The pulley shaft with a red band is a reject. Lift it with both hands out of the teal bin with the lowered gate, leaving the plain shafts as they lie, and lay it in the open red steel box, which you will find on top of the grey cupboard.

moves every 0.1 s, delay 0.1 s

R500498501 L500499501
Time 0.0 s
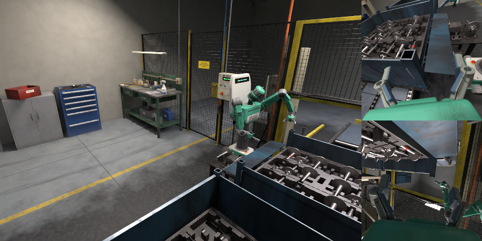C521 R718743755592538512491490599116e652639759 L847729832447538424418500557116e825640867

hold
R502498503498497500500
R505498505497493499500
R508498507495490498500
R510497510493486498500
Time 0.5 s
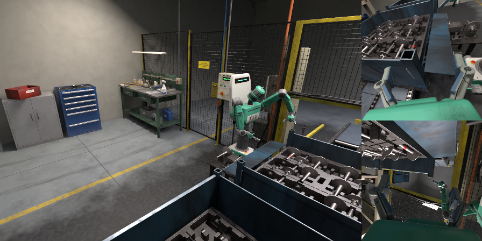C521 R719742756591537516486492599116e653640758 L847729832447538424418500557116e825640867

R512497513491481498500
R513498515489477497500
R513499517488474496500e516505493
R513500519487471495500e517507492
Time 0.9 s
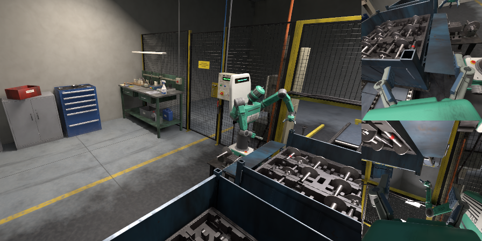C521 R725742761584538539455508589116e660641756 L847729832447538424418500557116e825640867

R512502519486468494500e521507492
R511504519484465494500e524508493
R510506517484463493500e525509492
R509509514483461492500e527511491
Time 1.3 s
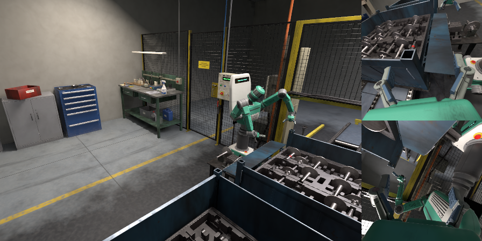C521 R730744768565542564424527559116e667643753 L847729832448538424418500557116e825640867

R510511509483460491500e528513492
R511512504483459490500e528514493
R513513500482459489500e529515493
R517514495482461488500e528515494
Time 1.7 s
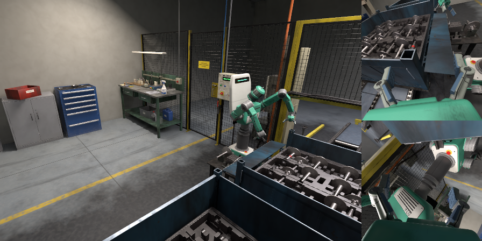C521 R734749772526555579412547497116e678648750 L847729832448538424418500557116e825640867

R522514490482462488500e528517495
R527513486482463488500e527518496
R533511483481465487500e526518496
R538509482482468487500e525518497
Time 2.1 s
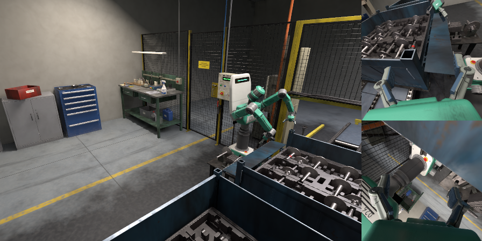C521 R744756768493574567441551438116e690655748 L847729832448538424418500557116e825640867

R541506481483471487500e524519498
R544503481483474487500e521518499
R545499482483477487500e520517500
R544496483484480487500e517516500
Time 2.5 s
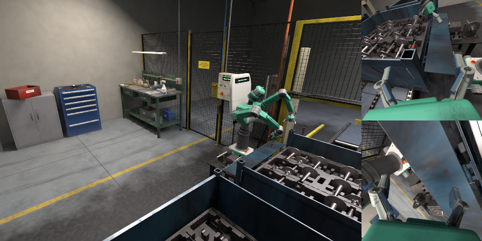C521 R765759758485592536491535407116e702664747 L847729832447538424418500557116e825640867

R542494484486483488500e515516500
R538493485487486489500e514515500
R534492487489488490500e512514500
R529491489490491492500e509513500
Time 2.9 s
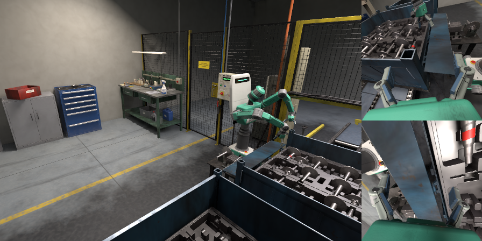C521 R783757751494599514519515403116e708670747 L848729832447538424418500557116e825640867

R523492491492493493500e510510501
R518493493494495494500e507508501
R513494496495497496500e505508500
R506496497497498498500
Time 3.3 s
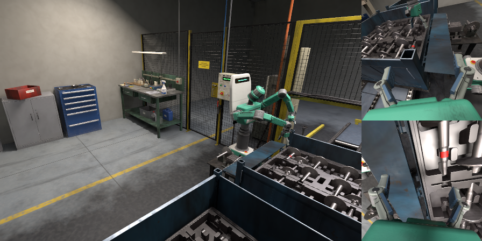C521 R792754747502600504529503404116e710673747 L848729832447538424418500557116e825640867

R502497499
hold
hold
hold
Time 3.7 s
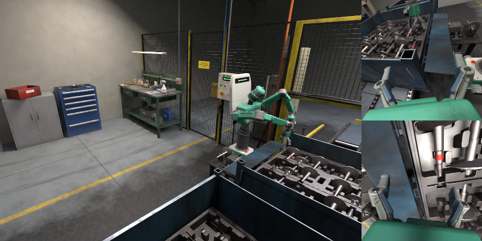C521 R794753746503600501531500405116e711674747 L848729832447538424418500557116e825640867

hold
R498498500
R497497500
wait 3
R499500502499500499460 L498498490500500500460
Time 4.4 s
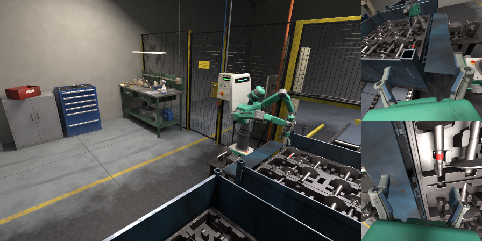C521 R794753746503600501531500405116e711673747 L848729832447538424418500557116e825640867

R500501503499499498460 L497499477500500500460
R500502502499498498460 L496500464501499499460
R500502503499498498460 L495500456502499498500
R500502504498497497465 L494499452502498498500
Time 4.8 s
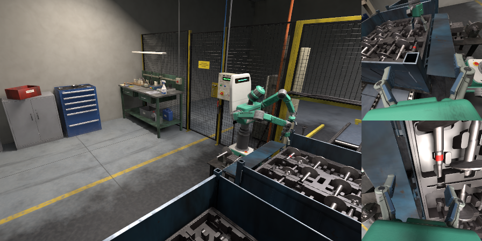C521 R794754747505600500533498405089e710673747 L847729823448538424418500557116e823641864

R500502504498497496500 L494499450502497498460
R501501504498497496500 L495500449503497497460
R502501503497496496500 L495501449504496496460e489505489
R502500503496496495500 L494501450504494496462e493500496
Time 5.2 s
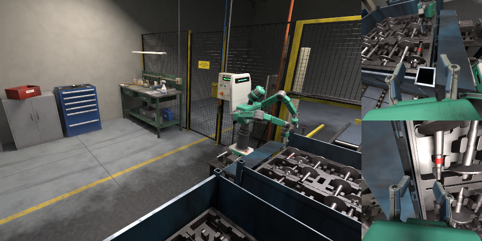C521 R795755749511599497537493407054e709672747 L845730799451544425416500554065e814644855

R502499503496495494500 L494500451505492495500e496498500
R503498502496494493500 L493501455507489494500e493496500
R504498501495493492500 L493502460508486493500e489495499
R504497501495493492500 L492503471508484494500e488493500
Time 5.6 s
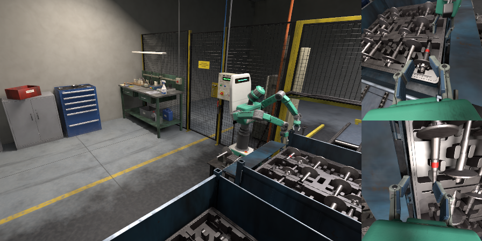C521 R797756749520598492544484411054e707671746 L842732778465554424410502543036e810642855

R504497500496494493500 L493503481507482496500e491492503
R504497499496494493500 L494504490507482498500e495492506
R505499499496495494500 L494505495507482499500e499493507
R505500499496495494500 L493505498506482500500e502494507
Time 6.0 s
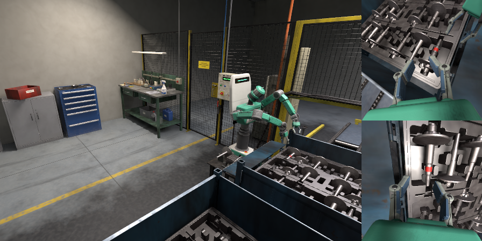C521 R799755749530595488549474417054e705670745 L839734770485563424403503522035e807639857

R505501499496495495500 L493505500506483502500e497497502
R504502499497496495500 L493506501506483503500e493499497
R504503499497496495500 L492507501506483503500e498501498
R504504499497496495500 L491508501506484504500
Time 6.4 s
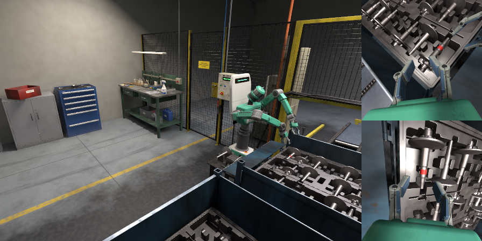C521 R801756748539591486552466422054e704670745 L836737769503570429400500496036e806636858

R505505499497496495500 L492509501507484505500
R505506499497496496500 L491509499507484506500
R505507500497496496500 L492509498507484507500
R505509500497497496500 L492510497508485507500
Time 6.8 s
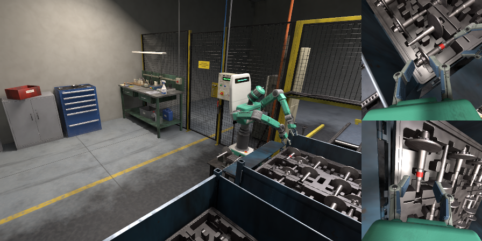C521 R803759747546588484554459427054e704672744 L832741768514578438404494471035e808637859

R505510500498497496500 L492510496508486508500
R505510500498497496500 L490510495508487508500
R504510500497497496500 L490509493508488508500
R503509501498497497500 L491508494507490507500
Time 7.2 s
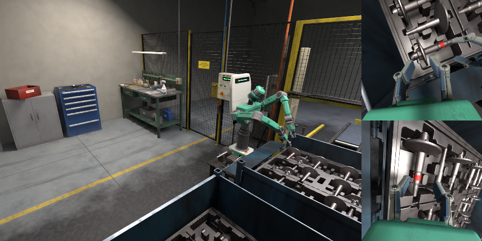C521 R806764747552584484555452432054e705676743 L828746766516587454415488448035e821647857

R503507501499498498500 L494506496506493505500
R502502501 L496502498
L498500500
hold
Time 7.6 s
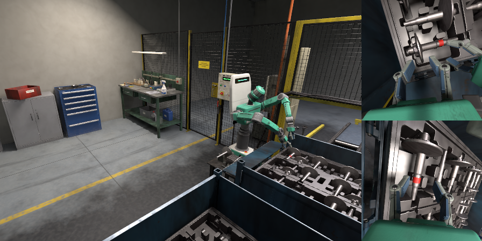C521 R807768747555582484556450434054e706678743 L826749764515591462421487440036e822651855

hold
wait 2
R500498502 L500497501
L500496502
hold
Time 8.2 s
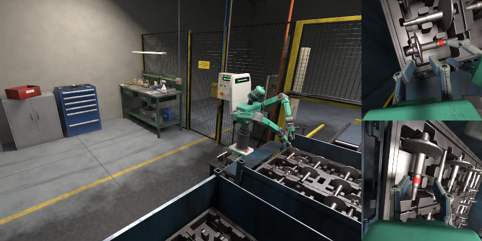C521 R807767747555582484556450434054e706678743 L826749764515591461421487440036e822651855

hold
R500499501 L500499501
hold
R503502501e503508499 L501502500
R506508501 L503508497
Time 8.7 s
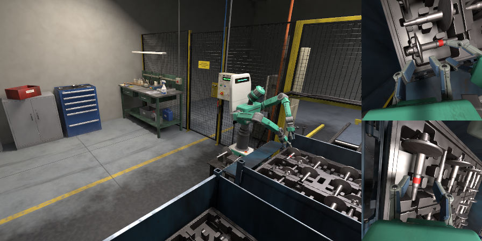C521 R807768747555582484556450434054e706678743 L826749764515591461421487440035e822650855

R511517501 L505517493
R517525501 L507525490
R521531501 L509530488500500500500
R524535500 L511534487
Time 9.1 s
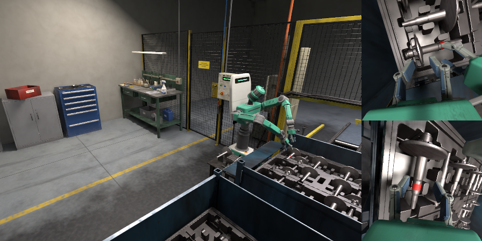C521 R814779747554582484556450434054e714687745 L829760759514591462421487440035e824660849

R523534500499500500500e525534512 L510534488
R520529499e521531512 L509531490
R517524498e518527511 L508526491
R514520497 L506522493
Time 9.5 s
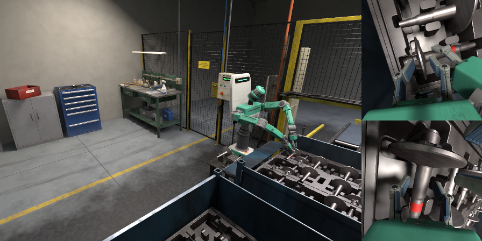C521 R824793746554582484556450434054e724700750 L833774754514591462421487440036e825674843

R511515498 L505517495500500500500
R508511499 L504513496
R505507499 L502508498
R502502500
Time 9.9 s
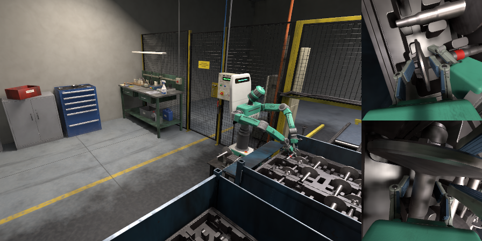C521 R828799744554582483556450434054e728706754 L835781752514591462421487440035e826681841

hold
hold
R499498501500500500460 L499500501499500500464
R499498501500500500460
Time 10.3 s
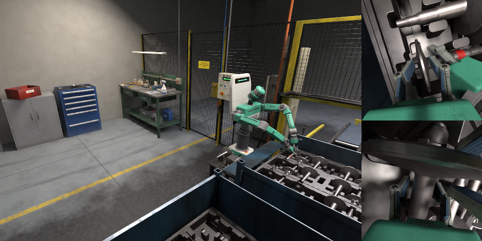C521 R828799745554582483556450434054e728706754 L835781752515591462421488440035e826681841

R499498500500500500460
R499499500
R499499501500500500460
R499499501500500500474 L500502501
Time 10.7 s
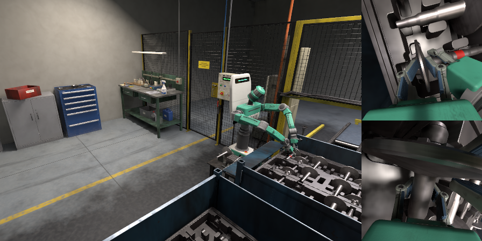C521 R828799744554582484556450434023e728706754 L835780752515591462421488440018e825680841

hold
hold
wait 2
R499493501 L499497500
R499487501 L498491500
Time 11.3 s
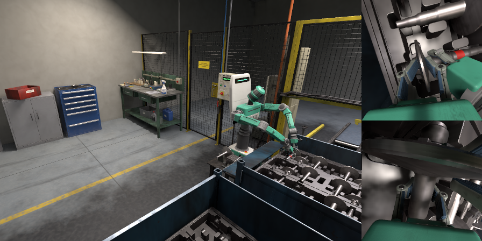C521 R828799744554583484556450434023e728706754 L835780751515591462421488440018e825680841

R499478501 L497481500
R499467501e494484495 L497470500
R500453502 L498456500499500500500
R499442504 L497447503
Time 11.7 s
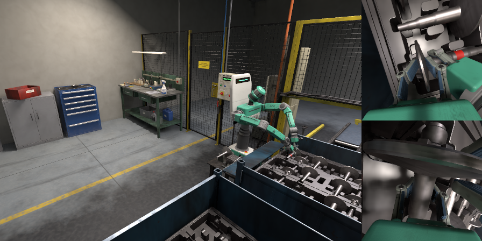C521 R827794744553583483557450434031e727702753 L835773750515591462421488440020e825677842

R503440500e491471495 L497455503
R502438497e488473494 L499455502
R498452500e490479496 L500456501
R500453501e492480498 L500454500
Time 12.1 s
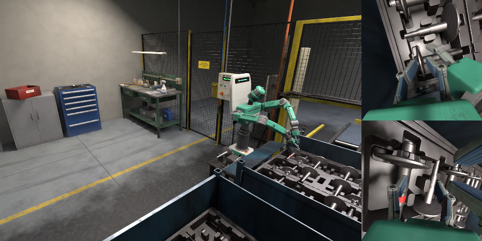C521 R828769744554582483556449434063e722686750 L835751751514591461421487440021e826663849

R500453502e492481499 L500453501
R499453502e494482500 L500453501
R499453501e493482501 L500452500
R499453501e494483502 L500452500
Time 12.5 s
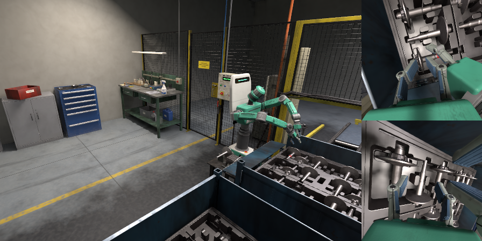C521 R828751745554582483556450434061e719678750 L835733751514591462421487440019e826657852

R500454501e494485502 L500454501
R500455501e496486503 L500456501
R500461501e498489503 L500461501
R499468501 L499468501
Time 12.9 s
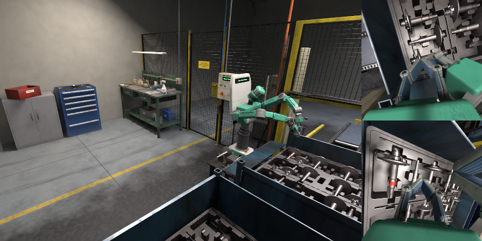C521 R828730745554582484556450434000e715668752 L835712751514591462421487440000e824650856

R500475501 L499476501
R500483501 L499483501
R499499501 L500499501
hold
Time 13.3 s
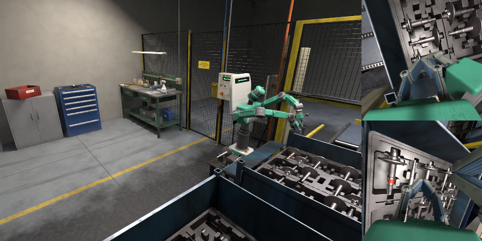C521 R828724745554582484556450434000e714666752 L835706751514591462421487440000e823648857

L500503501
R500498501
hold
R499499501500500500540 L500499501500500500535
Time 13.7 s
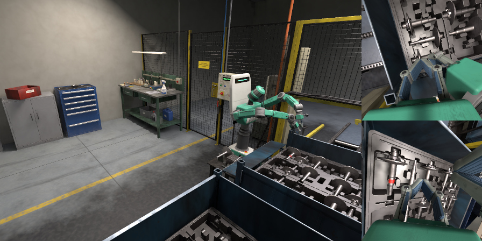C521 R828725745554582484556450434000e714666752 L835707751514591462421487440000e823649857

R496505501500500500540 L498505503
R492513502500500500540 L496513506
R487522502500500500540 L494522508
R483530502500500500540e492511490 L492530510
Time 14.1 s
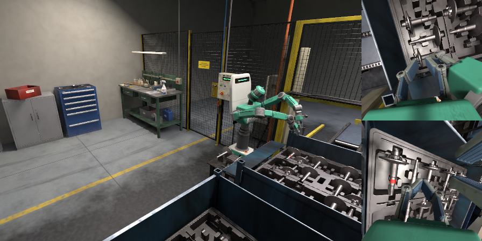C521 R825731745554582484556450434014e712666751 L834713753514591462421487440035e824648858

R480536502500500500540e491513489 L491536512
R478539503e492513490 L490538513
R478539503e493513491 L490539514
R478539503e494513492 L489539514
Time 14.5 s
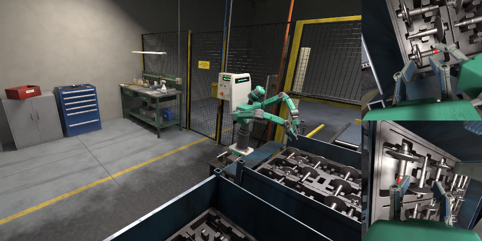C521 R817746746554582484556450434054e709670747 L830728757514591462421487440035e824648858

R478538503e495515492 L490538513
R479537503 L490536512
R483530503500501500500 L492530510
R487522502 L494523509
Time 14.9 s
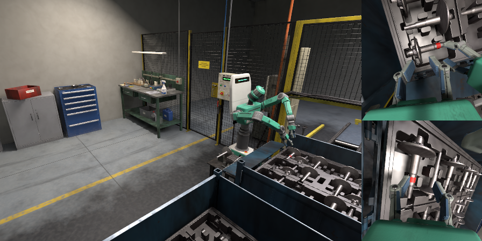C521 R807764747554582483556450434054e705676743 L826746763514591462421487440035e822650855

R492513502500500500500 L496512506
L498504503
hold
hold
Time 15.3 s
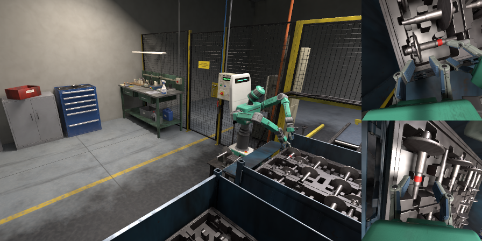C521 R805768747555582484556450434054e705678743 L825750764514591462421487440035e821650854

R505505501 L503504499
R510512501 L505511496
R517522502 L509520492
R522527501e524527507 L511526490499500499500
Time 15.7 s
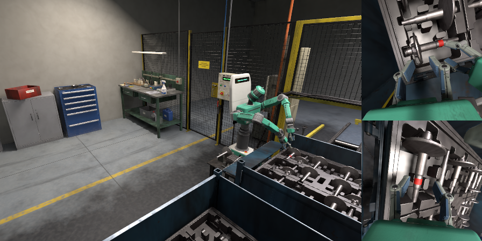C521 R808772747554582484556450434054e707680743 L826754762514591462421487440035e822653852

R525532501e527533509 L513530489
R526533501e528534512 L512531488
R524531500e527532514 L512530489
R520528499500499500500e521529513 L510529490
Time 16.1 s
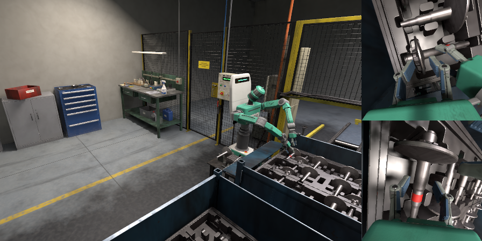C521 R820788747554583484556450434054e721696749 L832769756515591462421487440035e824668845

R516522498 L508524492
R513518498 L506520494
R510515498 L504516496
R507510498 L503511497
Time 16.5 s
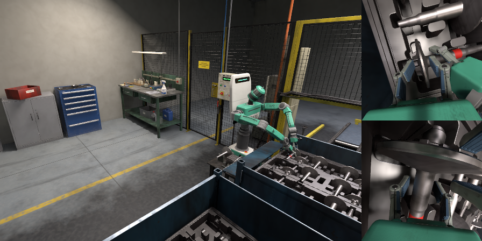C521 R827798745554583485557451434054e727705753 L835779752515591461421487440035e825678842

R503504500 L501505499
hold
hold
R499498500499500500460 L499500500500500500465
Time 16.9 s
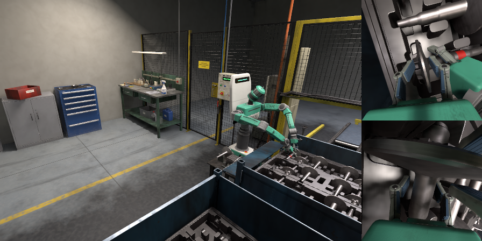C521 R828799745554583485557451434053e728706754 L836781752515591461421488440035e825680841

R499498500499500500460
R499498501500500500460
hold
R499499501500500500460
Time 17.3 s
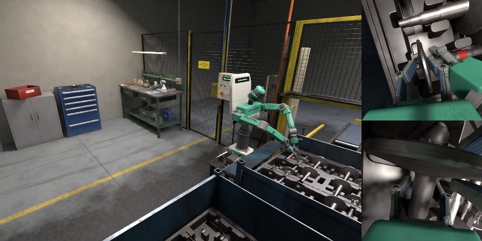C521 R828799745554583484557450434028e728706754 L836780752515591461421488440022e825680841

R499499501500500500472
hold
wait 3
R499494501 L499496501
R499488501 L498490500
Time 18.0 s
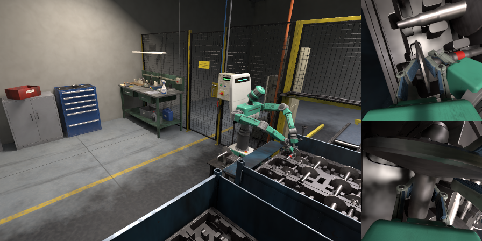C521 R828799745554582484557450434023e728706754 L836780752516591462421488440018e825680841

R499479501e495491496 L497481500
R499467501e495485495 L497469501
R500454502 L497456501
R500447502 L497444502
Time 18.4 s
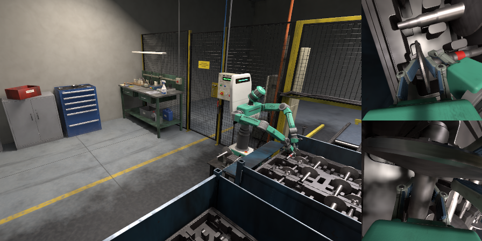C521 R828793744553583484557451434023e726699752 L836775751515591462421488440018e825673843

R499441503e490470495 L497442503
R499439502e489473495 L498441502
R499441502e491475497 L498442503
R500442502e491477498 L499444503
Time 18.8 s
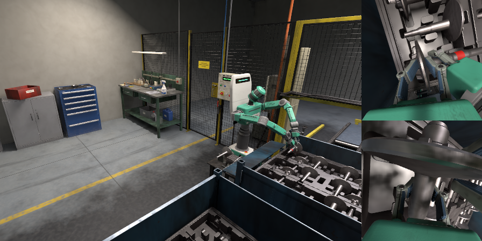C521 R827775745553583484557451434023e723689751 L835757751515591462421488440018e825665847

R500443502e491479499 L498445502
R500442502e494483499 L498444502
R500442501 L498444502
R500442502 L498444503
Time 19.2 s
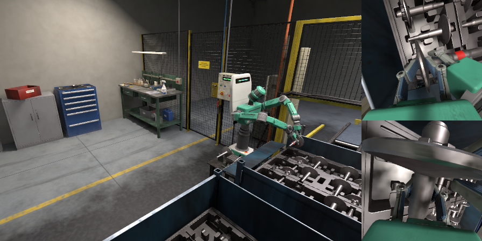C521 R828755745553583484557451434023e719678750 L835736751515591462421488440018e825655853

R500444502 L498445503
R500445502 L498447503
R500451502e499492502 L497453503
R500457502e500495502 L497459503
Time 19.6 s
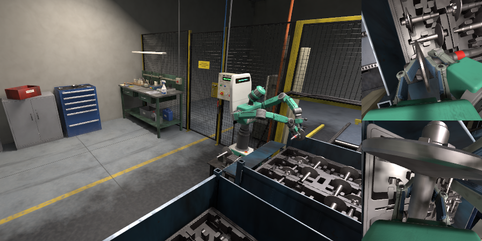C521 R828733745554583484557451435023e715668752 L835714751515591462421488440018e823648857

R499466502 L497468503
R499474502 L497476503
R499481502 L497483504
hold
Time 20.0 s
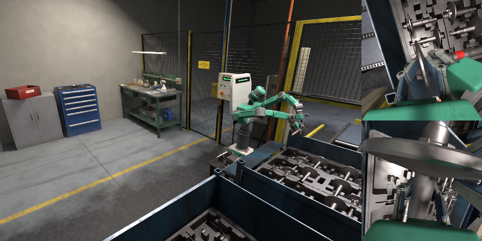C521 R828724745554583484557450435023e714665752 L835705751515591462421488440018e822646858

hold
hold
hold
R499486502e504500501 L497488504e504504497
R499482502e504497501 L497484504e504500497
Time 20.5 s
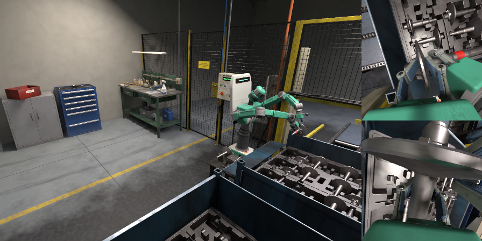C521 R828724745554583484557450435023e714665752 L835705751516591462421488440018e822646858

R499478502e504493500 L497481504e503495497
R499476503e504490500 L497478504e502491497
R499473503e504487501 L497475504e501488496
R499470503e504485501 L497472504e501486496
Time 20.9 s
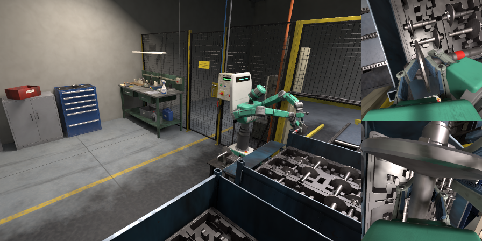C521 R828718744554583484557450435023e714659752 L835700751515591462421488440018e823640858

R499467503e504483501 L497469504e501484497
R499464502e504481501 L497466504e500483497
R499463502e504481502 L497465504e500483497
R499466503e504482501 L496468504e500484496
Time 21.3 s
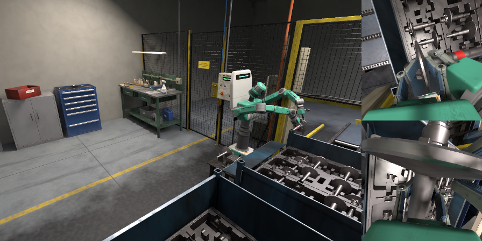C521 R828710744554583484557450435023e713651753 L836691751515591462421488440018e823633858

R499468503e504483501 L496470504e501484496
R499469503e504483501 L497471504e501484496
R499469502e504483501 L497471504e501484496
R499469503e504483501 L497471504e501484496
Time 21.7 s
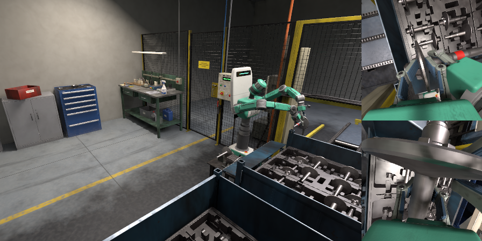C521 R828700744554583484557450435023e713642753 L835681751516591462421488440018e822624858

R499468503e504483501 L496470504e501484496
R499467503e504482501 L496469504e501484496
R498468503e504483501 L496471504e501484496
R498468503e504483501 L496470504e501484496
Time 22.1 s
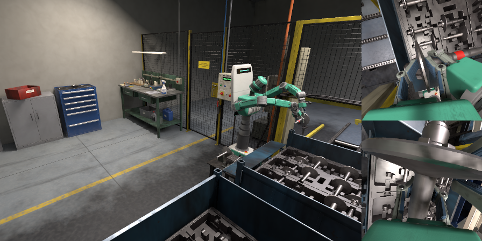C521 R828691744554583484557450435023e713633753 L836672751516591462421488440018e822615858

R499469503e505483501 L497471504e501484496
R499468503e505482501 L497470504e501483496
R499467503e505482501 L497469505e501483496
R498467503e504482501 L496470505e501484496
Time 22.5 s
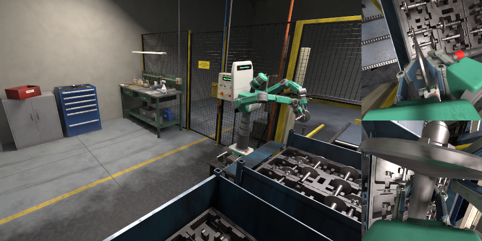C521 R828681744554583484557450435023e713623753 L836662751515591462421488440018e823605858

R498467503e504483501 L496469505e500484496
R499468503e505484501 L496470505e500485496
R499469503e505484501 L497471504e501486496
R498470503e505484501 L496473504e501485495
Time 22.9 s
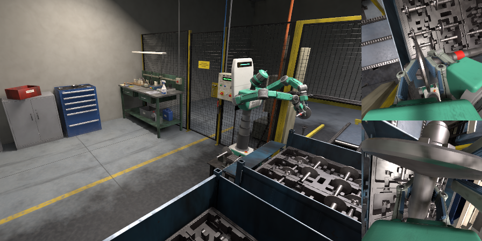C521 R828672744554583484557450435023e713614753 L836653751516591462421488440018e822596859

R498469503e505483501 L496471504e501484496
R498467503e505483501 L496469505e501484496
R498468504e505483501 L496470505e501485496
R498468504e505484501 L496470505e501485496
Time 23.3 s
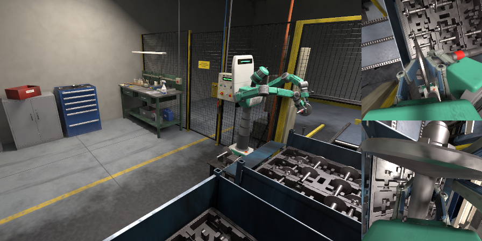C521 R828663744554583484557450435023e713605753 L836644751516591462421488440018e822587859

R499470503e505485501 L497472505e501486495
R499469503e505484501 L497472504e501486495
R498469503e505484501 L496472505e501485495
R498468503e505484501 L496471505e501485495
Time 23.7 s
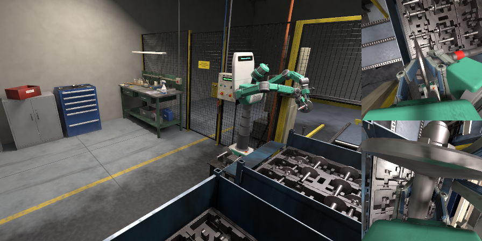C521 R828654744554583484557450435023e713596753 L836635751515591462421488440018e822578859

R498468504e505484501 L496470505e501485495
R498467504e505483501 L496470505e501485495
R498468503e505483501 L496470505e501485495
R498468503e505483501 L496471505e501485495
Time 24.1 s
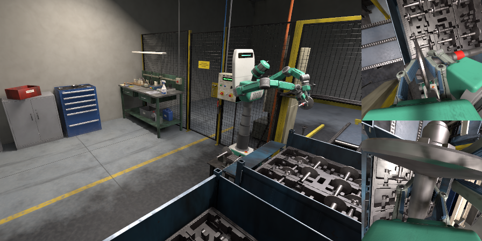C521 R828645744554583484557450435023e713587753 L836626751516591462421488440018e822568859

R498469503e505484501 L496471505e501485495
R498468504e505484501 L496470505e501485495
R498468504e505484501 L496471505e501485495
R498471504e506485501 L496473505e501486495
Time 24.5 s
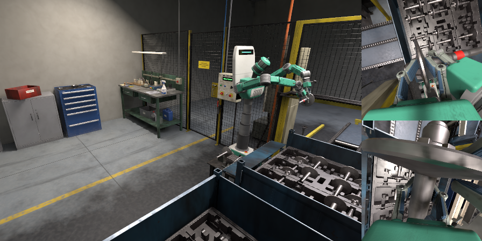C521 R828634744554583484557450435023e713575753 L836615751516591462421488440018e822557859

R498474504e506487500 L496477505e502487495
R498478504e506491500 L496480505e502491495
R498481504e507498501 L496483505e503498494
R498485504e507502501 L496488505e502504494
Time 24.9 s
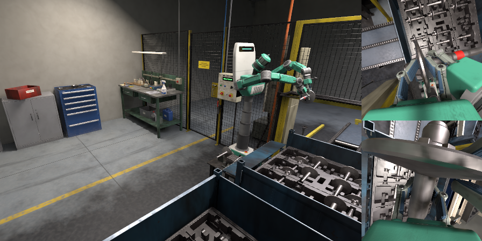C521 R828628744554583484557450435023e713569752 L836609751516591462421488440018e823551859

Re507504501 L496490505e501506494
Le501506494
hold
hold
hold
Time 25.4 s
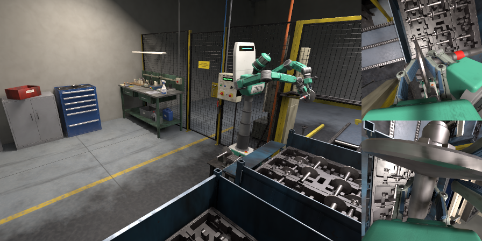C521 R828627744554583484557450435023e713569752 L836608751516591462421488440018e823550859

B496500500
B487500499
B474500498
B463501498
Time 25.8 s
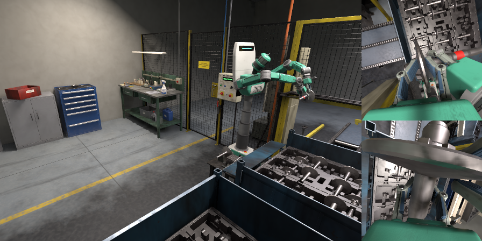C521 R825628747554583484557451434023e709568757 L833609753515591462421488440018e819550863

B453501497
B445501496
B439501496
B436501496
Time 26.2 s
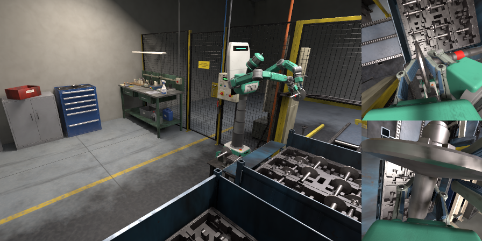C521 R810627763554583483556450434023e698568769 L818608769515591461420488441018e809549875

B435501496
B437501497
B442501497
B448501497
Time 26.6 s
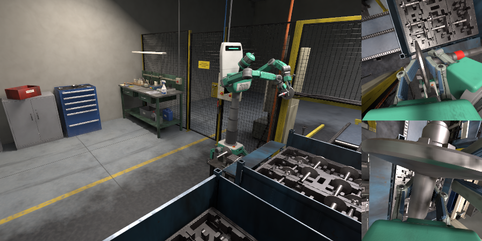C521 R789626786554582482555450433023e675568796 L797607792515591461420488442018e787550900

B456501497
B467501498
B479501498
B491500499
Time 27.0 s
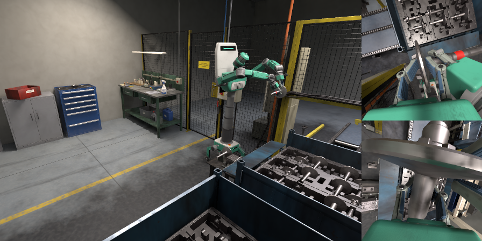C521 R779626797554582482555450433023e666569806 L787607803515591461419488442018e779550910

B498497498
B498493495
B495488491
B493482487
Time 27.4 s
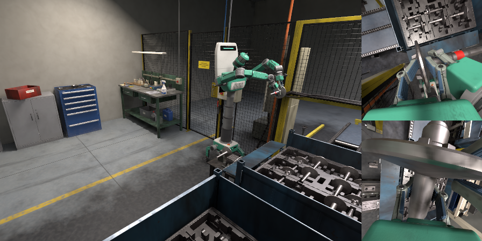C521 R778628795553583482554450432023e663569808 L786609802513591461419488443018e776550910

B490476483
B487471479
B485467476
B483462473
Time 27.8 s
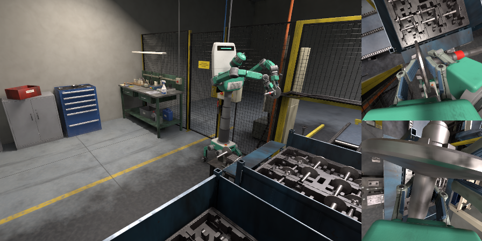C521 R757627788552583478550450430023e645568806 L766608794512591460416488448018e764550902

B481459469
B479455466
B477451463
B475447460
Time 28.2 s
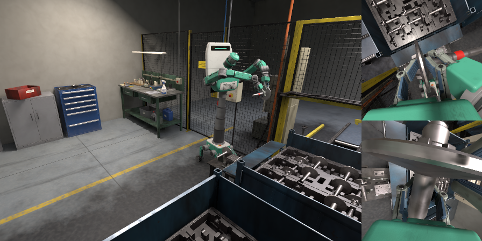C521 R718627774549583473542450424023e605568805 L726608779507591459410488458018e735550886

B473444458
B472441456
B471439454
B470437453
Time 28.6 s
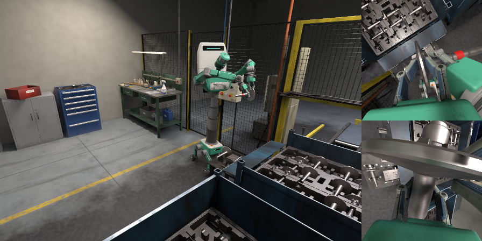C521 R668627764545583467532450419023e562568810 L678608768502591459405488470018e701550873

B469436451
B468435451
B468434450
B468434450
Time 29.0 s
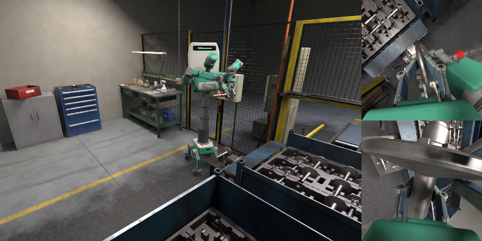C521 R612627761540583460519450416023e514568823 L622608763496591459402488484018e662550864

B468435451
B469435451
B470436452
B470437453
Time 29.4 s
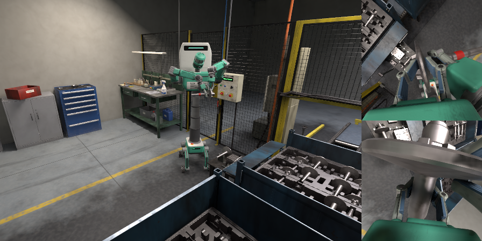C521 R563627765534582455508450414023e480568836 L573608766490591460401488497018e631550861

B470439454
B472441456
B474444458
B475448460
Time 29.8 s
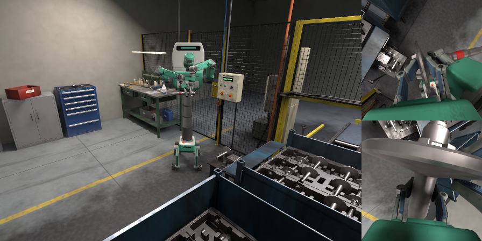C521 R506627778527582450494450414023e431568865 L516608778484591462401489513018e584550863

B476451463
B479454466
B481458469
B483463472
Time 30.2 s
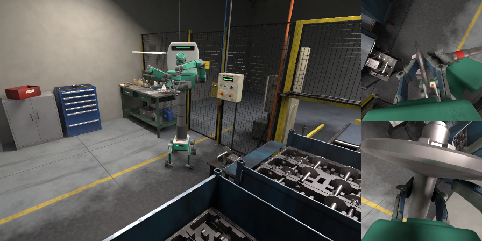C521 R473627791522582448486450415023e410568881 L483608789481591463403488522018e562550867

B485468475
B487472479
B490477483
B492482487
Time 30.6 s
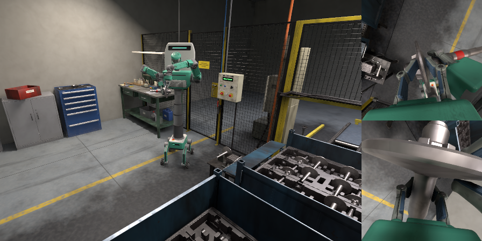C521 R447627803518582446480450416023e389568901 L457608801478591465405488529018e539550873

B494488491
B497493495
hold
B503499497
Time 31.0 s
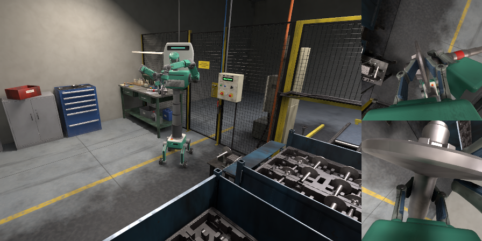C521 R441627806517582446478450416023e385568905 L451608804477591465406488531018e535550875

B507497494
B512494492
B516492489
B520490484
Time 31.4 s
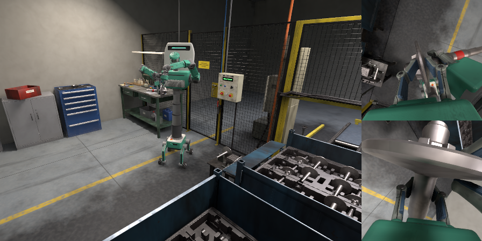C521 R437626803515583446476450417023e379568904 L446607800476591466407488534018e528550870

B524488481
B528487478
B531485476
B535483473
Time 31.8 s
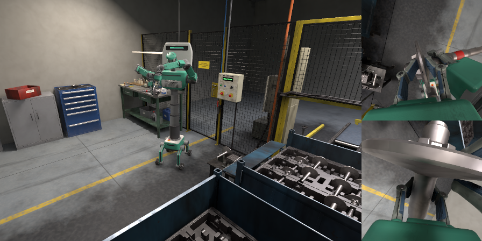C521 R418627798513582445472450418023e370569902 L428608795474591467409488539018e517550861

B538481470
B542480466
B544478464
B548475462
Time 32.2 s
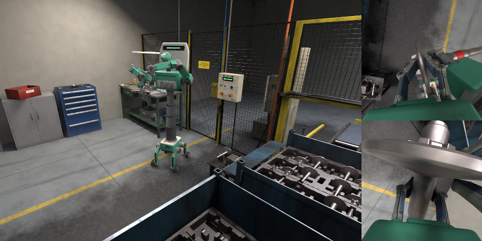C521 R386627790506583444463450422023e347568900 L395608786471591470413488548018e488550841

B551473460
B553473458
B555471455
B558470454
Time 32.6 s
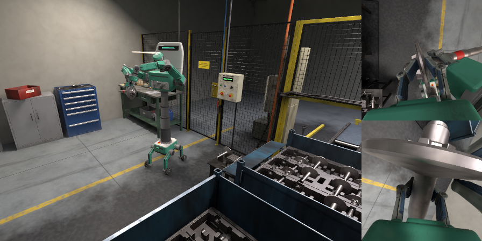C521 R346627787499583444453450427023e321568900 L354608781467591474420488559018e453550824

B560469453
B561468451
B562467449
B564467448
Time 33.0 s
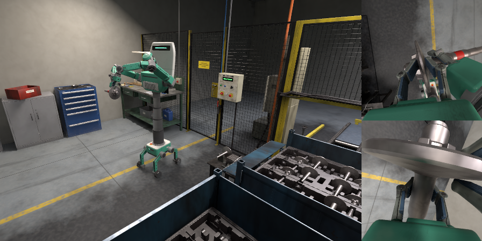C521 R305627788492583444444450434023e299568903 L313608781464591479429488569018e422550813

B565466448
B565465448
B566465447
B566465447
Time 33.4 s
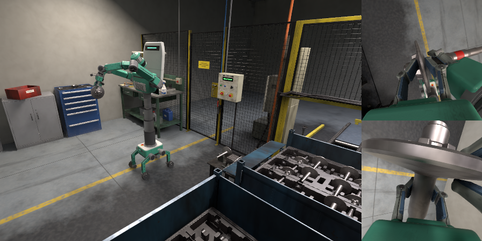C521 R250627798482583446433450445023e261568914 L256608790461591486442488581018e364550801

B566465447
B566465447
B565466447
B564466448
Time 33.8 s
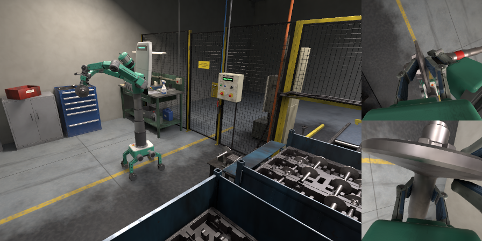C521 R208627813475583449426450455023e239568924 L213608805460591491454488588018e328550800

B563467449
B562468450
B561468451
B559469453
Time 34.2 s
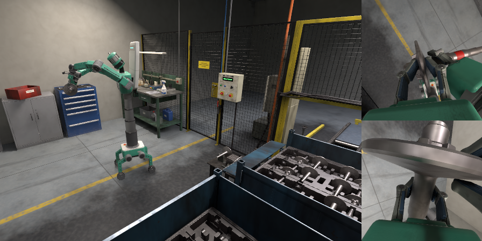C521 R166627837467582454420450467023e213568941 L170608827459591498468488594018e281550804

B557470454
R505491503 B554472456
B552473458
B550475461
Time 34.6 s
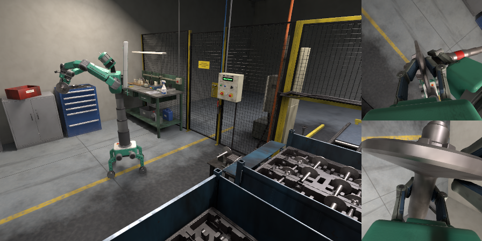C521 R128627866461582459416450480023e188568965 L130608856459591504483488598018e232550818

B547476463
B544478465
B540480468
B537482470
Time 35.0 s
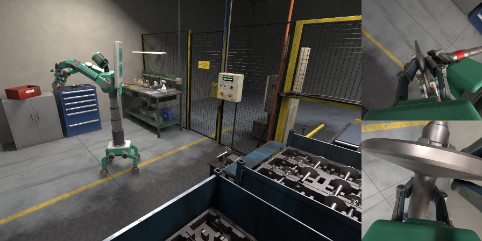C521 R106627887457582463414450488023e178568977 L108608877459591508493488599018e209550827

B533483473
B530485476
B526487480
B522489483
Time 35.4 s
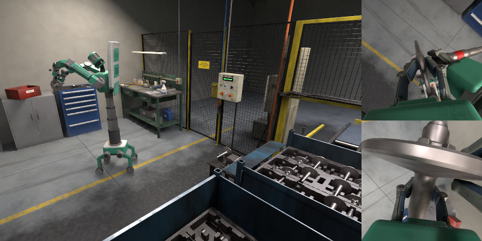C521 R090627906454582467414450495023e168568991 L091608896460591511500488599018e187550839

B518491485
B515493488
B510495492
B506498496
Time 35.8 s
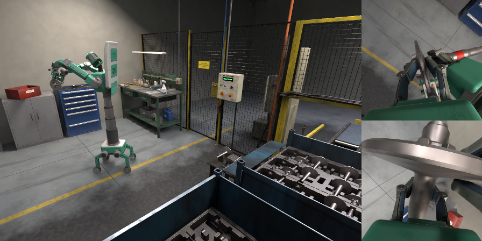C521 R082627917453582469414450499023e163568999 L082608907461591513505488599018e174550847

hold
B502502498
B505505496
B509508494
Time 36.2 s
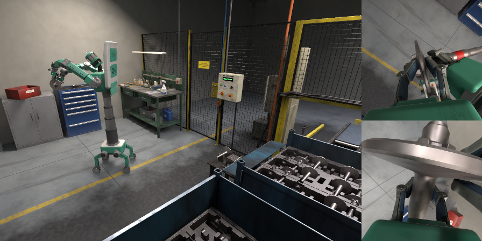C521 R082627918452582469414450499023e162568999 L082607908460591513506488599018e172550847

B512510492
B515513489
B518516487
B522519485
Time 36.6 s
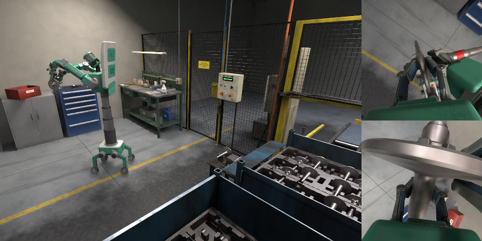C521 R076627918452582471414450502023e159569997 L076608908461591514508488599018e166550844

B525522483
B528525480
B531527478
B534529476
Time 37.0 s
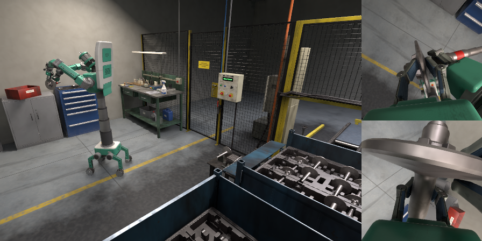C521 R063627917450582474414450507023e151568991 L063608907462591517515488598018e146550838

B536531475
B539534473
B542536471
B544537469
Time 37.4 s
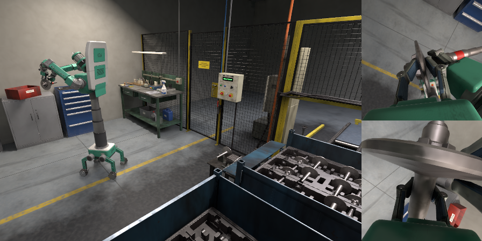C521 R047627918448582478415450514023e140568985 L045608908463591520523488597018e123550833

B546539468
B548541467
B550542465
B552543464
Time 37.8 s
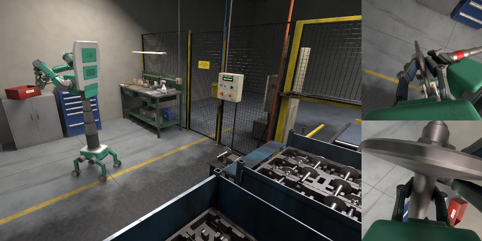C521 R027627922446582484417450523023e127568979 L024608912466591523532488594018e094550829

B553545463
B554546462
B555546462
B557547461
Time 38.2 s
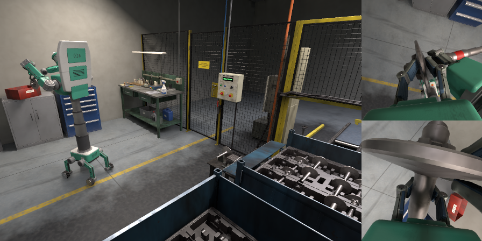C521 R008627927444582489419450531023e115568974 L004608917468591527542488590018e070550828

B557548461
B557548460
B557548460
B558549460
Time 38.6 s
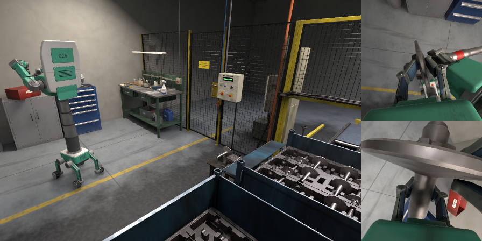C521 R000627937443582497424450542023e094568969 L000608928472591531553488584018e027550831

B558548461
B557548461
B556547461
B556547461
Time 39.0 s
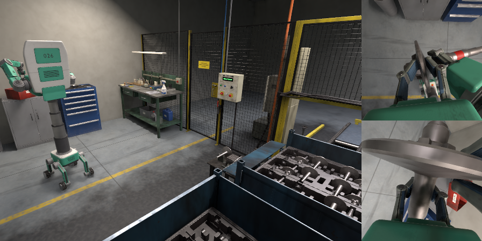C521 R000627948444582504430450551023e076568967 L000608940476591534563488577018e000550838

B555545462
B553544463
B551544464
B550543465
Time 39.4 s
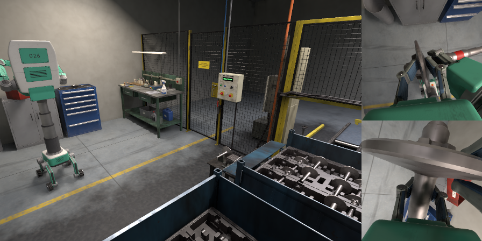C521 R000627960444583509435450557023e063568967 L000608952480591536571488570018e000550846

B549541466
B547539468
B544538470
B542536471
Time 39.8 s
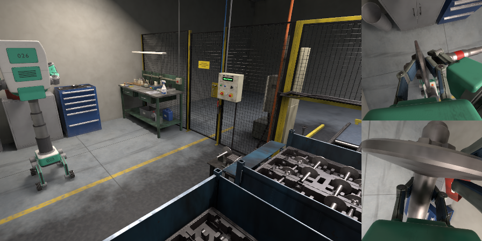C521 R000627973445582515441450564023e048568969 L000608966483591538577488562018e000550858

B539534472
B537531474
B534529476
B531527478
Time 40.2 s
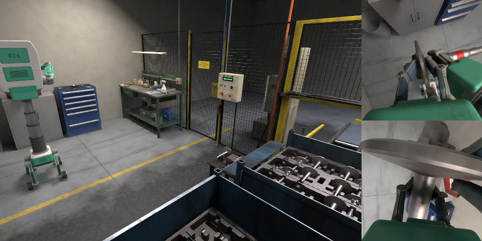C521 R000627987447582520447450569023e033568972 L000608980487591539583488555018e000550872

B529525480
B526523482
B522520484
B519517486
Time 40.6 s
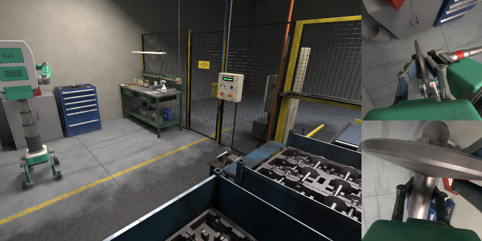C521 R000627996448583523451450572023e025568974 L000608990489591540586488550018e000550881

B516514489
B513511491
B509508493
B506505496
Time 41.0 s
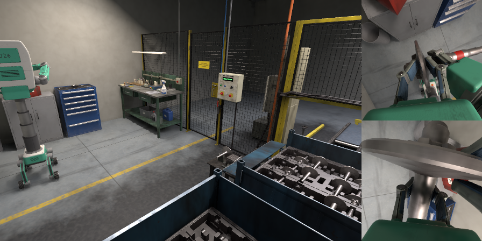C521 R000627999449583524453450573023e021568975 L000608994490591540587488548018e000550885

hold
hold
hold
R505492496500500500500 L504492495500500500500 B501500500
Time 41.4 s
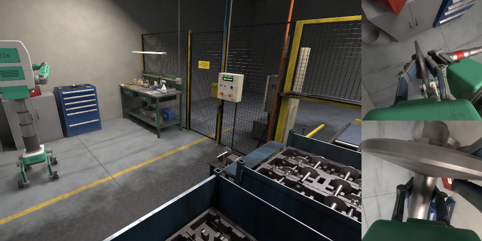C521 R000627999449582524454450573023e020568975 L000608995490591540587488548018e000550887

B504498501
R503493497500500500500 B509496503
R502494497 B515494506
B520491507
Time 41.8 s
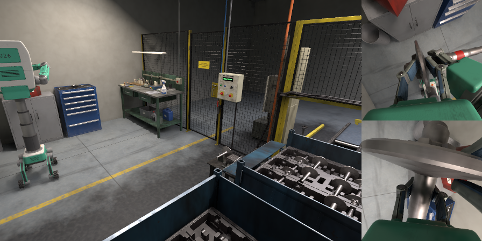C521 R000626999449582525453449572023e019568978 L000607997490591540587488548018e000550889

B525489509
B531487511
R506492498 B536485512
B540482514
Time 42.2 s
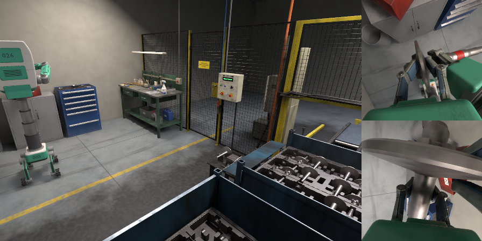C521 R000627999448582523451449571023e014569990 L000608999489591540585488551018e000550898

B545481516
B549479517
B552478518
R504493497499500500500 B555477520
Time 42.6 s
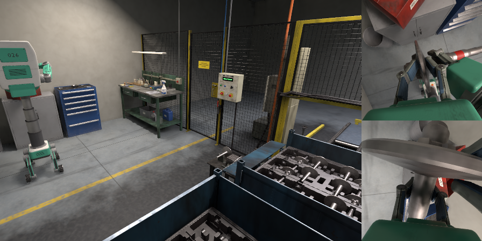C521 R000627999447582520447449568023e001568999 L000608999487591539582488555018e000550918

B559476521
B562474521
B564473522
B565473523
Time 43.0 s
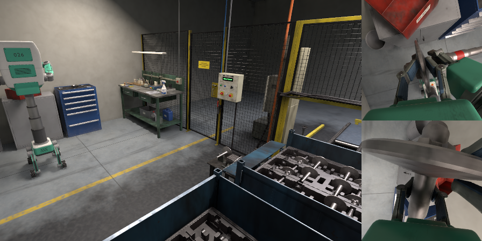C521 R000627999446583517443450565023e000568999 L000608999485591538579488560018e000550934

B566472523
B567472523
B568472524
B568472524
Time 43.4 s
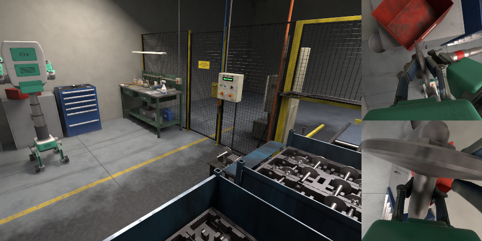C521 R000627999445583513439450561023e000568999 L000608999482591537575488565018e000550956

B567472524
B566472523
B565473522
B563474522
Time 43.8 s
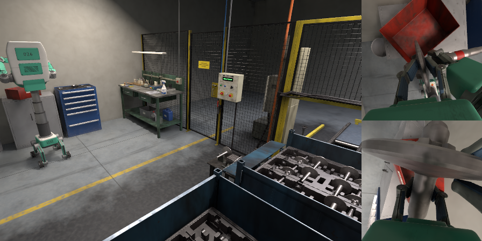C521 R000627999444583508434450556023e000568999 L000608999479591535569488571018e000550984

B560475521
B557476520
B554477519
B551478518
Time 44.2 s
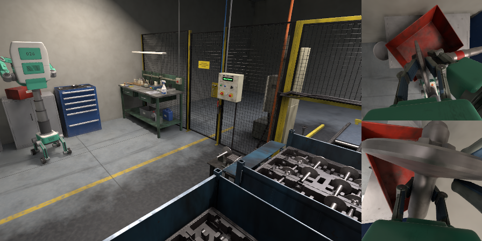C521 R000627999444583505431450552023e000568999 L000608999477591534565488575018e000550998

B547480517
B543482515
B538484513
B533486512
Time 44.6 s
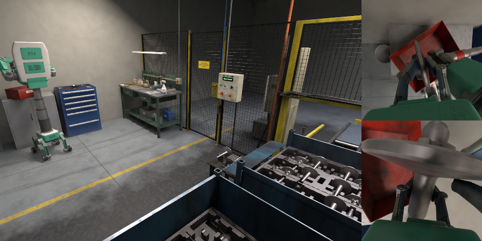C521 R000627999444583502429450549023e000568999 L000608999476591533561488578018e000550999

B529488510
B524490508
B518492506
B512494505
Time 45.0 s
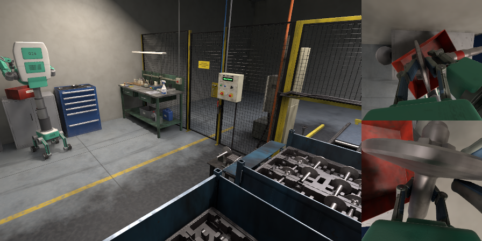C521 R000627999444583501427450547023e000568999 L000608999475591532559488580018e000550999

R506491495499500501500 B507497503
hold
hold
hold
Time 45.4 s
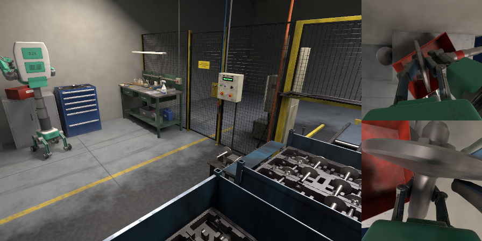C521 R000627999443582500427450547023e000568999 L000608999474591532559489580018e000550999

hold
hold
hold
hold
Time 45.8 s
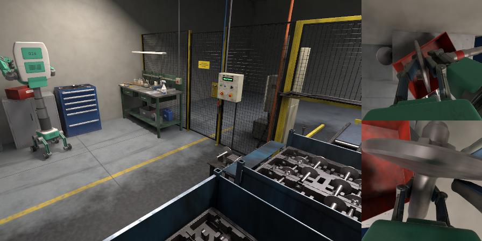C521 R000627999443582500427450546023e000568999 L000608999474591532559489580018e000550999

L505491496501500500500
hold
hold
R506498492498499499500 L504497491500499498500
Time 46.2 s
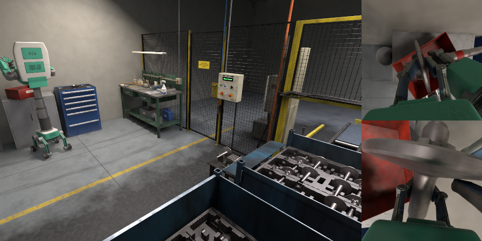C521 R000627999443582500427450546023e000568999 L000608999474591532559488580018e000550999

R507504485497499497500 L504504484498499496500
R508512476496498494500 L504511476497498494500
R508516471495497493500 L503515471496497493500
R509523466493497492500 L503522467494497492500
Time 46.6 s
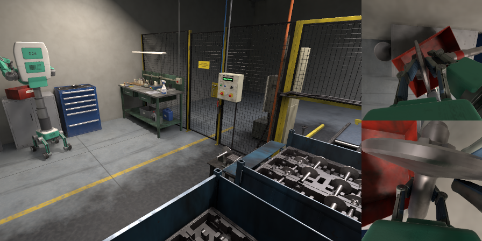C521 R000634999450586494422458546023e000572999 L000615999481594527555488583018e000551999

R509529465493497491500e479529490 L503527466494497491500
R509535470493497493500e480534493 L503533470494497492500
R508540478493498495500e484535496 L504538477494497494500
R508543487493499497500e490533499 L505540487494498497500
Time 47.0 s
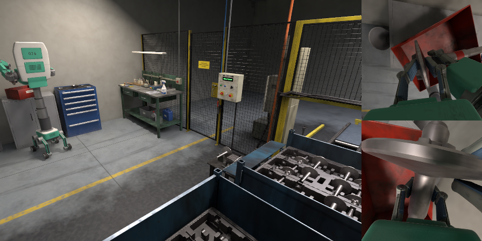C521 R000649999459590486417470546023e000579999 L000631999490598519551489586018e000554999

R509544495494499499500e492533501 L506541494495499499500
R509544500494500500500e495537504 L507541499495500501500
R508544503494500501500e496539504 L507541501495500502500
R507544504495500502500e498539503 L506540502496500502500
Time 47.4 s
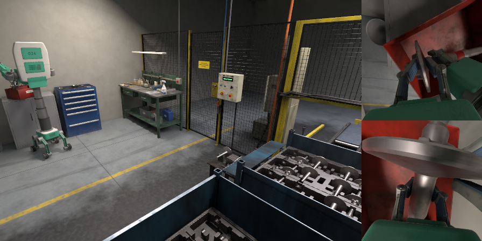C521 R000675999460589478416474547023e000596999 L000655999490599511549496587018e000565999

R507543504495501502500 L506540501496500502500
R507538503495501501500e501539501 L505535501496500502500
R507532503496501501500e501537500 L505528500497500501500
R507524502496501501500e501530499 L505520500497500501500
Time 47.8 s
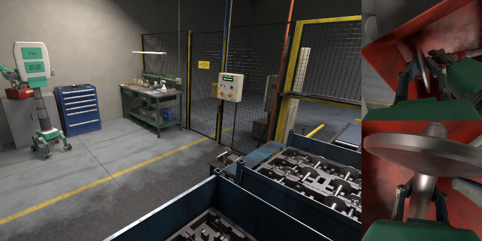C521 R000694999458587473416474548023e000610999 L000675999488599507549500587018e000576999

R507517502496501501500e502527500 L506514499497500502500
R507510502496501501500e505523502 L505506500496500502500
R507505503495501501500e505521503 L506501502495500502500
R507502503494501502500e506520505 L506498502495500503500
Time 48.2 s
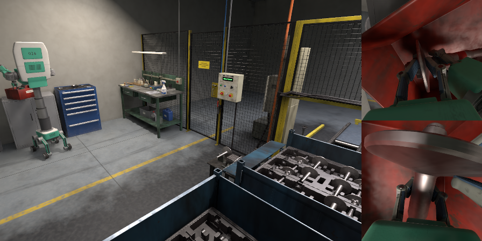C521 R000702999456585470417474549022e000616999 L000682999486599502549505587017e000581999

R507500503495501502500e508519506 L506496502496501503500
R506499503495500501500 L505495502495501502500
R506500503495500501500 L505497502495500502500
R506501503495500501500 L505498502496500502500
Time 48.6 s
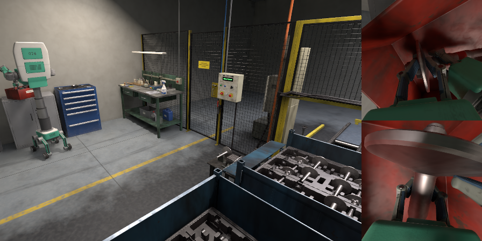C521 R000704999452580463418474551022e000623999 L000684999482598495548513587017e000585999

R506501503496501501500 L505498501496501502500
R506501503496501500500 L505499501496501502500
R506501503497500500500 L504499500496500502500
hold
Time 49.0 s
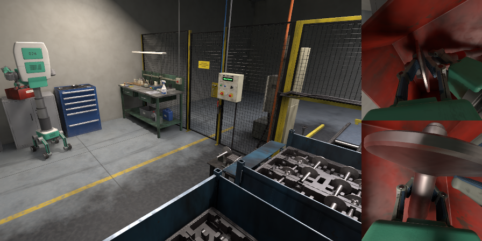C521 R000705999450576459419475553022e000627999 L000684999478597490547520586017e000588999

L503498496
hold
hold
R505499500 L502499495
R505500500 L502500495
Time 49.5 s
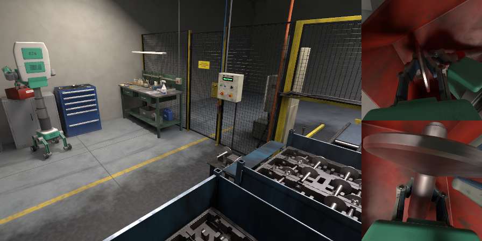C521 R000705999450576459419475553022e000628999 L000684999478597489547520586017e000588999

R505501500
L501501494
L501501494
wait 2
R502494499499500500500 L501493498501500500500
hold
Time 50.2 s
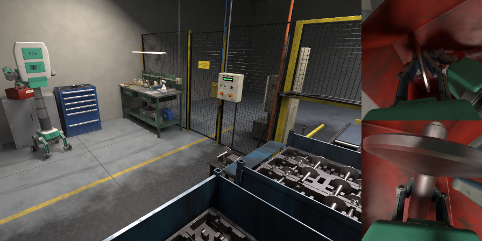C521 R000705999450576459419475553022e000628999 L000684999478597489547520586017e000589999

hold
hold
hold
R504492498499500500500 L503491497
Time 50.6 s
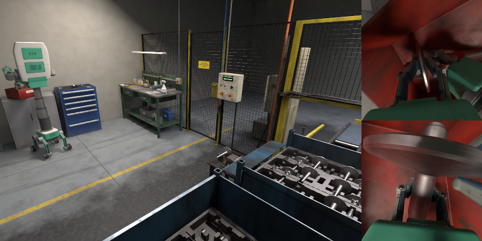C521 R000705999449576458419475553022e000628999 L000684999478597490547520586017e000588999

hold
hold
hold
R505492498 L504491497501500500500
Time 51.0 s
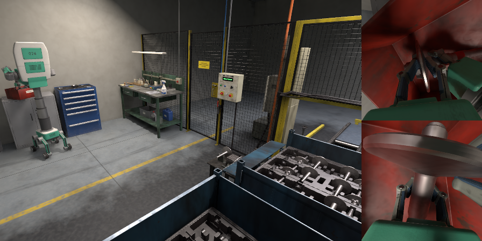C521 R000705999450576458419475553022e000628999 L000684999478597490547519586017e000588999

hold
hold
hold
R503497498500500500531 L502497498499500500517
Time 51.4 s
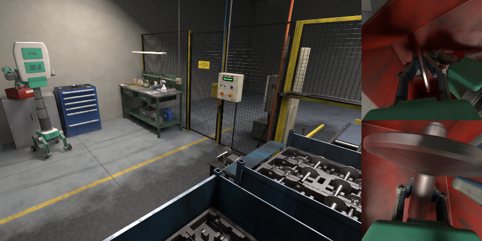C521 R000705999449576458419475553022e000627999 L000684999478597491547519586017e000587999

hold
L503497497500500500500
hold
hold
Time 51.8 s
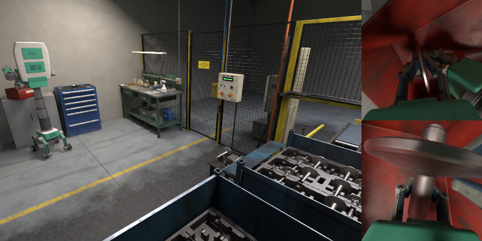C521 R000704999449575458419474553036e000628999 L000684999478597490547519586017e000588999

hold
hold
R505496502501500499500 L503496499498501500500
R512490505501501498500 L506489499
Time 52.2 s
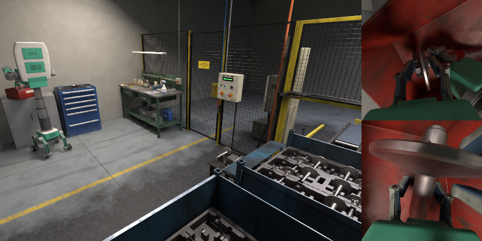C521 R000705999449575458419475553054e000628999 L000684999478597490547519586035e000588999

R516476506502500498500 L509475499500501499500
R517462504503500498500 L511461498502500498500
R515452500505500498500e503460512 L510452495504500497500
R513448495506500496500 L509450490506500496500
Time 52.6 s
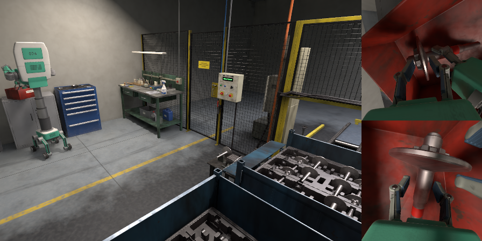C521 R000696999451578461419475553054e000617999 L000674999479597490548519586035e000580999

R511448492507500496500 L508449488507500496500
R510447491507499496500 L507449487506500496500
R510449490506499496500e502464497 L507451487505500497500
R510451492505500496500e504468497 L508453488505500497500
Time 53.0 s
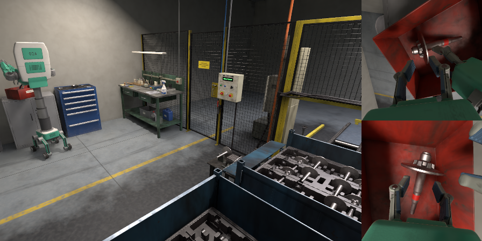C521 R000674999455583468417474550054e000595999 L000653999484599499549509587035e000562999

R508459494504500497500e503475496 L507460491504500497500
R506469494503499498500e501484496 L505470493503500497500
R504482496502499499500e500491497 L503482496
R502492499501500499500e498499498 L501493498
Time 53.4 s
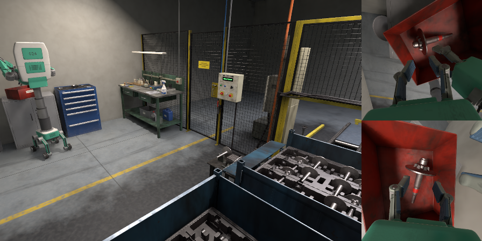C521 R000657999458587474416474548054e000582999 L000636999487599506549501587035e000552999

R501498500 L501499499500500500500
hold
hold
hold
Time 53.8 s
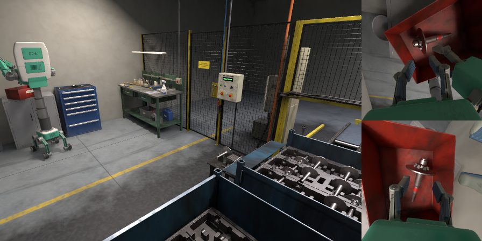C521 R000655999459588474416475548054e000581999 L000634999488599506549500587035e000551999

hold
hold
hold
hold
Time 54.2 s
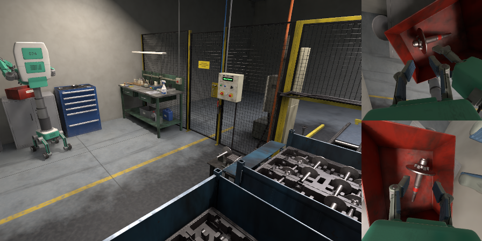C521 R000655999459588474416475548054e000581999 L000634999488599506549501587035e000551999

hold
hold
hold
hold
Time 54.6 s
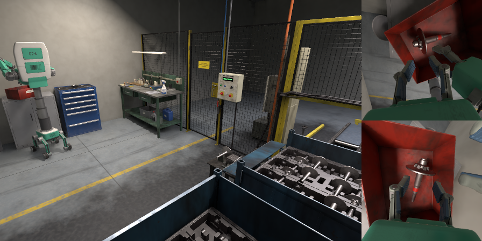C521 R000655999459588474416475548054e000581999 L000634999488599506549501587035e000551999

done
